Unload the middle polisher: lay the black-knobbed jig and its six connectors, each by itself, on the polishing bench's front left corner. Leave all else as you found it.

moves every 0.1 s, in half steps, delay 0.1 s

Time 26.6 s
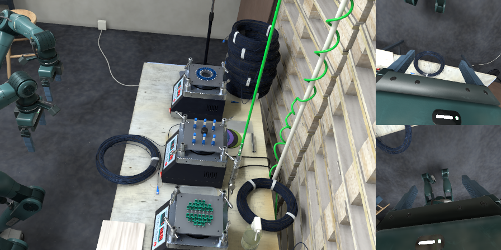C545 R400735470499600500496500400110e344698422 L395744539500600500503500600110e346706594

hold
R500496500 L500496500
R500482500e500482500 L500482500e500482500
R500466500e500464500 L500466500e500464500
R500452500e500454500 L500452500e500454500
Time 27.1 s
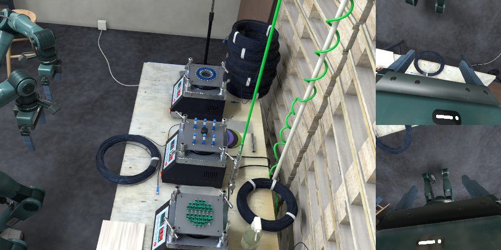C545 R400732470499600500496500400110e344697422 L395741539500600500503500600110e346705594

R500446500e501456504 L500446500e501454498
R500450500e501456502 L500450500e501456498
R500456500e500458500 L500456500e500456500
R500458500e500458500 L500458500e500456500
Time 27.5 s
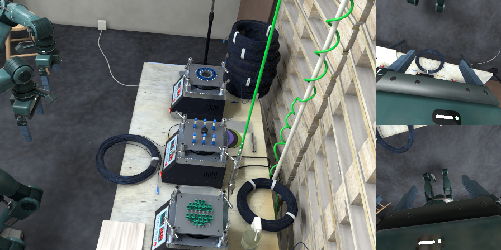C545 R400722470499600500496500400110e344687423 L394730539500600500503500600110e346696594

R500458500e500458500 L500458500e500458500
R500462500e501458498 L500462500e499458502
R500470500e499458496 L500472500e501460504
L500486500
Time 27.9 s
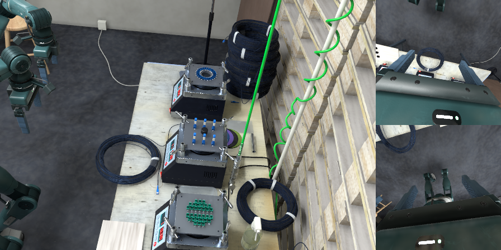C545 R400713470499600500496500400110e344678423 L394722539500600500503500600110e346687594

hold
hold
hold
hold
hold
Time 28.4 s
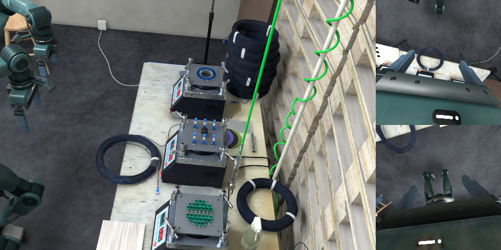C545 R400713470499600500496500400110e344675422 L394721539500600500503500600110e346684594

B503502500
B508506499
B514511498
B520515497
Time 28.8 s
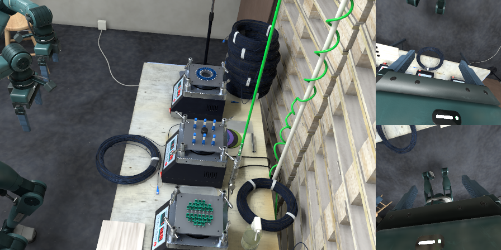C545 R401712471499600500496500400110e345675423 L396721540500600500503500600110e348684595

B526520497
B531523496
B535527495
B540530494
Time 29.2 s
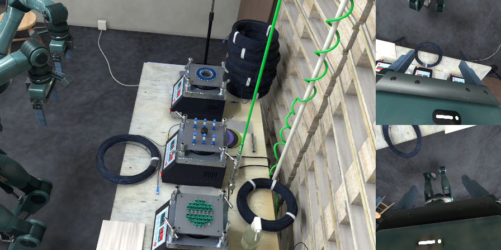C545 R413712478499600500495500400110e355675430 L408721548500600500504500600110e359684602

B544533494
B546534494
B549536494
B550538493
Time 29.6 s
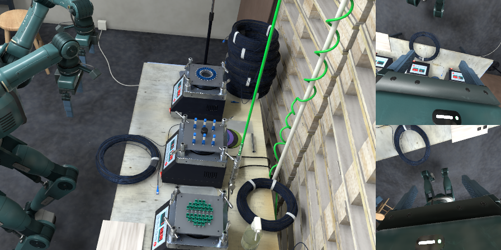C545 R432713489499600500493500400110e372675442 L428721559500600500506500600110e379684614

B552539493
B552539493
B552539493
B551538493
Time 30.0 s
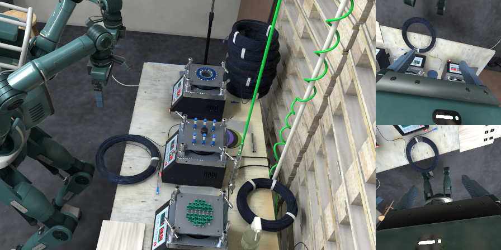C545 R454712502499600500491500400110e393675456 L452721572500600500508500600110e403684628

B549537494
B546535494
B544533494
B540530495
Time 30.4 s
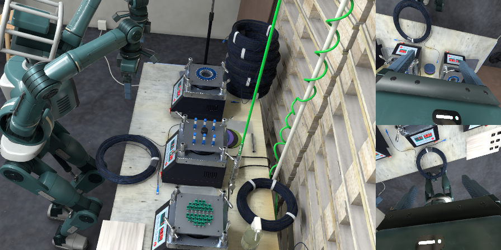C545 R474712514499600500489500401110e413675469 L474721584500600500509500600110e427684641

B536527495
B531523496
B526519496
B520515497
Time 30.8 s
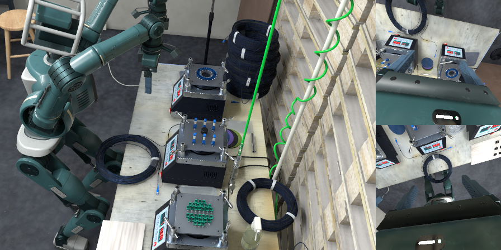C545 R490713522499600500488500401110e429675478 L490721592500600500511500599110e445684650

B514512498
B508507499
hold
hold
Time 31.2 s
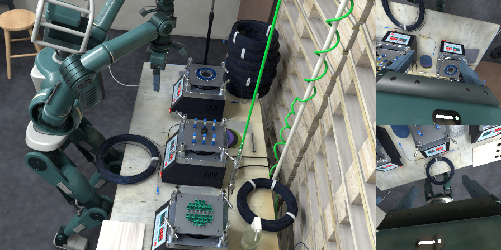C545 R495712525499600500488500401110e435675482 L496721595500600500511500599110e452684654

hold
E508512
E523535
E539560
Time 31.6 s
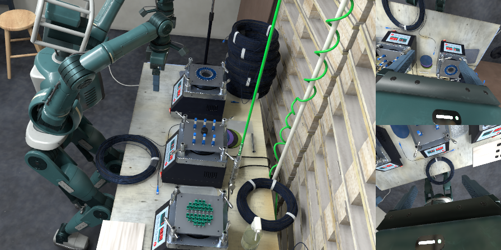C545 R495712525499600500488500401110e435675482 L495721595500600500511500599110e452684654

E545569
E537555
hold
hold
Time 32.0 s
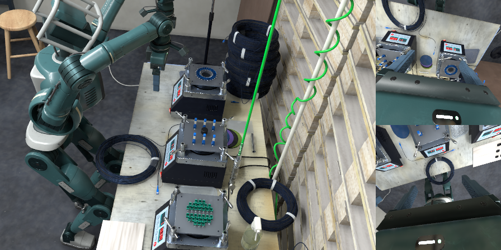C545 R495712525499600500488500401110e435675482 L496721595500600500511500599110e452684654

hold
hold
hold
hold
R508512473500498489460e496512462 L507502488495490502460
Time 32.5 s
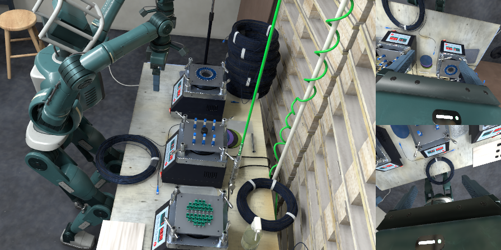C545 R495712525499600500488500401110e435675482 L496721595500600500511500599110e452684654

R517524444500496478460e492528422 L516504476488478504460
R526544416499494470460e486546392 L527506459483466504460
R529560408499492463460e478558384 L532506450479458505460
R527576414499492465460e478572386 L535508447476454506460e528514489
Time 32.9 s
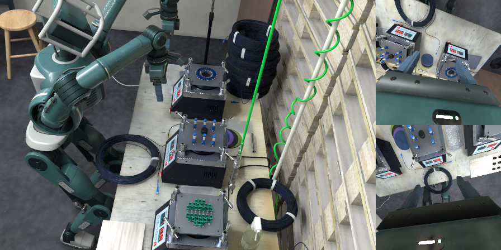C545 R499719512516599500491501400082e434680469 L499722589498600491493509599083e454684652

R526584422498494467460e476576401 L535512447476452508460e533520493
R525594430496496471460e474570419 L535516447474454511460e527516491
R521596435498496473460e468566432 L534518447475456514463
R516594442498496478460e470562443 L535520447475456516500
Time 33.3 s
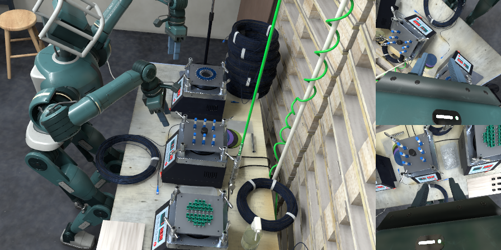C545 R504738497538593500496501400046e429695448 L507724578498596472460524588047e460687649

R515584450496496481460 L535526447476456517500
R511562466497496486467e486552464 L535532447476456518500
R506538479499498491500e495546474 L535534449477458521500
R504518491 L535538449476458523500
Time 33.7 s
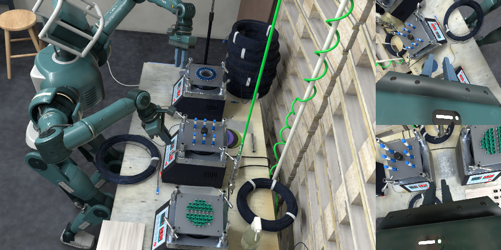C545 R506753488549587500499500400010e424708438 L514730566497590456431530566024e465689646

R501506496 L535544447475458525500
R500500500 L535548449475460527500
L535550449477462527500
L535554449478464530500
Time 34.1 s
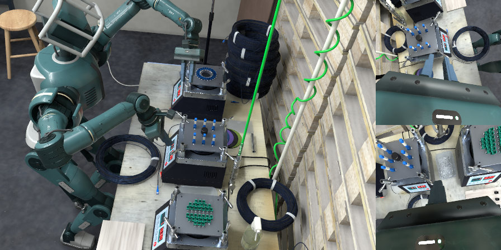C545 R507755487550587500499500400000e424711436 L522739556496580440410524537024e471694644

L535556449477466532500e535538481
L531552454478470528500
L526544461482474525500
L520532471486480518500
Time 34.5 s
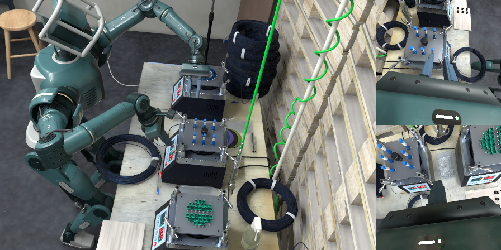C545 R507755487550587500499500400000e424711436 L528750546496569428401507513024e479702640

L513520484491488512500
L505508493
hold
hold
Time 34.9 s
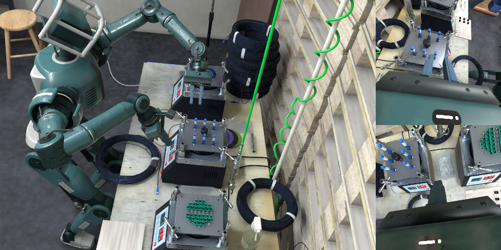C545 R507755487550587500499500400000e424711436 L531754542496564424400500505024e482707639

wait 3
L502516488
L503532475
L502546467
L503550465500502500500
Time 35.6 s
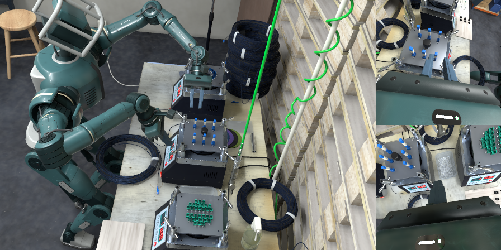C545 R507755487550587500499500400000e424711436 L531758539496565424400500505024e483708637

L503548469
L502540477
L501530486498500499500
L499522491
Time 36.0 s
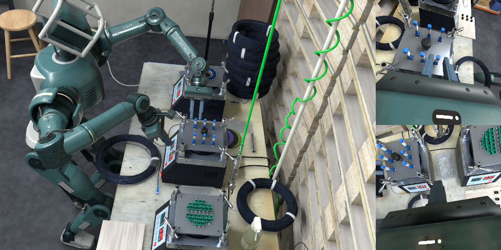C545 R507755487550587500499500400000e424711436 L532768533495564424400500506024e487714632

L500512496
hold
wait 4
L501498503
hold
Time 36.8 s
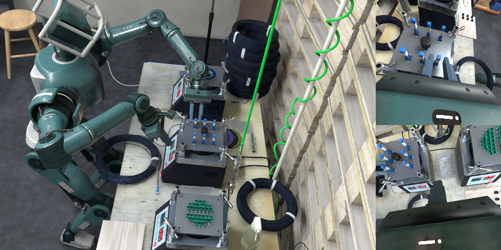C545 R507755487550587500499500400000e424711436 L531770533495564423400500506024e488716631

L502500501
hold
hold
L500500500500500500476
hold
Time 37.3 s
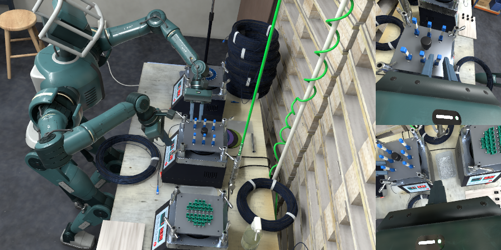C545 R507755487550587500499500400000e424711436 L532770533495564423400500506024e488716631

hold
hold
hold
hold
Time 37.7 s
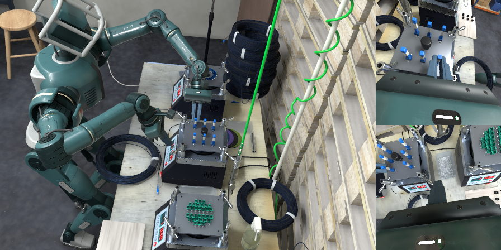C545 R507755487550587500499500400000e424711436 L532770533495564423400500506008e488716631

L500498500
L500486500e495486496
L500470500
L500454500
L499442502
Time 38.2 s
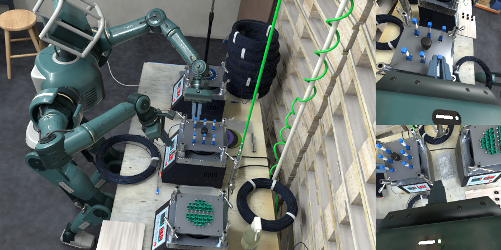C545 R507755487550587500499500400000e424711436 L532768533495565424400499506008e487714630

L499460504
L500482500
hold
L500498500
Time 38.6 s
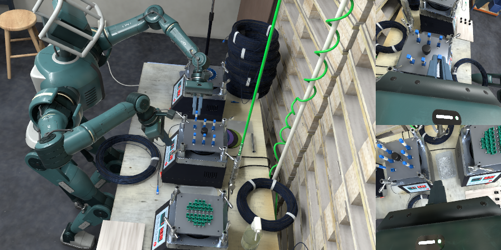C545 R507755487550587500499500400000e424711436 L532760533495564423400500506008e486710631

L500500500
hold
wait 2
L491482524
L477468553503500499500
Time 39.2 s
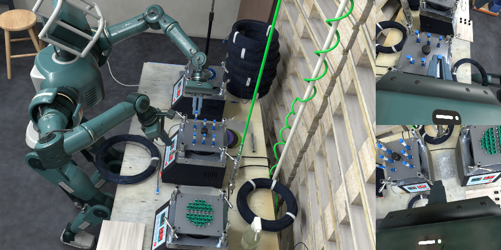C545 R507755487550587500499500400000e424711436 L532760533495564423400500506008e486710631

L457474588515500499500
L439496612528500500500
L433508622534500500500e440462582
L432514626535500499500e443484587
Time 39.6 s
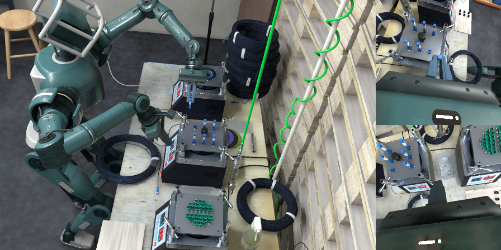C545 R507755487550587500499500400000e424711436 L524756549496571430400500506008e477702644

L431516628537500499500e444506590
L431518628537500499500e446522589
L436520627537500499500e448534583
L439526631539498498500e446534578
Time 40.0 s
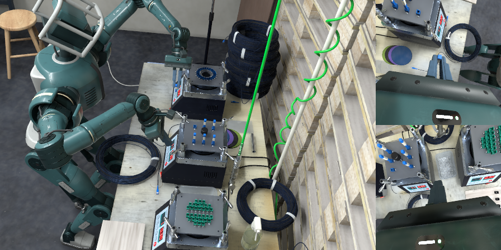C545 R507755487550587500499500400000e424711436 L509758575497586449400500505008e465703663

L443534630539498498500e449544570
L447540632539500500500e451554567
L451548631539498500500e451562560
L456552631539498500500e451568554
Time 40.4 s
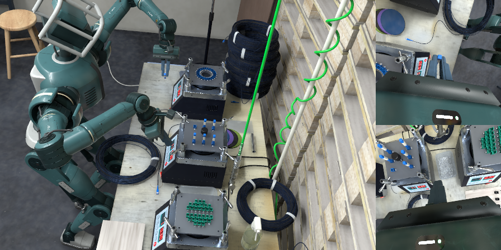C545 R507755487550587500499500400000e424711436 L497765602499596472400500505008e454712678

L458560630540496501500e451570548
L463566627540496501500e451566539
L469570625540498501500e450570534
L471572624539498500500e449576527
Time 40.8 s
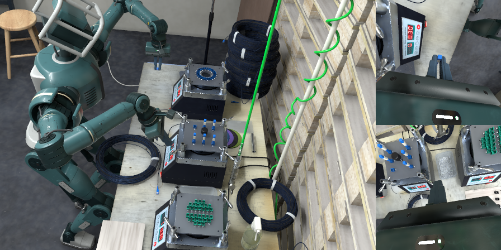C545 R507755487550587500499500400000e424711436 L489777628500600499400500503008e443726689

L471576624538496502500
L472576622538496502500
L472574622539498500500
L472574622539498500500e434540509
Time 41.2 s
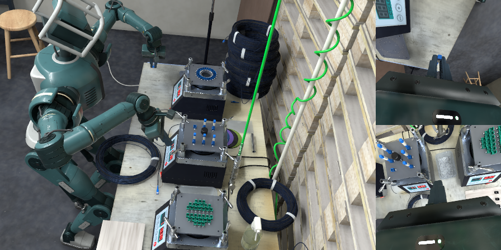C545 R507755487550587500499500400000e424711436 L483792653499597524400499501008e431742694

L472574622539498500500e440518507
L474572623539498500500
L474572623539498500500
L476570617535498499500
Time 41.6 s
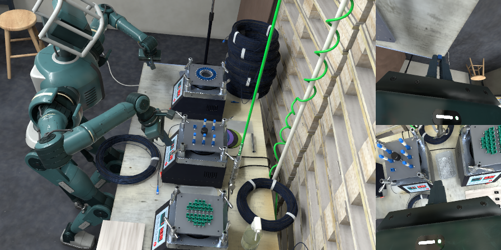C545 R507755487550587500499500400000e424711436 L477808678499587548400500499008e418747695

L479572597526498499500e497484501
L488572575515500499500e514482501
L496562548
L498546527502500501500
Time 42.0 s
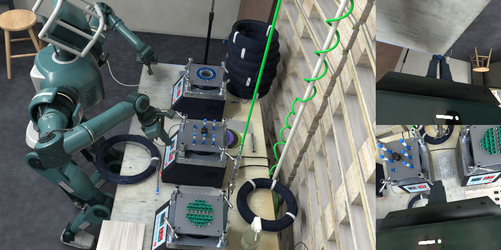C545 R507754487550587500499500400000e424711436 L474823698499577564400500498008e416745695

L499532513
L499524504
L500516500
hold
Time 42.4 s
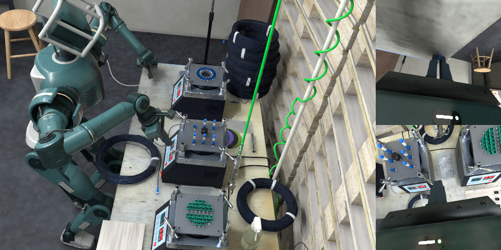C545 R507755487550587500499500400000e424711436 L473831701499577564400500498008e420745695

hold
hold
L500508500
L500510500
hold
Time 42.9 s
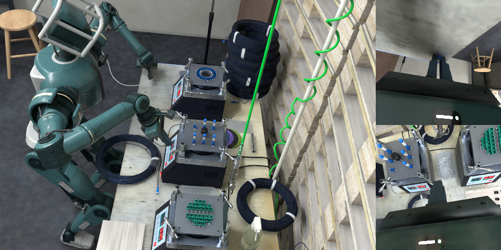C545 R506755487550587500499500400000e424711436 L473831701499576565400500497008e420745695

hold
L500510500497500501512
hold
hold
hold
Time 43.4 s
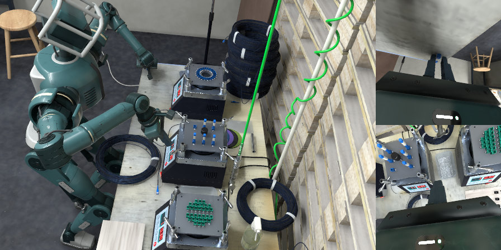C545 R506755487550587500499500400000e424711436 L472831701497576565400499497018e421745695

L508506501496502499500
L507482492493502497500
L509452478488502498505
L505420455483500500500
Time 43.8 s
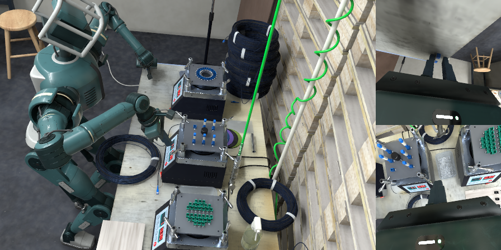C545 R507755487550587500499500400000e424711436 L473830701499577564400500498020e419745695

L508404430478500500500
L516410408472502500500
L524424394470502501500
L527430386469502503500
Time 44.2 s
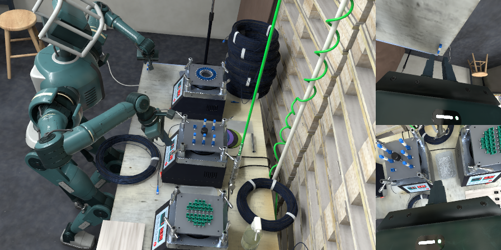C545 R507754487550587500499500400000e424711436 L475812687500586551400501498020e412745695

L527430382467502502500
L527432382468502500500
L527432382468502500500
L527430382468502500500
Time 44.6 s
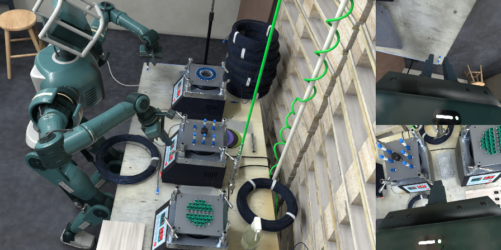C545 R507755487550587500499500400000e424711436 L481797663500595530400500500024e423744695

L527428382468502500500
L527428382467504502500
L527430380467504502500e577466474
L533434377466502500500e574460469
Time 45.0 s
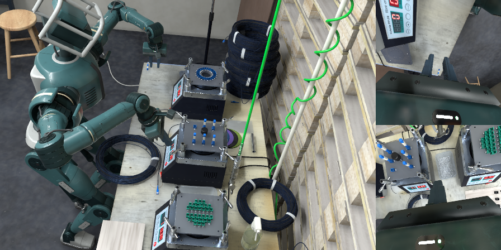C545 R507755487550587500499500400000e424711436 L486783639500600508400500502024e438739692

L540438376466502500500
L546444376465502501500
L552450377465502501500
L559458377465502501500
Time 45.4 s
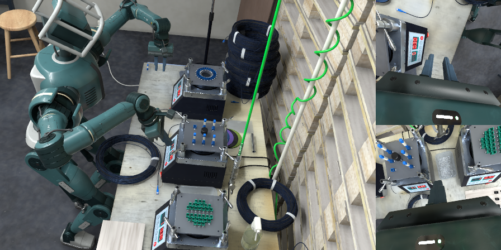C545 R507754487550587500499500400000e424711436 L492771617500599488400500504024e454732684

L563464376465502501500
L569472379465500501500
L574478381465500501500e564496435
L579486380466500500500e561502431
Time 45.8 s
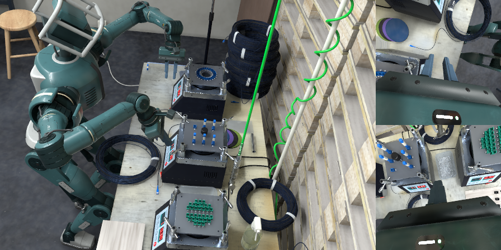C545 R507755487550587500499500400000e424711436 L506762589497593462400499505024e469729673

L582492384468500500500e558512428
L583494386468500500500e556520423
L586494390468500500500
L586496390468500500500
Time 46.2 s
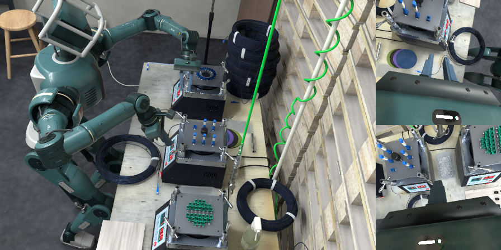C545 R507755487550587500499500400000e424711436 L522759565496581442400500506024e482731657

L581498392470500501500
L566512401474500501500
L547526417481500499500
L525542437
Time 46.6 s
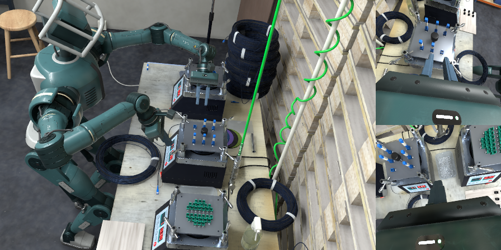C545 R507755487550587500499500400000e424711436 L538758543495568427400500507024e491737638

L509552454496498499500
L500548472
L499536485
L500518494
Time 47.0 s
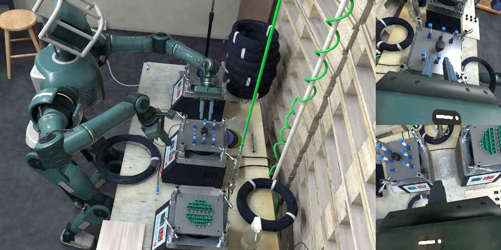C545 R507755487550587500499500400000e424711436 L541767533495564424400500507024e493742630

hold
hold
hold
L500500500499500502476
hold
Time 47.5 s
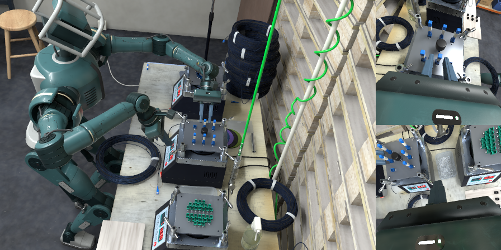C545 R507755487550587500499500400000e424711436 L541770532496564424400501506024e493744629

L500500500500500500500
hold
hold
hold
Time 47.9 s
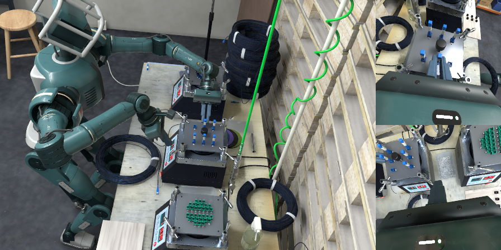C545 R507755487550587500499500400000e424711436 L541770532495564423400500506008e493744629

L500492500
L500478500
L500462500
L500446500
L499444502
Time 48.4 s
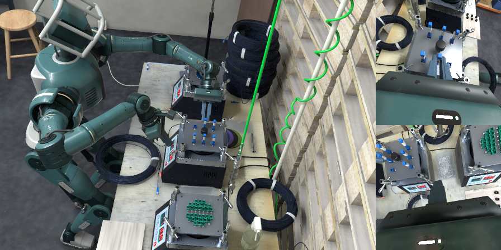C545 R507755487550587500499500400000e424711436 L542766532495565424400500506008e493742628

L499476502
L502490501
L500496500
hold
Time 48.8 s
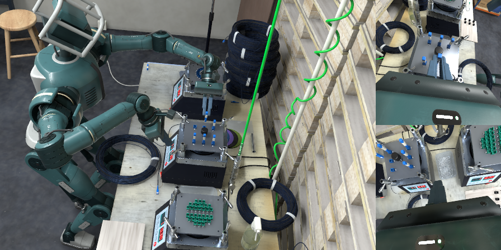C545 R507755487550587500499500400000e424711436 L541760532495564423400500506008e493739628

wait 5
L498502499
hold
hold
hold
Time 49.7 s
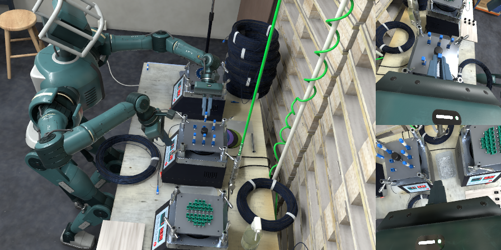C545 R507755487550587500499500400000e424711436 L541760532495564424400500506008e493739628

L489482524
L472466549502500501500
L451472582513500499500e478468584
L430492602524500499500e465464600
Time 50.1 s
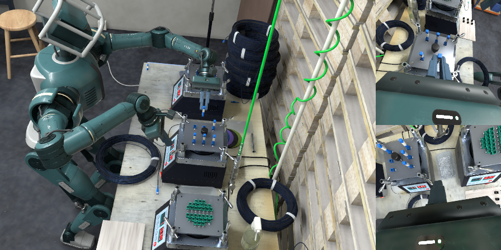C545 R507755487550587500499500400000e424711436 L537756539496565424400500506008e492737634

L420506613530500499500
L416512617532500500500
L418512618534500500500
L418514616534500500500
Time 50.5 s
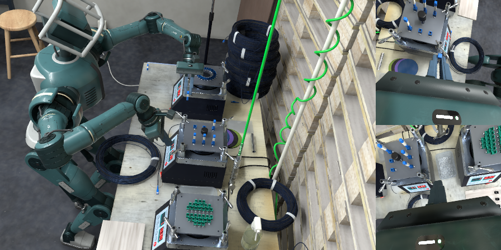C545 R507755487550587500499500400000e424711436 L521757562497580440400501505008e483731655

L419516619534500500500
L421520620532500500500
L429526623534500500500e433496566
L434534625537500499500e430502563
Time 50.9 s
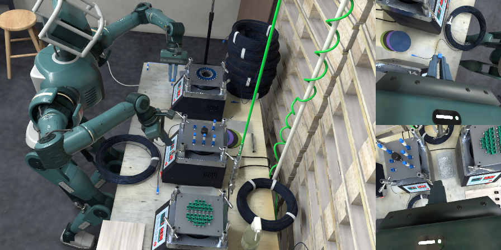C545 R507755487550587500499500400000e424711436 L504761587499591459400501505008e471729671

L440540627537500499500e431512555
L447548630537500499500e428520552
L456556631539500500500
L463560629540500501500
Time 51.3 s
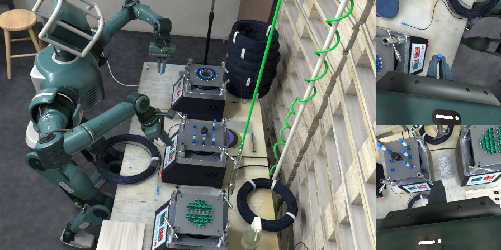C545 R507755487550587500499500400000e424711436 L493770613500599483400501505008e456731683

L470568628540500501500
L477570624539500498500
L482574624537500497500
L484576625539500500500
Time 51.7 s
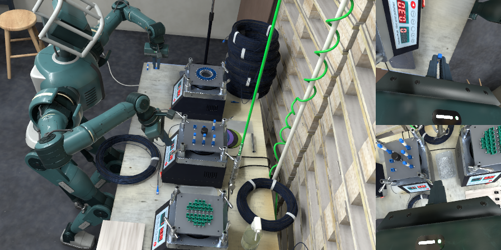C545 R507755487550587500499500400000e424711436 L487784639501599511400501505008e441738691

L485576623539502500500
L486576625539502498500
L486574623537502497500
L486574623537500497500
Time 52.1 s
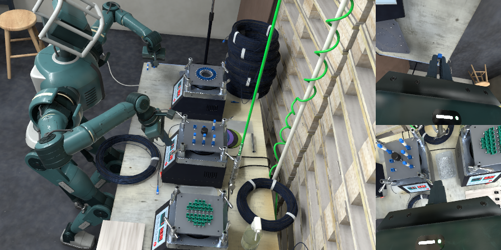C545 R507755487550587500499500400000e424711436 L484798661502594533400500506008e428743694

L486572623537500497500
L486572619537502499500
L488574607530502499500
L492576591522502498500
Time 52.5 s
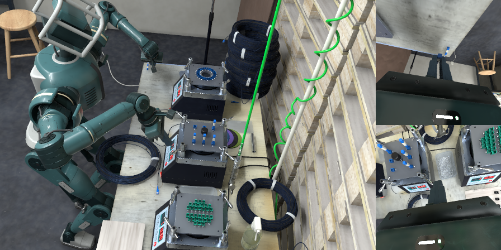C545 R507755487550587500499500400000e424711436 L481815689503581558400500506008e420744695

L498570566513500499500
L501562541
L501548520
L501532509500502500500
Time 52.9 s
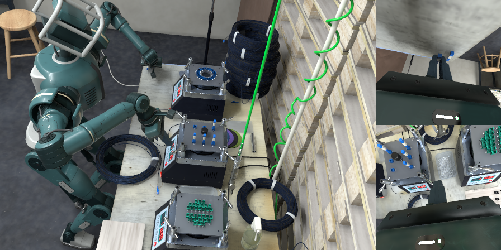C545 R507755487550587500499500400000e424711436 L481829701504576564400500506008e423744695

L499516502
L500506500
hold
hold
L500506500497500501512
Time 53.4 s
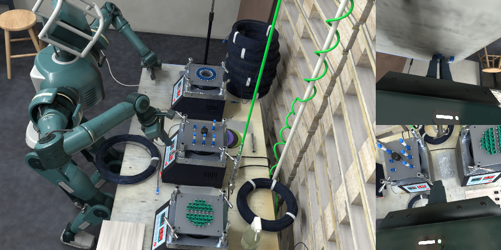C545 R507755487550587500499500400000e424711436 L481831701504576565400500506008e425745695

hold
hold
hold
L491490495497500501500
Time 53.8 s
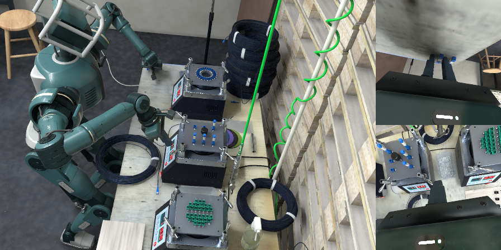C545 R507755487550587500499500400000e424711436 L482831701505576564400501507019e425745695

L491464484492498503500
L500430461485498501504
L503408437478500502500
L506406412473500502500
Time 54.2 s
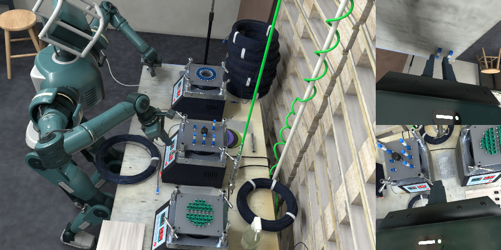C545 R507755487550587500499500400000e424711436 L481824697504580560400500506020e420743695

L511416395469500503500
L515428384467498502500
L515430379467498502500
L515428377467500502500
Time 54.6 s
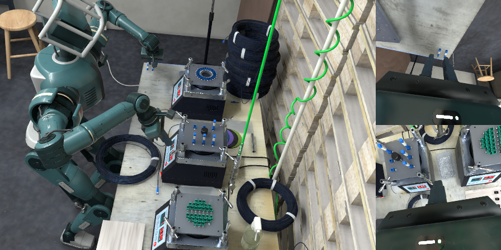C545 R507755487550587500499500400000e424711436 L483806677503591542400501506024e419743695

L515428379467500502500
L515428377467500502500
L515428377467498502500
L518426376466498504500e577480478
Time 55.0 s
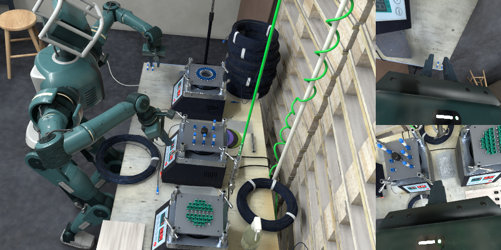C545 R507755487550587500499500400000e424711436 L485791652502598520400501506024e431742694

L520426377464500503500e575470473
L525430375465500501500e576470470
L534436374465498501500
L543442373464498503500
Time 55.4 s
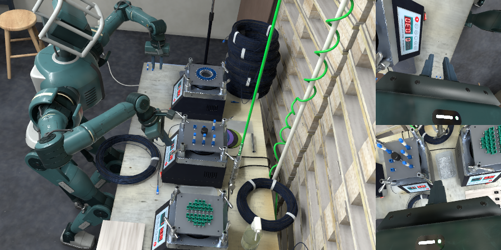C545 R507755487550587500499500400000e424711436 L489776626501600496400501505024e447737689

L552448372463500503500
L561458376465500501500
L571464377467500502500e573484440
L578472382468502500500
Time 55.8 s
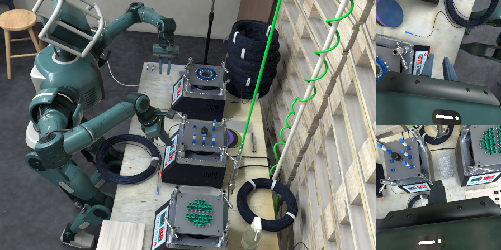C545 R507754487550587500499500400000e424711436 L499765600499596472400500505024e464733678

L585480387468502500500
L590488389470500501500
L595494393470500501500
L597496394470500499500
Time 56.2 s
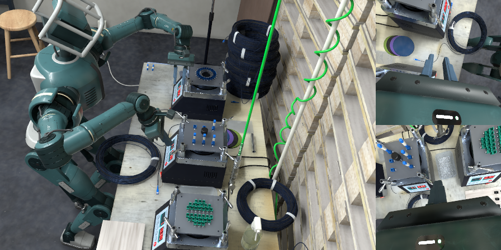C545 R507755487550587500499500400000e424711436 L514760580497589454400499506024e478733664

L599496395470500499500
L597494394470500499500
L596498398470500501500
L585504402474498501500
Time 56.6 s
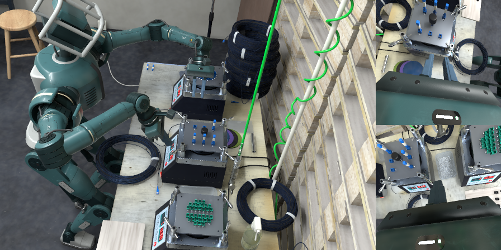C545 R507755487550587500499500400000e424711436 L533758558495577437400500507024e489737644

L568518413478498500500
L545534427486498499500
L521550446
L506552462
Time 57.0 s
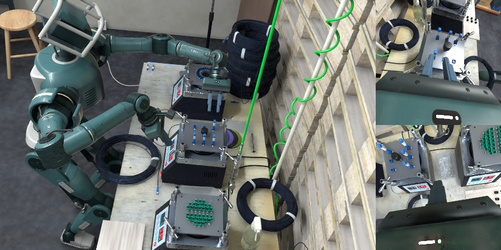C545 R507755487550587500499500400000e424711436 L550761537494564424400499507024e494741623

L502544477
L502528490
L501512498
hold
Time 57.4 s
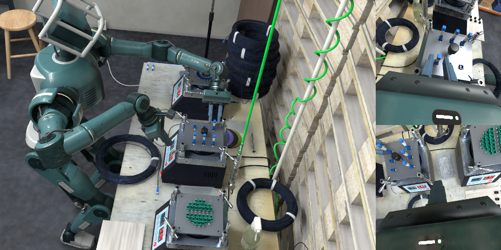C545 R507755487550587500499500400000e424711436 L551769531495564423400500506024e494745619

hold
hold
L500500500500500500476
hold
hold
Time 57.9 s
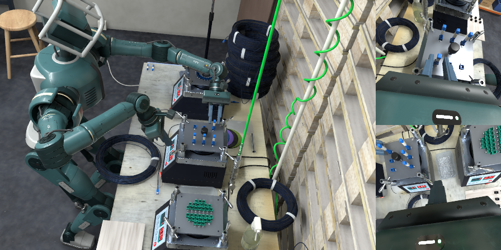C545 R507755487550587500499500400000e424711436 L551770531495564423400500506018e494745619

hold
hold
hold
L500492500
L500480500
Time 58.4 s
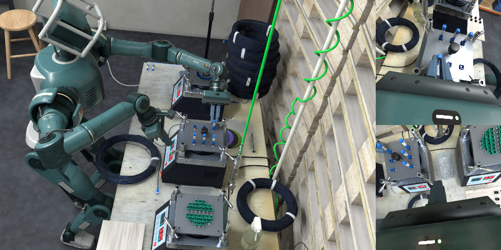C545 R507755487550587500499500400000e424711436 L551770531495564423400500506008e494745619

L500464500
L500448500
L499442502
L499474502
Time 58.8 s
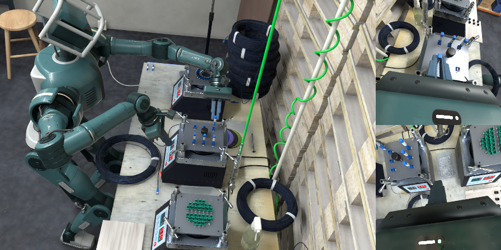C545 R507754487550587500499500400000e424711436 L551762531496564423400501506008e494742618

L502490501
L500496500
hold
hold
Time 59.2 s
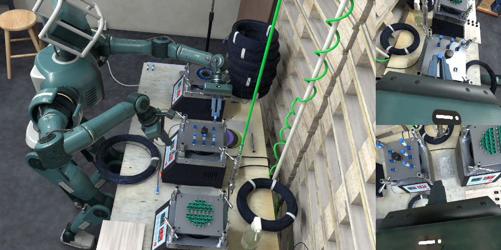C545 R507755487550587500499500400000e424711436 L551760531495564423400500506008e494740617

hold
L488484521
L473470547502500501500
L449472577511500500500
L427490594522500500500e479478614
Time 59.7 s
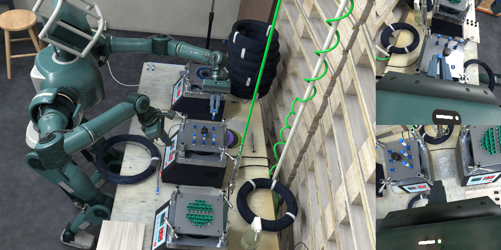C545 R507755487550587500499500400000e424711436 L548757536496564424400500506008e493739624

L414504600527500498500e470476615
L409510602528500500500e460476609
L409512602528500500500e455482599
L410512605530500501500
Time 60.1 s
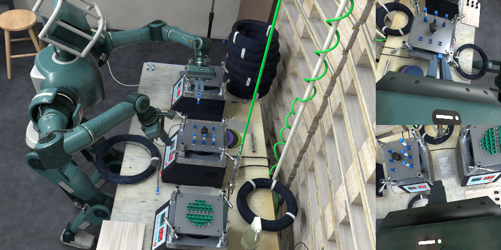C545 R507755487550587500499500400000e424711436 L532756556497576435400501505008e487735648

L411510603530502501500
L410512605530502501500
L413516608530500501500
L419522610530500499500
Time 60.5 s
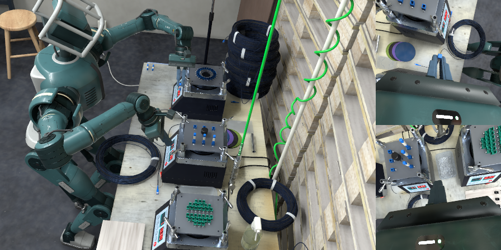C545 R507755487550587500499500400000e424711436 L513759577498588452400501505008e476732665

L427530616530500499500
L435536618532500500500
L445544620534500500500e430510552
L454550624537502499500e427512549
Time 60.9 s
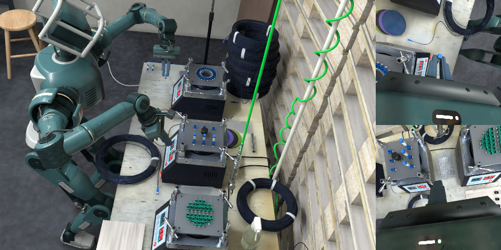C545 R507755487550587500499500400000e424711436 L497764601500596471400501505008e462734679

L464558626539504498500
L473564625539504498500
L483568622539504498500
L490570620537504497500
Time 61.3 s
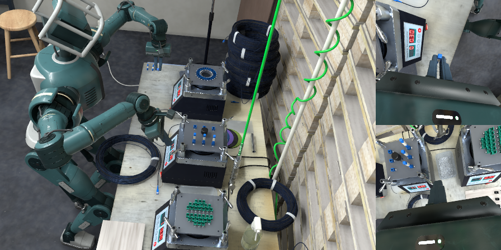C545 R507755487550587500499500400000e424711436 L489776626501600497400501507008e447737689

L494572620537504497500
L498574621537504497500
L499574620537504497500
L499574618536504497500
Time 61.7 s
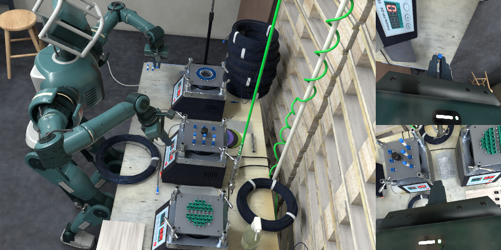C545 R507755487550587500499500400000e424711436 L488791651504597523400501510008e434742693

L499572618536504497500
L499572620536504497500
L499572620536504497500
L498572615536504497500
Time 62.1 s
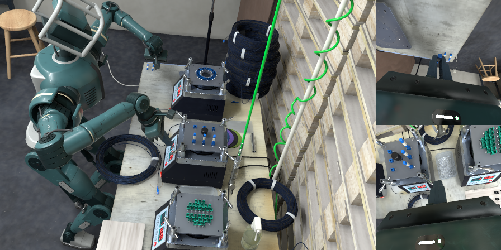C545 R507755487550587500499500400000e424711436 L488806675507589546401501512008e425743695

L500572599529504498500
L502572582520504497500
L504566557
L505558536
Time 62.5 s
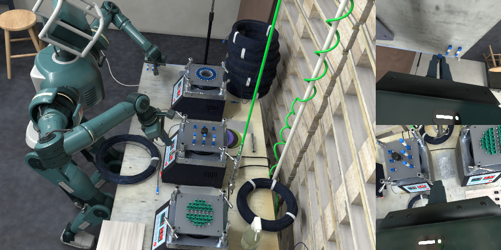C545 R507755487550587500499500400000e424711436 L488821696509578562401500515008e425744695

L506546517
L502532507
L500516500
hold
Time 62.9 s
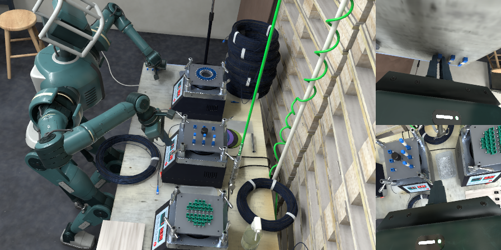C545 R507755487550587500499500400000e424711436 L488831701510577563401500515008e428745694

hold
L500506500499500502512
hold
L497506501
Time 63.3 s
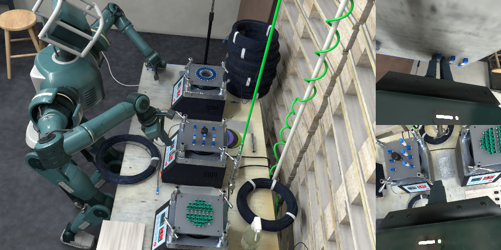C545 R507755487550587500499500400000e424711436 L489831700511576564401501516014e429745694

hold
L491502501
L491480490495498502500
L492450477490498503505
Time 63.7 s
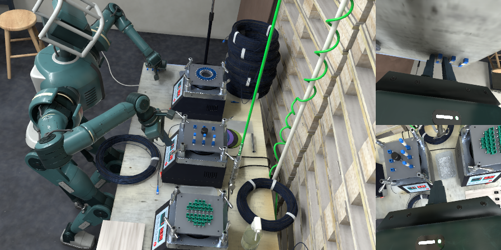C545 R507755487550587500499500400000e424711436 L488831700510577563401500515020e429745694

L497418454482498502500
L497406430477498504500
L499412408473498504500
L502424391469498503500
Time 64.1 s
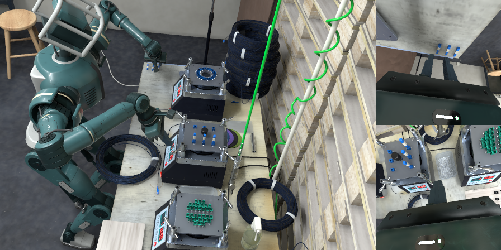C545 R507755487550587500499500400000e424711436 L487814689508585553401501514024e422742695

L503430383467496502500
L503430383468496505500
L504430379468496505500
L503430381468496505500
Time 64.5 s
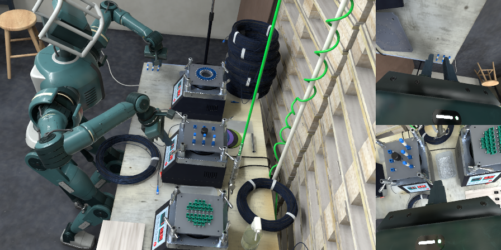C545 R507755487550587500499500400000e424711436 L488799665505594532401501512024e425742695

L503430381466496504500
L504428379466496504500
Re500500500 L506430380466496504500e568486479
L507430378466496504500
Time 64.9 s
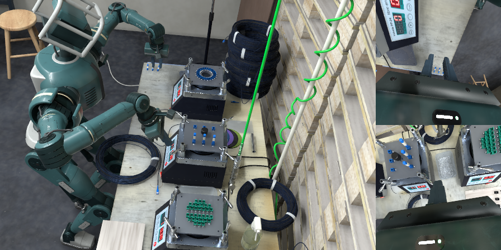C545 R507755487550587500499500400000e424711436 L488786644503599513400501509024e437742692

L512432376467496502500
L517438374466496504500
L524446372464496503500
L528452372464496503500e571484455
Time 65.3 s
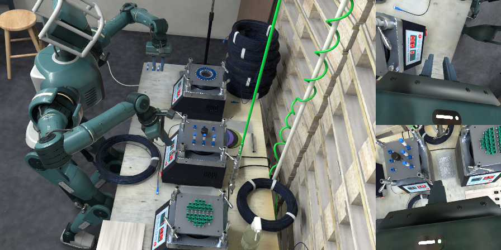C545 R507755487550587500499500400000e424711436 L491771615500599487400500506024e452738686

L534458369467498502500e572482447
L540464370471500502500
L546474370471500502500
L550480371471500502500
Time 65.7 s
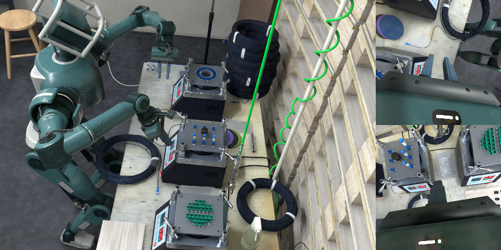C545 R507755487550587500499500400000e424711436 L498762588498594466400500505024e468735675

L556488374472500500500
L560492373472500500500
L562494374472500500500
L563494376472500500500e545514417
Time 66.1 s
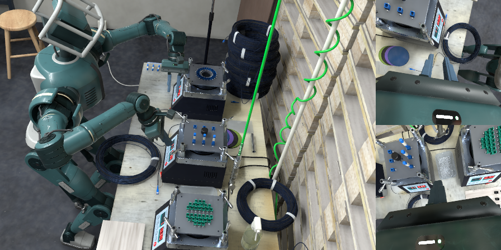C545 R507755487550587500499500400000e424711436 L509759562496586448400499505024e482736659

L563496376472500500500e541516411
Re500502500 L562496378472500500500e533516410
L562498378472500500500
L559502381475500499500
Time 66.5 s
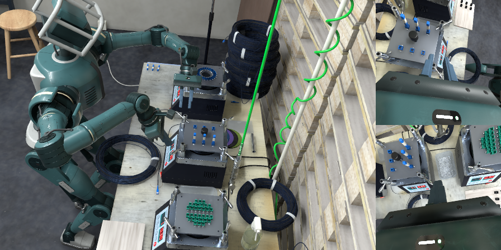C545 R507755487550587500499500400000e424710436 L520758540495575435400499506024e490739640

L548510394479500498500
L533528414486500499500
L518544436492498499500
L507552455
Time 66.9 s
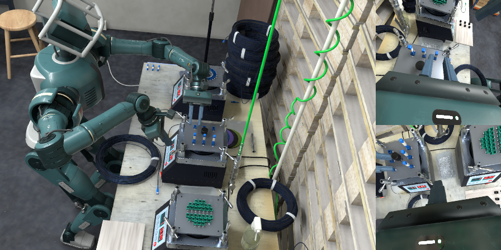C545 R507755487550587500499500400000e424711436 L530761517494565424400499507024e494744621

L502546473
L501534486
L501518496
hold
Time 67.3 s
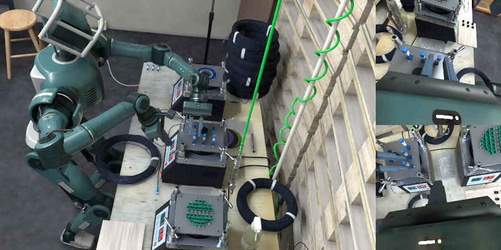C545 R507755487550587500499500400000e424711436 L530769511495564424400500506024e493748616

hold
L500500500
hold
L500500500500500500476
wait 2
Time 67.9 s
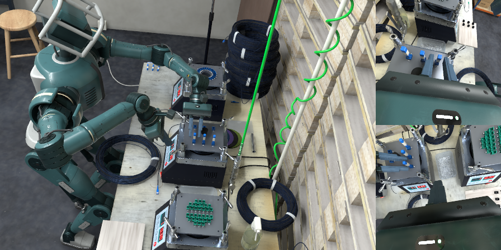C545 R507755487550587500499500400000e424711436 L530770511495564423400500506019e493749616

hold
hold
hold
L500494500
L500480500
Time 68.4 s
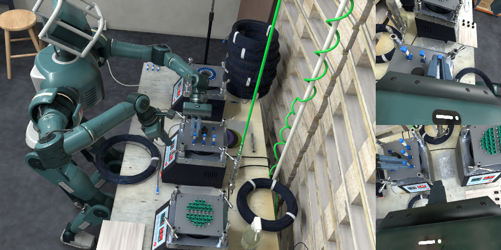C545 R507755487550587500499500400000e424711436 L530770511495564423400500506008e493749616

L500464500
L500448500
L500444500
L499474502
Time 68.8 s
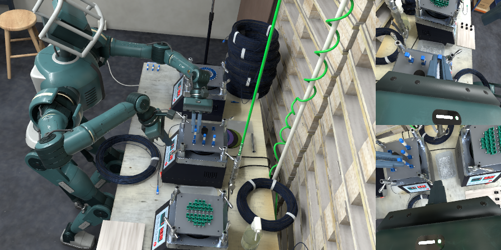C545 R507754487550587500499500400000e424711436 L530762511495564423400500506008e494745616

L502488501
hold
hold
hold
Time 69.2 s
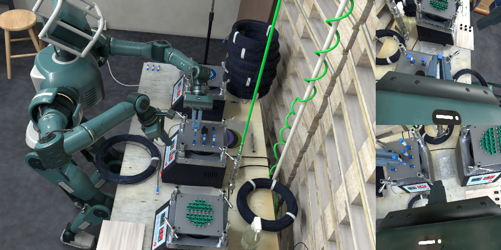C545 R507755487550587500499500400000e424711436 L530759511495564423400500506008e494743615

L489486524
L475470553
L460472587509500499500
L448490613522500500500
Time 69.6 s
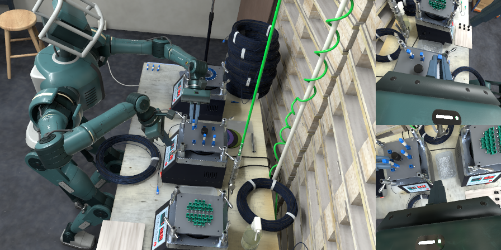C545 R507755487550587500499500400000e424711436 L527756519496565424400500506008e494742621

L441504625528500500500
L439510629528500500500
L439512629528500500500
L439512629528500500500
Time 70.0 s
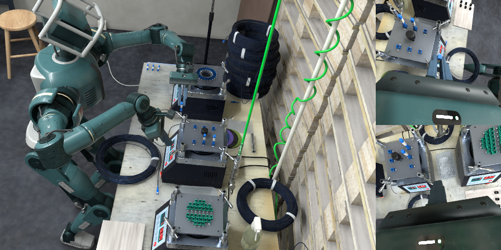C545 R507755487550587500499500400000e424711436 L516756541497576435400500505008e490739643

L439512629528502500500e453480587
L439512631530502501500e444478588
L443514630530500501500e440484582
L445518631530500499500e438498577
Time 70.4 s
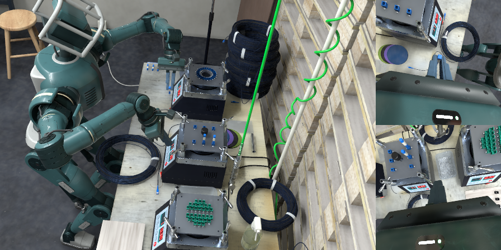C545 R507755487550587500499500400000e424711436 L502759571498588453400500505008e480735662

L450524633530500499500e433504573
L456534635530500501500e426506568
L465540634532502500500
L471546635535504499500
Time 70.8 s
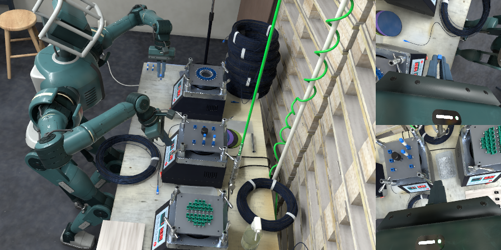C545 R507755487550587500499500400000e424711436 L493764599499596471400501505008e465735677

L480554634537504497500
L487562632540506496500
L496568632540508496500
L502572627538508496500
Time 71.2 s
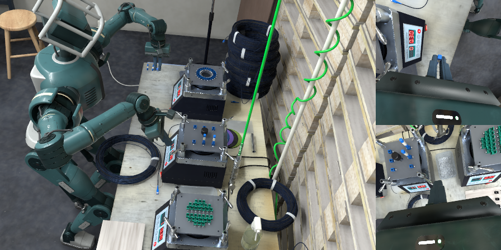C545 R507755487550587500499500400000e424711436 L489774622502600494400502508008e450739688

L505574624538506496500
L508576623538506496500
L510576624538508496500
L510576624538508496500
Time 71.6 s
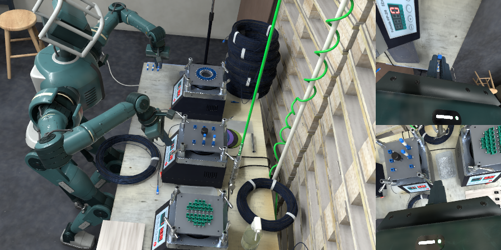C545 R507755487550587500499500400000e424711436 L491792651506597523401502514008e436742693

L510576624538508496500
L511574620536508495500
L511574620536506495500
L512574618536506495500
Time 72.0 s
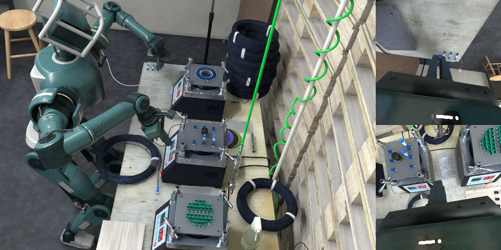C545 R507755487550587500499500400000e424711436 L492805673510589544402501519008e428743694

L512576608530506494500
L510576590523506496500
L510570562
L509560538504502500500
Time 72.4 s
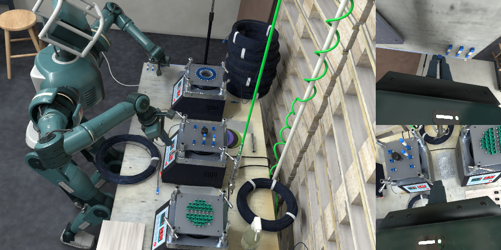C545 R507755487550587500499500400000e424711436 L495823697515577562403500523008e428744694

L505548519
L502534507
L499518502
hold
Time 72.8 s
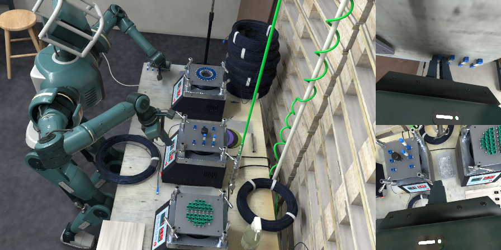C545 R507755487550587500499500400000e424711436 L496831700515576563403500523008e431747694

hold
L500508500499502502512
hold
hold
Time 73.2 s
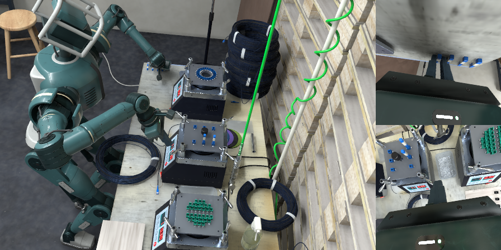C545 R506755487550587500499500400000e424711436 L495831701515576563403499523015e431747694

L507508498498500499500
L508502497
L505480487494502500500
L499448474489500502504
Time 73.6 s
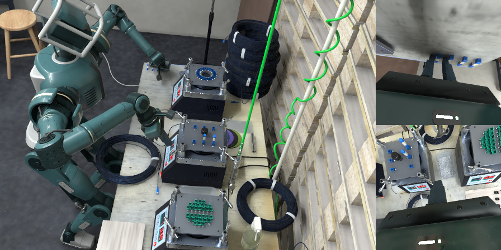C545 R507755487550587500499500400000e424711436 L495831700515577562403500523020e431747694

L491416451481498504500
L490406427477498504500
L489412406473496504500
L489422391468494505500
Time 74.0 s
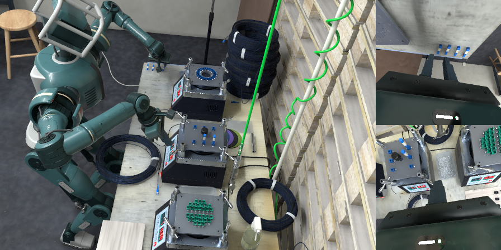C545 R507755487550587500499500400000e424711436 L494814688513585551403501523024e425743695

L490428382466492506500
L491430381467492507500
L491428379467492507500
L489428378466492504500
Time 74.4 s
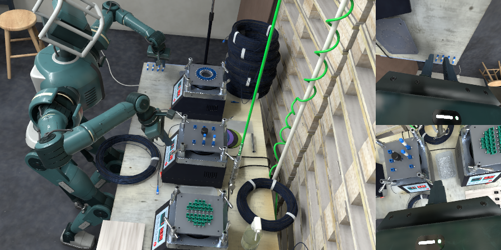C545 R507755487550587500499500400000e424711436 L492799664508595531402502517024e428742694

L489426378466494504500
L491428379466494506500
Re500500500 L494428377466492506500e568492479
L497430374466492506500e573488473
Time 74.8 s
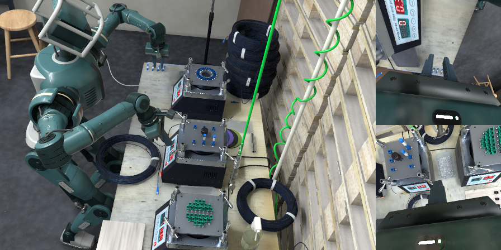C545 R507755487550587500499500400000e424711436 L490783639504600508401503512024e438743692

L502432372466492506500e578486466
L511438371466492506500e580488460
L522444367464494505500e580488454
L531452366466496504500
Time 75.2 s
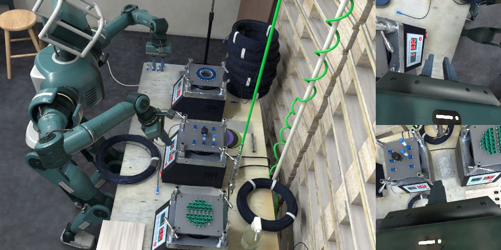C545 R507755487550587500499500400000e424711436 L491770613500599484400501506024e454740685

L541460368469498503500
L549468369469500503500
L556476372471500502500
L564484375472500500500
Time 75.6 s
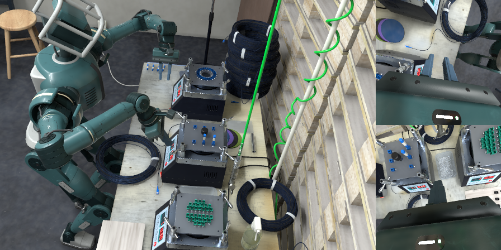C545 R507755487550587500499500400000e424711436 L499762586498593463400500505024e471739672

L569490377474500501500
L572494380474500501500e550506421
L574496381474500501500e545508417
L576496381475500499500
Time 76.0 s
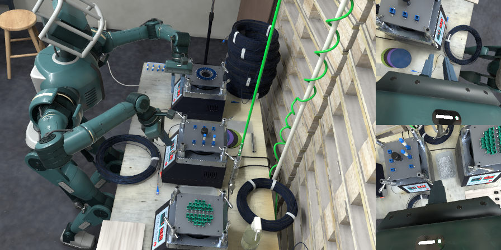C545 R507755487550587500499500400000e424711436 L513759561496585447400499506024e484740655

L576498381474500501500
L575498383474500501500
L575496383475500499500
L573500384475498499500
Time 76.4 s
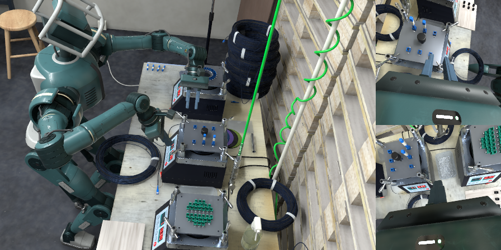C545 R507755487550587500499500400000e424711436 L529758536495574433400499507024e492743635

L559512398479498498500
L542526413486498499500
L523542434492500499500
L510554452
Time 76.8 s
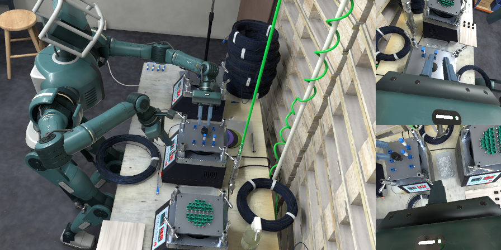C545 R507755487550587500499500400000e424711436 L539760516495565424400500507024e494745614

L503550471
L501536487
L501518496
hold
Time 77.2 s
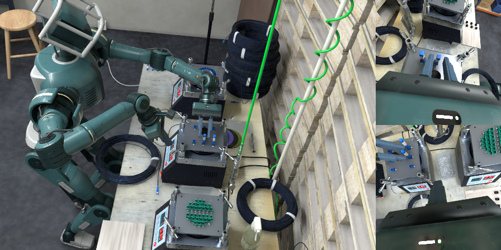C545 R507755487550587500499500400000e424711436 L539769511495564424400500507024e493749608

L500500500
hold
L500500500500500500476
hold
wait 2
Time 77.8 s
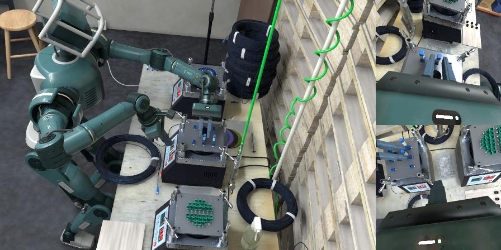C545 R507755487550587500499500400000e424711436 L539769511495564424400500507014e493749608

hold
hold
L500498500
L500486500
L500472500
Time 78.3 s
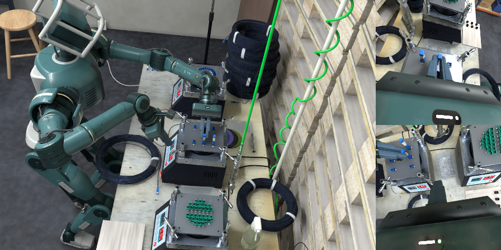C545 R507755487550587500499500400000e424711436 L540769511495564424400500507008e493749608

L500454500
L499444502
L497460503
L500484500
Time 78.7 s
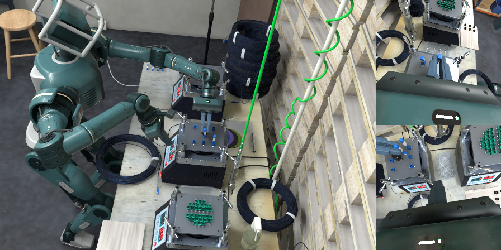C545 R507754487550587500499500400000e424711436 L539762511495564423400500507008e493745607

L501492498
L500496500
hold
hold
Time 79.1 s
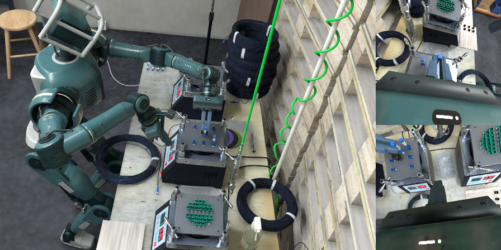C545 R507755487550587500499500400000e424711436 L539759511495564424400500507008e493744606

L491484524
L477470549
L459472583509498499500
L442490604520500499500
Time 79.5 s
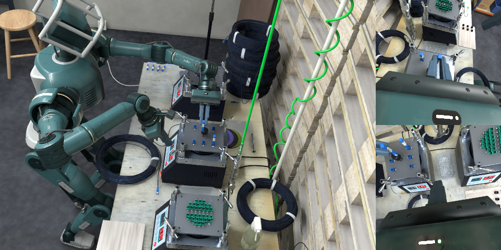C545 R507755487550587500499500400000e424711436 L537756515495564424400500506008e494743613

L433504618524500499500
L428510618525500501500
L428512618525500501500
L428510618525500501500
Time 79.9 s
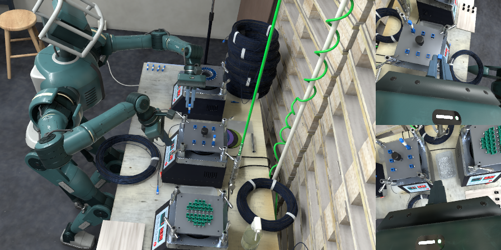C545 R507755487550587500499500400000e424711436 L522756541497576435400501505008e491742636

L428510618526500499500
L430510621526500499500
L430510621526500499500
L431512621527500502500
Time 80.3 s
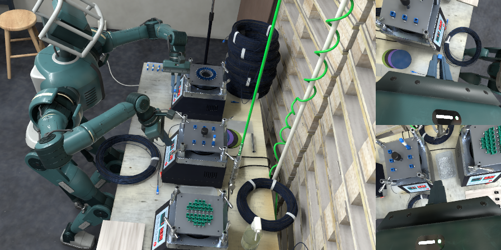C545 R507755487550587500499500400000e424711436 L508758566499586450400501505008e484740656

L434518625527500502500
L439524624527500502500e432494576
L447532625528500500500e424498574
L453538626529502498500e421504566
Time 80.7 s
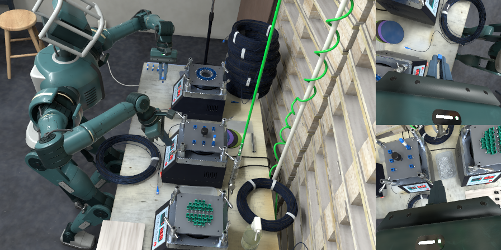C545 R507754487550587500499500400000e424711436 L495762591499594466400501504008e470739673

L461548629532504500500e419510561
L467552629535508499500e417508554
L476560628536512497500
L486566625536512497500
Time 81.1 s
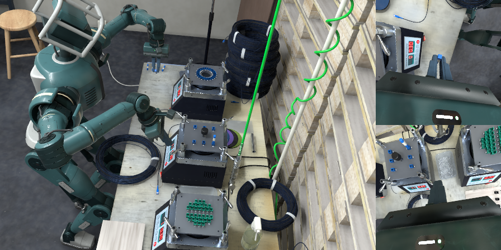C545 R507755487550587500499500400000e424711436 L487772618501599488400502508008e453740686

L493572622534510496500
L499576620534510496500
L501578618534510496500
L504576617534510496500
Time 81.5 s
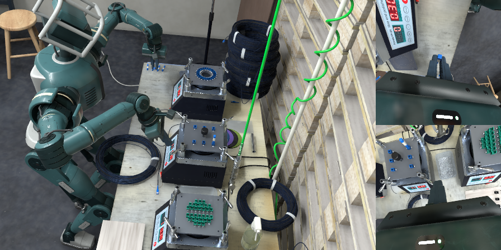C545 R507755487550587500499500400000e424711436 L486788643504599511401502517008e436742693

L509576619534512494500
L516574620536512495500
L525570619537510493500
L536566617535510492500
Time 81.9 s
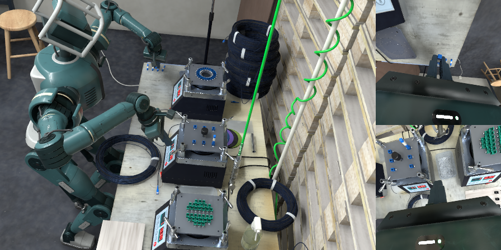C545 R507755487550587500499500400000e424711436 L488803667509594534403500524008e425742695

L548560615534508490500
L558558610534508490500
L556562599530508490500
L544566579524506492500
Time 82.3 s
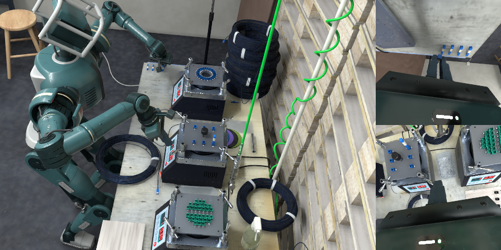C545 R507755487550587500499500400000e424711436 L498816690517582555405500530008e427743695

L527564551515504495500
L516560525
L507548509
L503532503
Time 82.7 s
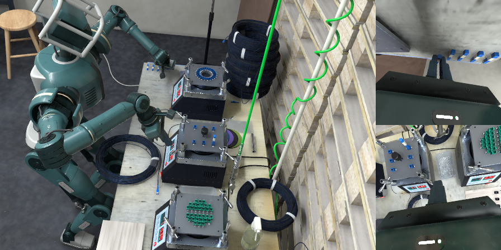C545 R507755487550587500499500400000e424711436 L503829700520577561405500532008e433747693

L500516500
hold
hold
L500508500497500501512
hold
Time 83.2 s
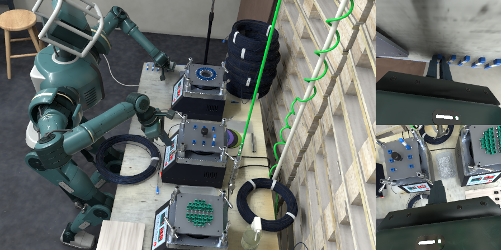C545 R507755487550587500499500400000e424711436 L503831700521576561405500532008e434749693

hold
hold
L505502498
L505478491496502500500
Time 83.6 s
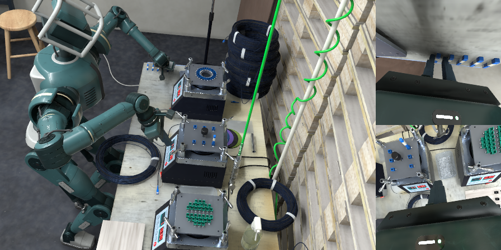C545 R506755487550587500499500400000e424711436 L502831700520576561405500531019e434748693

L498448482490500503504
L481420460483498506500
L464414437476496508500
L452426413474494507500
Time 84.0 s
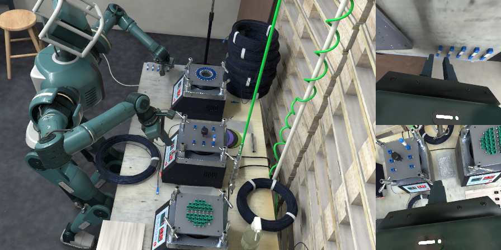C545 R507755487550587500499500400000e424711436 L502822696519581556405500532024e430745694

L444440397474492507500
L447446387476492508500
L457442385473490509500
L469436381469490507500
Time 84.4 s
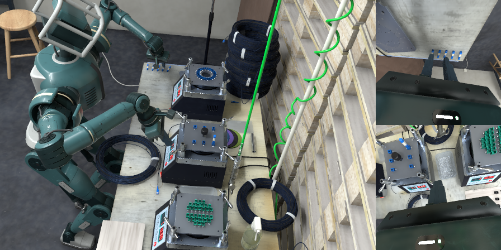C545 R507755487550587500499500400000e424711436 L491808676513590541404501527024e423741695

L479432382466488506500
L488428382466488506500
L494426382466490506500
Re500500500 L499424382467490507500e571500483
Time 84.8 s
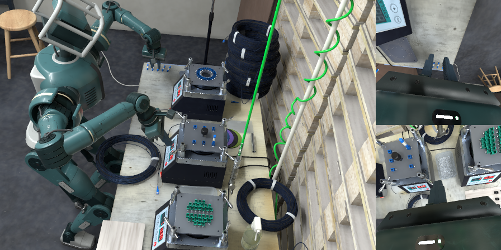C545 R507755487550587500499500400000e424711436 L486793652506598520402502519024e429742694

L501424382467490507500
L507424378466488506500
L512430374466488506500
L523436374466488506500
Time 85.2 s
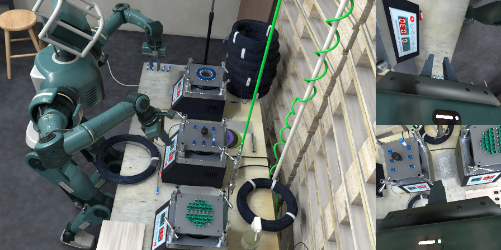C545 R507755487550587500499500400000e424711436 L486778627502600497401502512024e445742690

L532444373466490506500
L542452375468494505500e582486444
L550460376471498502500
L560468379472500500500
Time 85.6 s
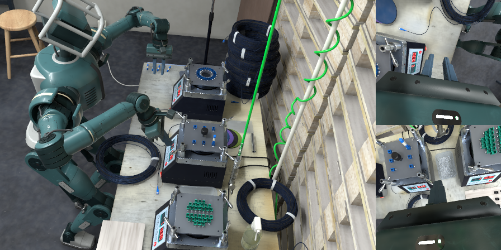C545 R507755487550587500499500400000e424711436 L491767605499597477400500505024e463739679

L568478380474500501500
L575486383474500501500
L580494387476500501500
L581496390477500499500
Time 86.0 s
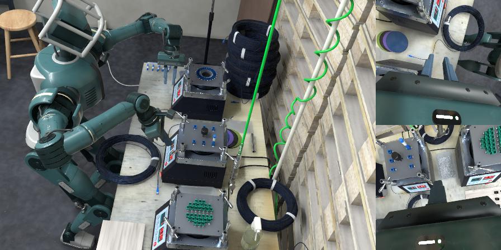C545 R507755487550587500499500400000e424711436 L505760577497590457400499505024e478739664

L584496389477500499500
L583498391475500499500
L585498391475500499500
L585498391477500499500
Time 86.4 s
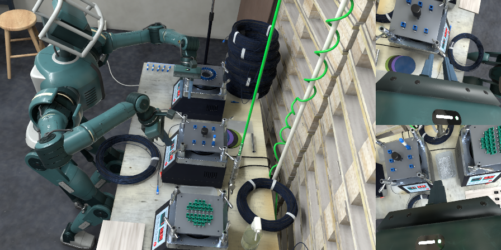C545 R507755487550587500499500400000e424711436 L522759554496582443400499506024e489742645

L585498391477500499500
L579498396477500498500
L577500401479500498500
L564510411483500500500
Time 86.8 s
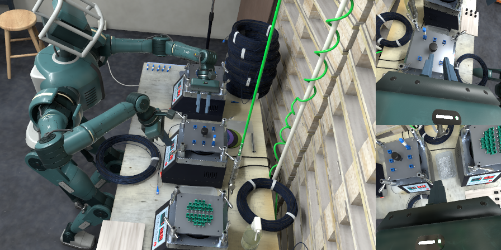C545 R507755487550587500499500400000e424711436 L539758531495571430400499507024e494743622

L548524420487498499500
L529540436493498497500
L512552453
L505550472
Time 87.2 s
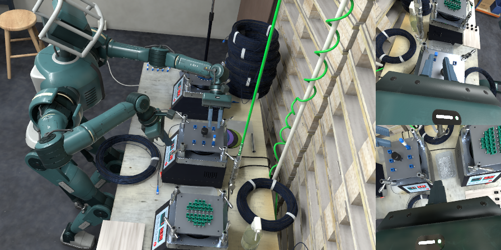C545 R507755487550587500499500400000e424711436 L549761514494564424400499507024e491741599

L502540484
L502522494
hold
L500500500
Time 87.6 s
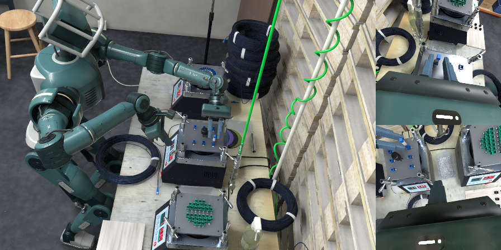C545 R507755487550587500499500400000e424711436 L549769510495564424400500506024e490744595

hold
L500500500500500500476
hold
hold
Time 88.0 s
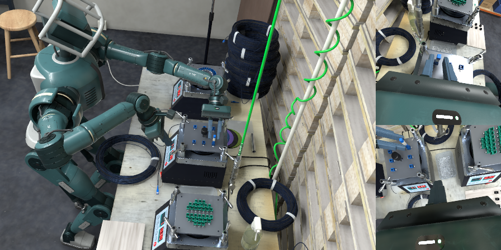C545 R507755487550587500499500400000e424711436 L549770510495564424400500506018e490744595

hold
hold
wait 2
L500488500
L500474500
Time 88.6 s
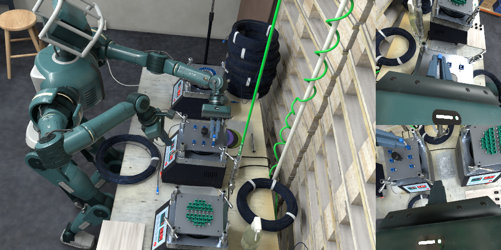C545 R507755487550587500499500400000e424711436 L549769510496564424400501506008e490744595

L500458500
L498444499
L497456501
L502480501
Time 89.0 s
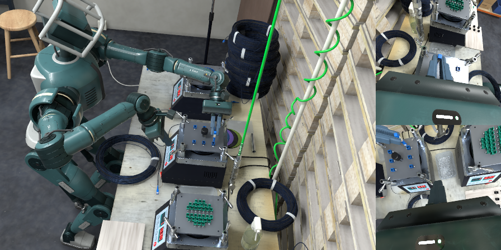C545 R507754487550587500499500400000e424711436 L549762510496564423400501506008e490739593

L502490501
hold
hold
hold
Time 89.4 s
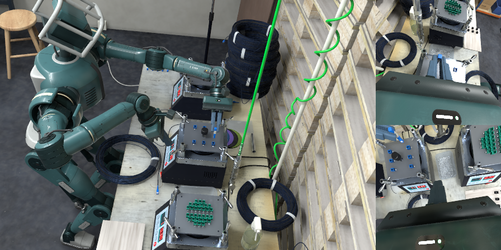C545 R507755487550587500499500400000e424711436 L549759510495564424400501506008e489737592

R527508502500506500500 L491486522
R557514503500512500500 L480468546
R577518506500516500500 L466474571504500500500
R581520506500516500500 L450490579513500501500
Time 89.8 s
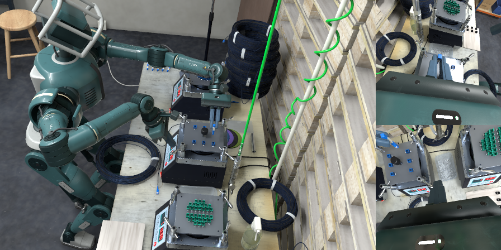C545 R512756487550587498495500400000e428709438 L547756514496564424400501506008e492739601

R584522505500518500500e568484546 L436500587517500500500
R594524506500520500500e575488555 L427504600522500500500
R607526507501522498500e584496565 L420510613523500501500
R613528507501524498500e590508573 L418510618525500501500
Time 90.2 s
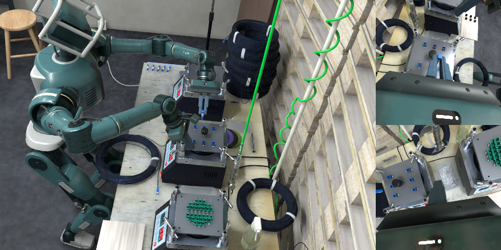C545 R530761488548587491482500402000e443706448 L535755532497572431400501505008e493742626

R613530507500524500500e587520579 L416510617525500501500
R609536506500524500500e586532583 L414510617526502499500
R598544506501522498500e577542579 L416510617526502499500
R565564504501514498500 L416508617525500501500
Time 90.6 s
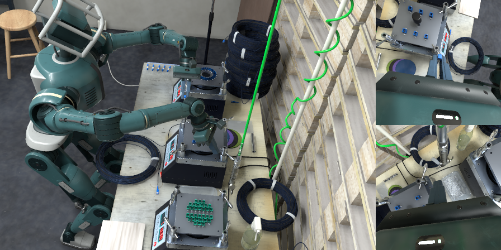C545 R553768490546587483465500406000e461710464 L518758556498583444400501505008e487741649

R537576504 L418510618525500501500e441484591
R537556510 L419514621526500499500
R548524521 L424520623526500499500
R548502538 L434528627525500501500
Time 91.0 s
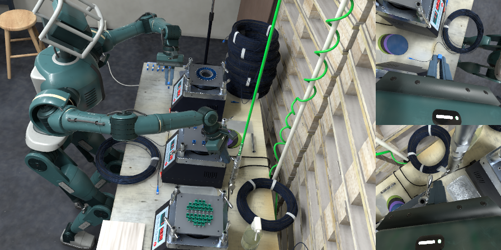C545 R564781491545587481460500409000e470721474 L501760580499591460400501505008e475738668

R538502547 L443536630528502500500
R522502547 L453546632531506497500
R509494538 L462554631534510496500e412506556
R503468520 L473562631536514495500
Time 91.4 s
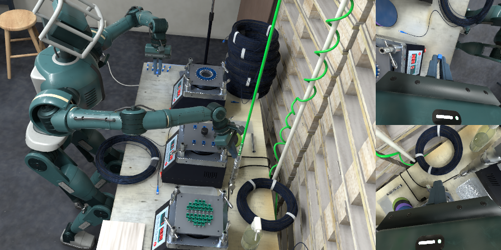C545 R572781499545587481460500408000e476725486 L489767607500597477400502507008e458740683

R503440514501498498500 L484568631536516495500
R498440532500488500500 L491576627536516495500
R494454560500478500500 L499578624536514495500
R491476584500468500500 L506578623534516494500
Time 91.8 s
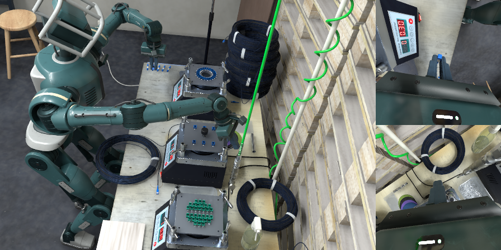C545 R572772505546587482463501407000e476721488 L485782633503600502402503517008e439742692

R488492596500464500500 L510578622534516494500
R487500604500462500500 L518576621535516492500
R489498605500462500500 L526574620536516490500
R489500605500462500500 L540570618536514490500
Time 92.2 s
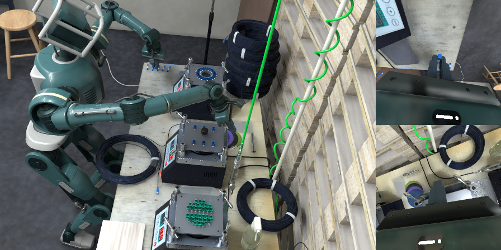C545 R570769524549587494487501401000e476719492 L487798658509596525404501529008e426741695

R488502603500462500500 L554564615534510490500
R489514594500464500500 L571558611533508487500
R492530576501470498500 L580554604531508486500
R497554546 L577556590528508487500
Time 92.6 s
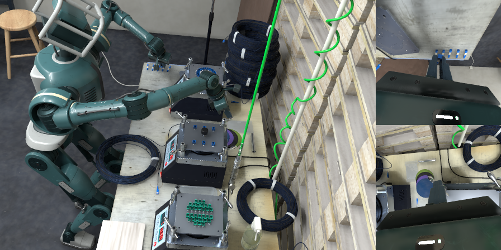C545 R567770545549587507514500401000e477721500 L497812682518587547407500536008e426742695

R505568515500494500500 L565560575523506490500
R526548489 L542564551514504492500
R541516471 L522560526
R539500455 L507548509
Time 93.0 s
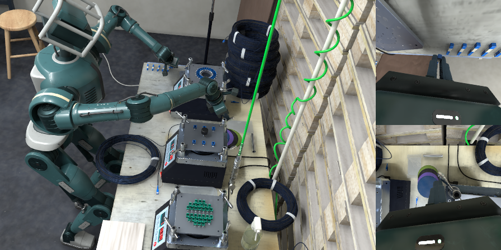C545 R568781550548587511522500402000e479728503 L510825698525577559408499540008e434748693

R527502446 L504534501
R513500449
R504500461 L500508500
R502502479
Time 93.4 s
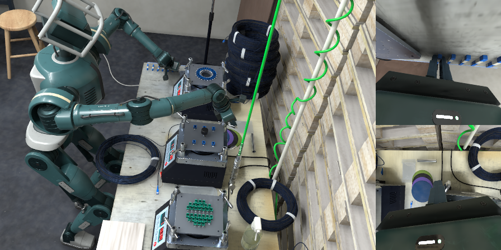C545 R574781541548587511522501402000e480731503 L511831700526576559408500540008e437750692

hold
hold
R507496492 L500508500499500502512
R505472493
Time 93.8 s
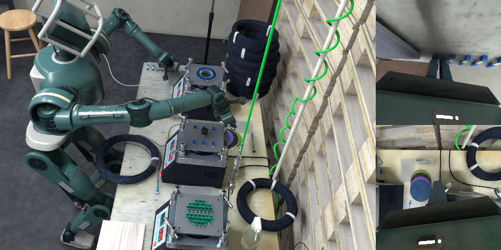C545 R574781539548587512522501402000e479731500 L511831700526576559408501540008e437750692

R500446496 L501504498497500501500
R474438507500504500500e486446475 L505480491493500502500
R442454522500506500500 L500452483490500505529
R417468526500508500500 L477424465484498507500
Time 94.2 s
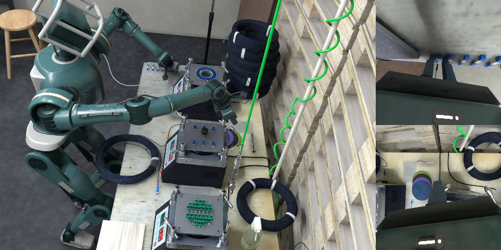C545 R572773539548587511521501402000e478725499 L510830699525577558408500540020e436750692

R400486530500508500500 L456414442480496507500
R395500532500508500500 L437424420477494508500
R393502533500508500500 L424442404475494510500
R395502532499510502500e471448487 L423448393475492510500e468490505
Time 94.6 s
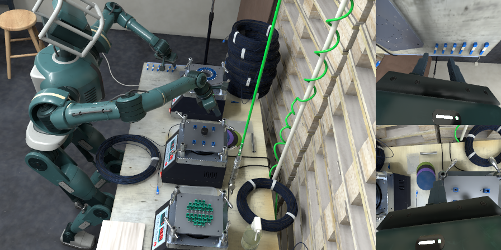C545 R553769545550586508515501401000e472712488 L502814688520585548407501538048e428743694

R395502532499510502500e471450497 L434444389475490510500
R402512533499508502500e477460504 L451436382471488508500
R409526529501508503500 L463432380466486510500
R436548520 L477426377464484510500
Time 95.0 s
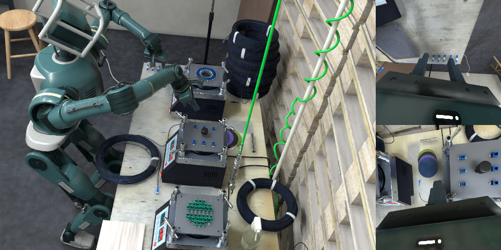C545 R531769551550587504508500400000e467702486 L489802666513594532405502532048e423742695

R465566508500502500500 L486424376465484508500
R472556494 L494422377466484506500
R458526481 L497420376465484508500
R455502466 L502422374465484508500
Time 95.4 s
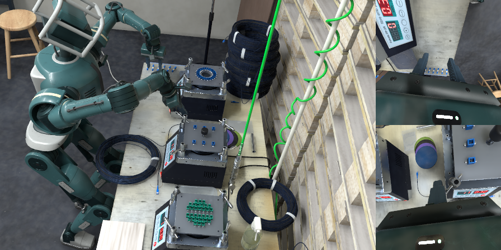C545 R521780553550587503506500400000e467703487 L485786640505599509402503521048e435742693

R462500455 L511428371465484508500
R469502458e478490462 L523434369465484508500
R475502465e482492469 L530440368463484507500
R492472476e479486477 L542450368466490504500
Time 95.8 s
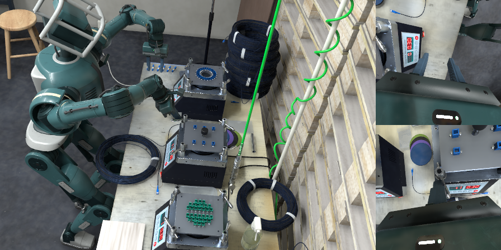C545 R514781545550587504506501400000e463701479 L487771615500599485400501509048e454741686

R501446486e475480482 L556462372471496504500e584490434
R506436464500504500500e466480465 L566472375471500502500e580492428
R509450428500506500500e459492441 L573478378472502500500
R512474397500508500500e454508424 L583488380474500501500
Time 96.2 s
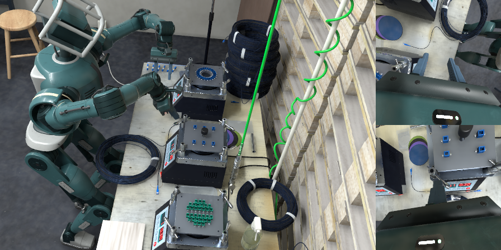C545 R513772539550587503505501400000e458697473 L497762588498593465400499505048e471739672

R514492387500508500500e453518422 L588496384477500499500
R515500384499508502500e452526424 L591498387475500499500
R514502385499508502500e452528430 L590500389475500499500
R515506384500510500500 L592500390474500501500
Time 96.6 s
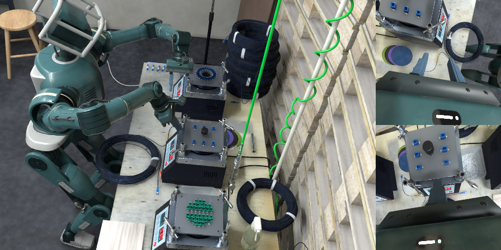C545 R516769520550587501500501400000e448700457 L512760567497587451400499506048e484740654

R514512387498510499500e457550434 L590500389477500499500
R509540416e478556451 L584502393477500499500
R504570457e498552471 L576504399477500499500
R484562496500502500500e505542482 L556510410484500498500
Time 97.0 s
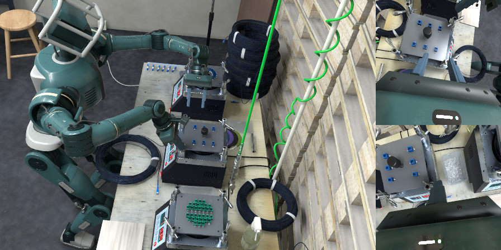C545 R519772495549587498494501400000e440710444 L533759541495576435400499507048e492743633

R462532520e500524489 L532518422
R458506537 L512520440
R463504550 L503518458499498497500
R481502555 L502514477
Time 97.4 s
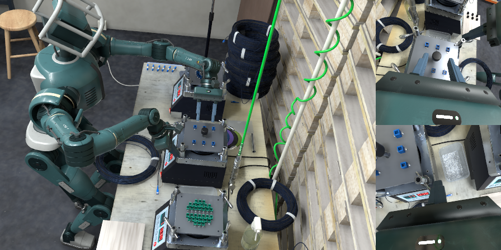C545 R513781497549587497493501400000e440715442 L540762524495571430400500507048e494744616

R493498545 L501506492
R498478527
R499454508
R498432484
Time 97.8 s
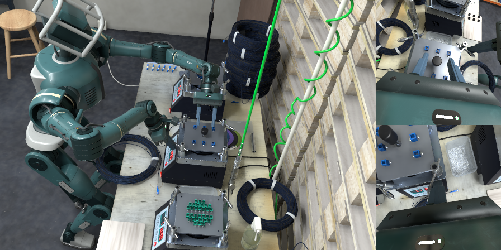C545 R511780506549587497493500400000e445712446 L540764521496571429400500506048e494744614

R493424463500498500500
R491428441500496500500e438496467
R490438425500496500500
R489448423
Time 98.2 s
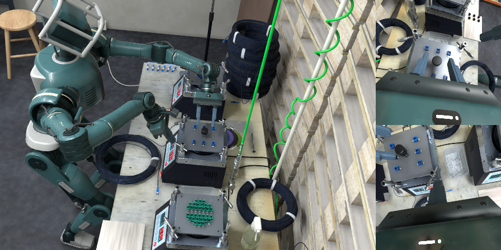C545 R510765499549587498494501400000e436710442 L540764521496571429400501506048e494744614

R489456429500498500500
R491466445
R494478466499498502500
R498490482
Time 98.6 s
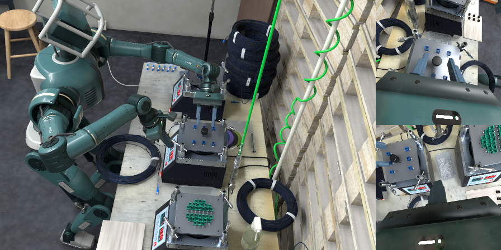C545 R508756486550587499496501400000e425715435 L540764521496571429400501506048e494744614

hold
hold
R500500500
hold
L500514496
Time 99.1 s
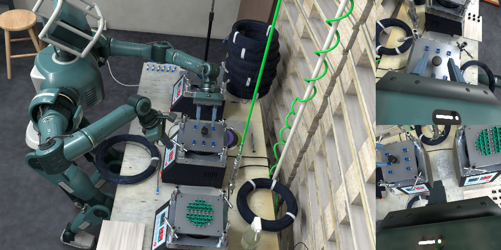C545 R508754483549587499497501400000e424715434 L540764521496571429400501506048e494744614

L499530491
L499540487
L499538487
L499530491
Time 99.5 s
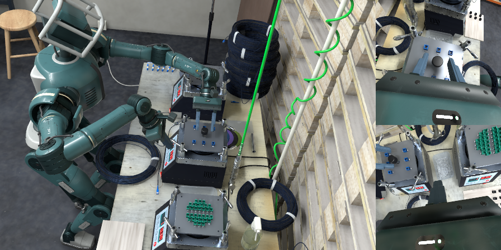C545 R508754483549587499497501400000e424715434 L540769520496571429400500506048e494747614

L500522496
L501512498
hold
hold
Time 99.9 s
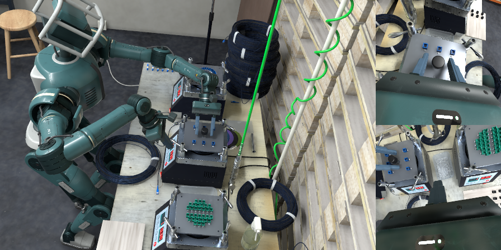C545 R508754483549587499497501400000e424715434 L540774518496571429400501506048e493749613

L500500500500500500460
L500500500500500500460
L500500500500500500460
L500500500500500500466
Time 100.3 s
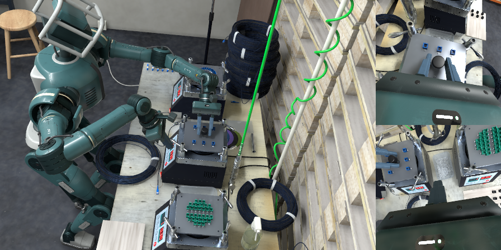C545 R508754483549587499497501400000e424715434 L540774518496571429400501506029e493749613

hold
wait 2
L498492499
L496480500
L496462500
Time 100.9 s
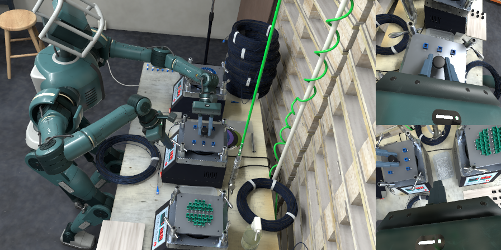C545 R508754483549587499497501400000e424715434 L540774518496571430400501506027e493749613

L496442500
L498430499
L497428503
L497438503
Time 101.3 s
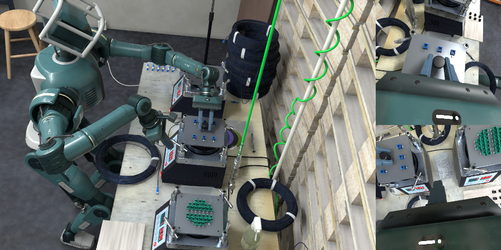C545 R508754483549587499497501400000e424715434 L540764518496571430400500506027e493745612

L497456503
L499478502497500501500
L500486500
hold
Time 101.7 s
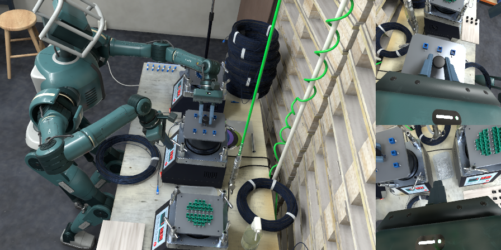C545 R508754483549587499497501400000e424715434 L540758519495571429400500506027e493741611

hold
hold
L499492504
R509502505501502498500 L491492512
R530506516501506498500 L471492531
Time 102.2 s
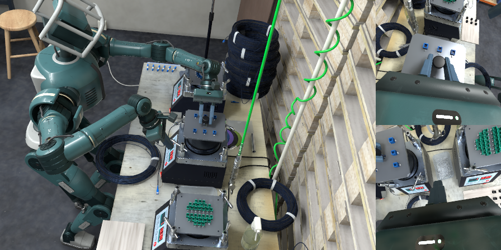C545 R508754483549587499497501400000e424715434 L539758519495571429400500506027e493741611

R556512528500510500500e555468534 L449492553
R575518540498514499500 L431492572
R588522545498518499500 L421492581
R591524546500518500500 L415494585
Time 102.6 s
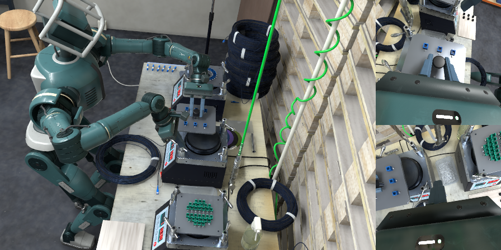C545 R520758489549587495489500401000e434710441 L528758530496571429400500506027e493744626

R591522546501518498500 L417494586
R591522546501518498500 L418494584
R594520545501518498500e581502585 L418492584
R594522545501518498500e577508590 L418494584
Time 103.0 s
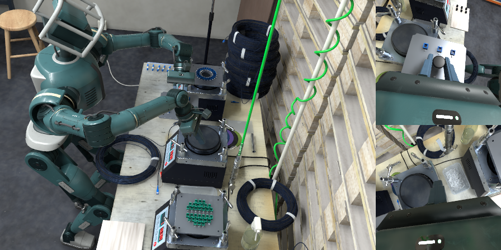C545 R540763498547587488475500403000e453708456 L511758547496571429400500506027e487747648

R590522544501518498500 L420496585
R588526545500518500500 L424498586498500499500
R579538539500516500500 L430504591
R556560528499510497500 L436512598500500500500
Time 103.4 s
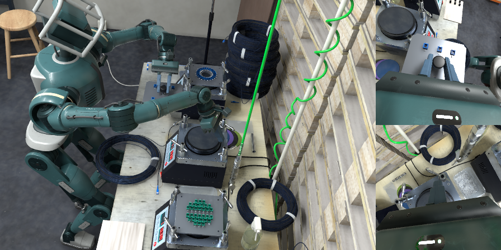C545 R559768508545587482463500407000e468712475 L495759565496570429400500506027e476749667

R534568511499506497500 L445518599
R529554492 L453526600
R533530476 L462532603
R534512462 L474538606
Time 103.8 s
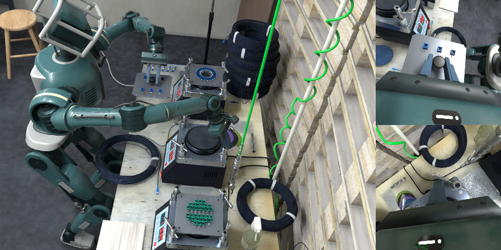C545 R567780509545587480459500409000e475721486 L484764585496570429400500506027e455749685

R528502451 L483542605
R517498446 L494548605
R502500449 L500550605
R494500459 L501552603e429466505
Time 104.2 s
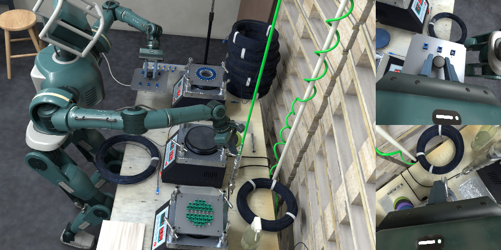C545 R571781500545587480459500409000e476726485 L481774606496570429400500506027e429741694

R493488474 L503552602e444476502
R497458492 L503552602
R499434508500496500500 L501552601
R497432531501486498500 L499550601
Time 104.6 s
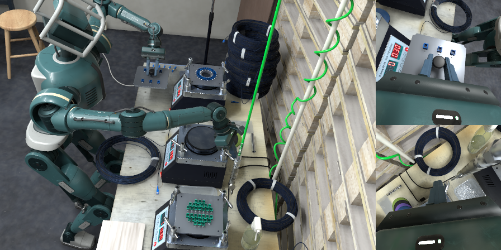C545 R571779496545587480460500408000e475724482 L483785625496570429400501506027e416735695

R495462558500474500500 L502550600
R492482570500464500500 L504552600
R489492573500460500500 L502552600
R487498572500460500500 L503552598501498503500
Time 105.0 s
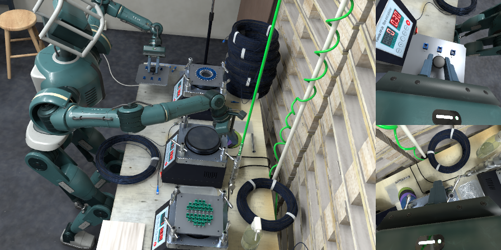C545 R570769508548587490479500402000e474720483 L483799648497570429400501505027e414734695

R488500575500460500500 L504556589
R488502575500460500500 L507560571
R488508568500462500500 L509562549
R488528558502468501500 L511564528
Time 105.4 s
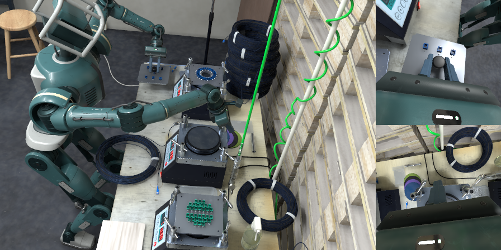C545 R567769523549587504508500400000e474720483 L484812665497571429400500505027e419737695

R495546541502478501500 L509560514
R508556523e511524517 L506544507
R523550518 L506526502
R535528526 L504518501
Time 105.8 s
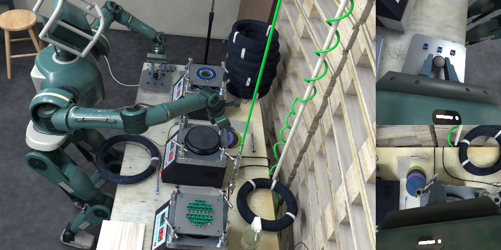C545 R568778531548587511521501402000e476725486 L486824668497571429400500505027e426743695

R539516539500500500500 L502512501
R527500551 L500504500
R512498552
R502498544
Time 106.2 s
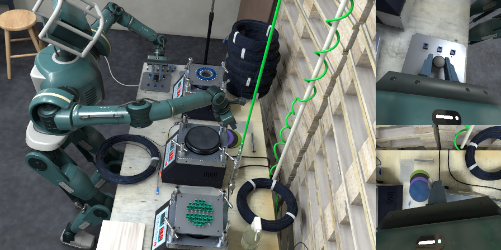C545 R574781540548587511521501402000e479731500 L487827668497571429400500504027e428745694

R497498529
R499500514
R500500506
hold
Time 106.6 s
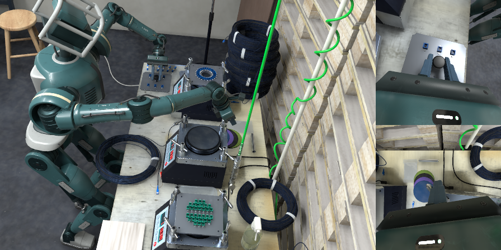C545 R574781545549587511521501402000e480731506 L487827668497571429400500504027e428745694

hold
R500468496 L498506499500500500519
R497440490
R475438486500502500500
R451462483500504500500
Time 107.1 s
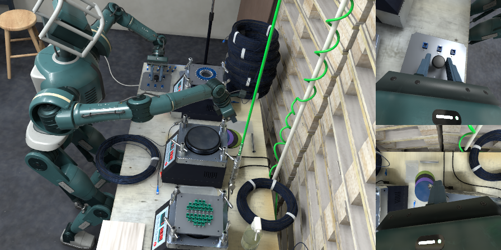C545 R574775544549587511521501402000e479729505 L487828668497571429400500504041e428745694

R434474481500506500500 L502494501
R417484481500508500500 L502474507
R400494481500508500500 L501450515500500500540
R388500478499508502500 L496428526504500500540
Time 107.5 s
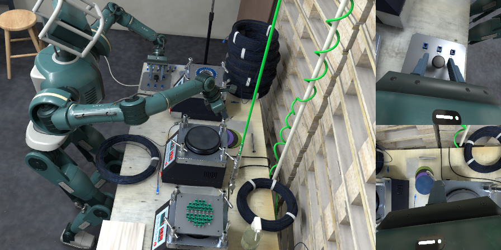C545 R561769541549586509517500401000e475718489 L487826668497571429400500504046e428744694

R386502479501510503500e454452431 L491414535511500500540
R384502479501510503500e452454441 L483410545518500498540
R386504479499510502500 L479414548524500499540e444468500
R398524480499508502500 L477420549526500499532
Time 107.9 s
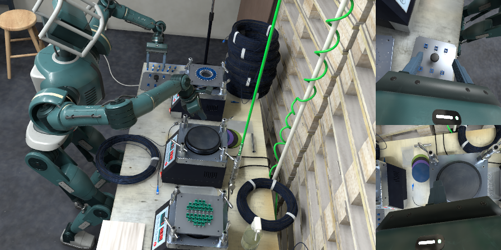C545 R538769537550587506511501401000e465708474 L485809675497575434400500504077e419737695

R418546485499508502500 L478426545523500501500
R444558495 L483444534517500500500
R464556510 L489466522511500500500
R468538526 L496484511
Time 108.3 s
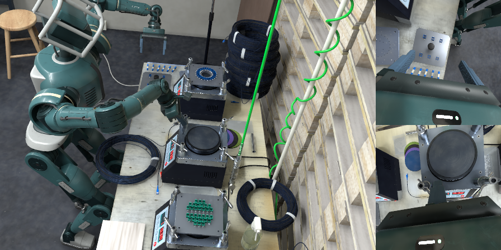C545 R520776534550587503506501400000e461706467 L481794685498585448400500504109e410732694

R466514543500500500500
R473502554 L500500500500502500500
R486500557
R501500548
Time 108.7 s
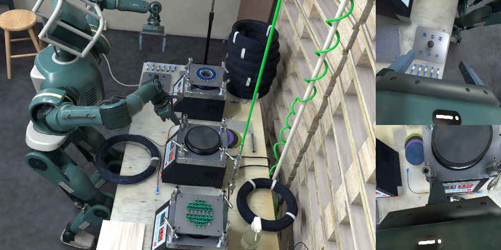C545 R514781541550587503505500400000e464706473 L480792686498587450400500504109e409731694

R507496537e511494532
R504474517e497484514
R501448498
R503428469503502497500
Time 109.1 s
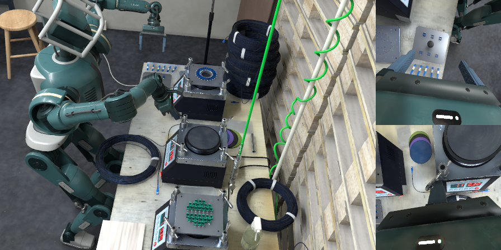C545 R514781548548588502505500400000e466705479 L480792686498587450400500505109e410731694

R512422436503506493500
R511466406500508500500
R517490395500510500500
R518502393500512500500e458514430
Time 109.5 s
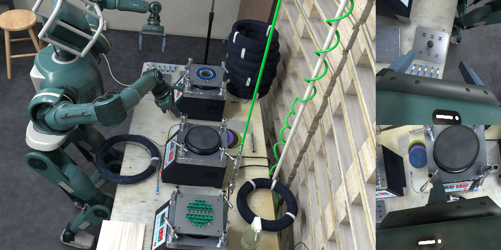C545 R516769537549587501502501400000e459702469 L480792686498586450400500505109e410731694

R516510397500512500500e461516440 L500500500
R513536423500510500500
R505564455
R489560474
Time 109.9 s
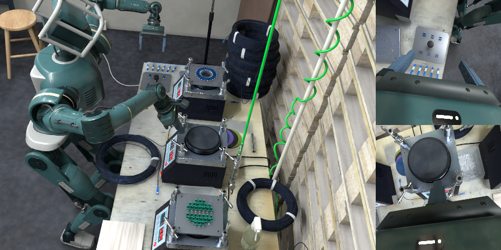C545 R519772516549587498494501400000e452706456 L480792686498586450400500505109e410731694

R471538480
R463516473
R463506462
R469506454
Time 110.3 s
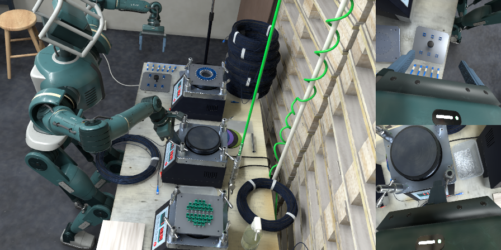C545 R515780511550586497494501400000e449710451 L480792686498586450400500505109e410731694

R473508453
R490502455
R502496467e478500485
R502472484
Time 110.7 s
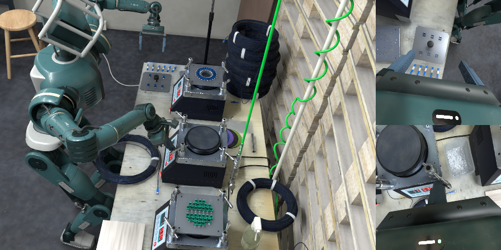C545 R511781502550587498494501400000e442714443 L480792686498586450400500505109e410731694

R500440489498502499540
R495404474497502497540
R492374448497500492540
R492506499500502500500e504502501 B500500500
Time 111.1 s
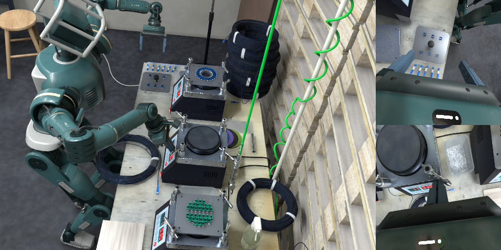C545 R510779502545589500496502400002e439712443 L481792686497586450400500505109e409731694

hold
R504562529500498506479
hold
hold
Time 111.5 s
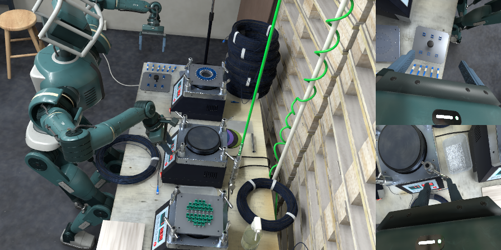C545 R508777501545589499495502400038e439712442 L480792686498586450400500505109e410731694

hold
R510510513
hold
hold
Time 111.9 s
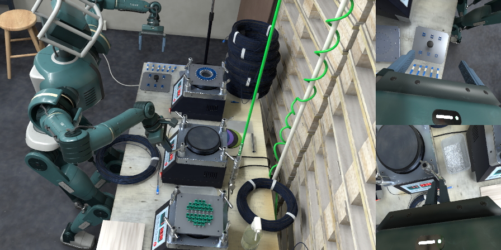C545 R507777500545590499494501400006e439712442 L479792686498587450400500505109e409731694

R500490511503496499505
R487472510503496499540
R478458502503498499540
R475446488501498498540
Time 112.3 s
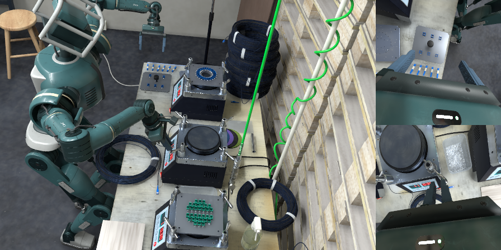C545 R507775502544590500496502400018e438711442 L480792686498586450400500505109e409731694

R493442463500498496540
R513444440500498496540
R524450432500498496540e461510478
R525456437498498495540
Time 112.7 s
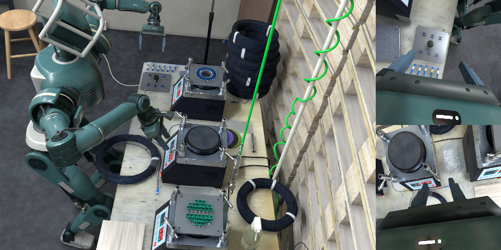C545 R505763495547588501497502400054e429712438 L480792686498586450400500505109e409731694

R518466453498500495540
R512480470499500497538
R506490485
hold
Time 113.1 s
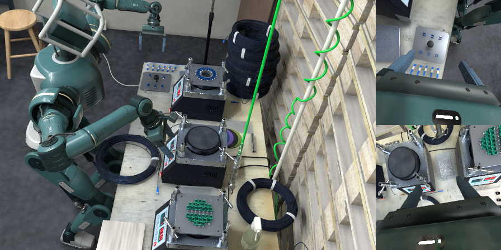C545 R509756485549587501498502400090e425714435 L480792686498586450400500505109e409731694

hold
hold
hold
R502510516500500500460
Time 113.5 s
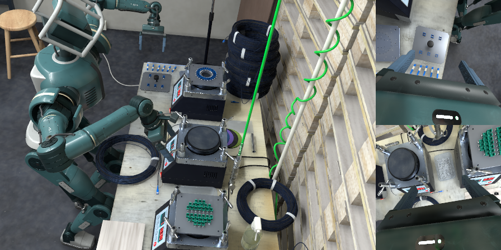C545 R509756484549587500498502400110e425714435 L480792686498587450400500505109e409731694

R504518529500502500460
R504524538500502500460
R504524538500502500460
R504524538500500500460
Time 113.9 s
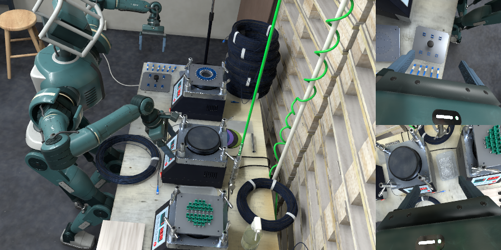C545 R510759489549587500497501400090e428713437 L480792686498587450400500505109e409731694

R505524536500500500460e526484521
R507522537500502500460
R504522538500502500460
R504524538500502500460
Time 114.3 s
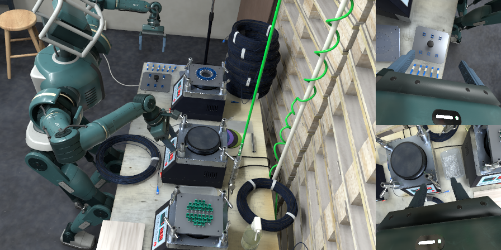C545 R511764497549587499496501400054e434709441 L480792686498587450400500505109e409731694

R505526536500502500460
R505530532500502500464
R504536527
R502544518
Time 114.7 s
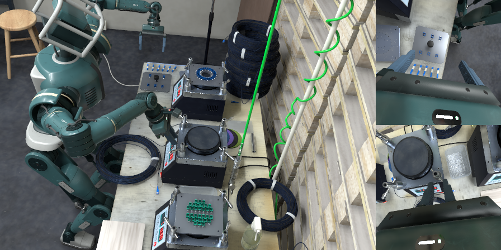C545 R512769504549587498495501400018e440708445 L480792686498587450400500505109e409731694

R501550509
R500548500
R500542496e506512496
R499526485e495508492
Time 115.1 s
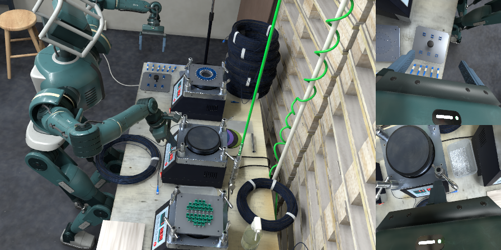C545 R512779507549587498495501400000e445711447 L480792686498587450400500505109e409731694

R502508479
R502500477
R504500480
R502500488
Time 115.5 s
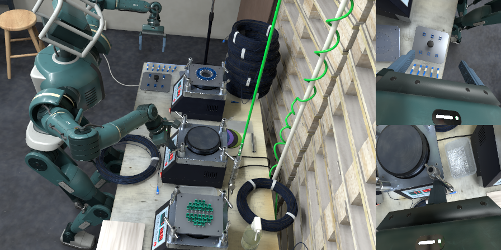C545 R512782503549587498495501400000e443713445 L480792686498587450400500505109e409731694

hold
hold
R497498514
R491492529
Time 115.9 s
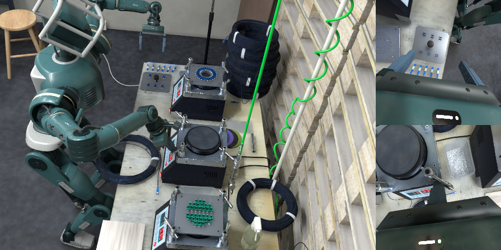C545 R512782502549587498495501400000e442713444 L480792686498586450400500505109e409731694

R488472530
R487448516
R487428501
R489420489502500501540e463474490
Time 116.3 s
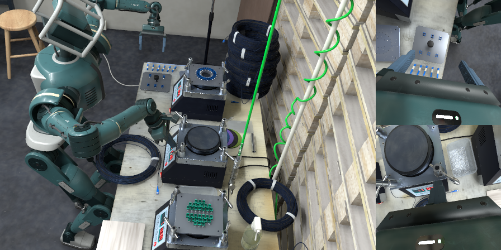C545 R510777506549587498494501400000e443710446 L480792686498587450400500505109e409731694

R494426461502498501540
R497440430500496500540
R500456412500496500540
R499466414500496500540
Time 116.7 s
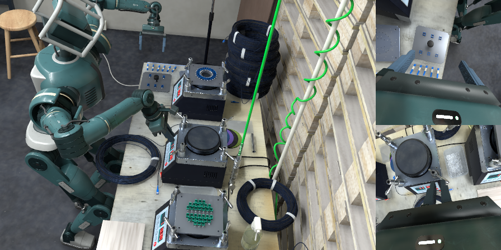C545 R509761499549587500496502400017e433709441 L480792686498586450400500505109e409731694

R499476435500498500540
R501484460498498499540
R501494481497500501540
R501498492500500500540
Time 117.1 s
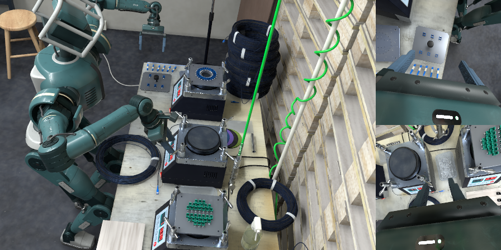C545 R509756485550587501498502400053e425714435 L480792686498586450400500505109e409731694

R501500498500500500540
R500500500500500500540
hold
hold
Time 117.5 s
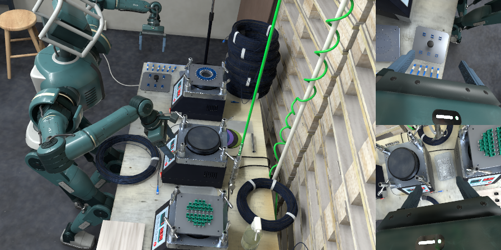C545 R509755484549587501498502400089e425714435 L480792686498587450400500505109e409731694

hold
hold
hold
hold
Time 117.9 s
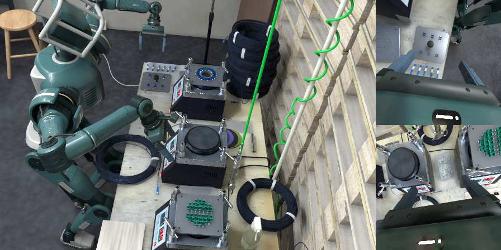C545 R509756484549587501498502400110e425714435 L480792686498587450400500505109e409731694

hold
hold
hold
hold
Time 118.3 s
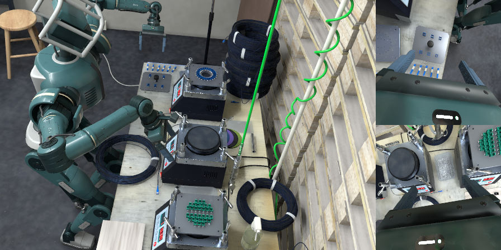C545 R509756484549587501498502400110e425714435 L480792686498587450400500505109e409731694

hold
hold
hold
hold
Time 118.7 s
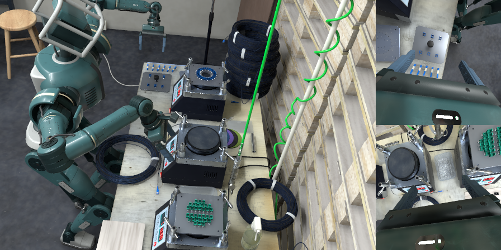C545 R509756484549587501498502400110e425714435 L480792686498587450400500505109e409731694

done
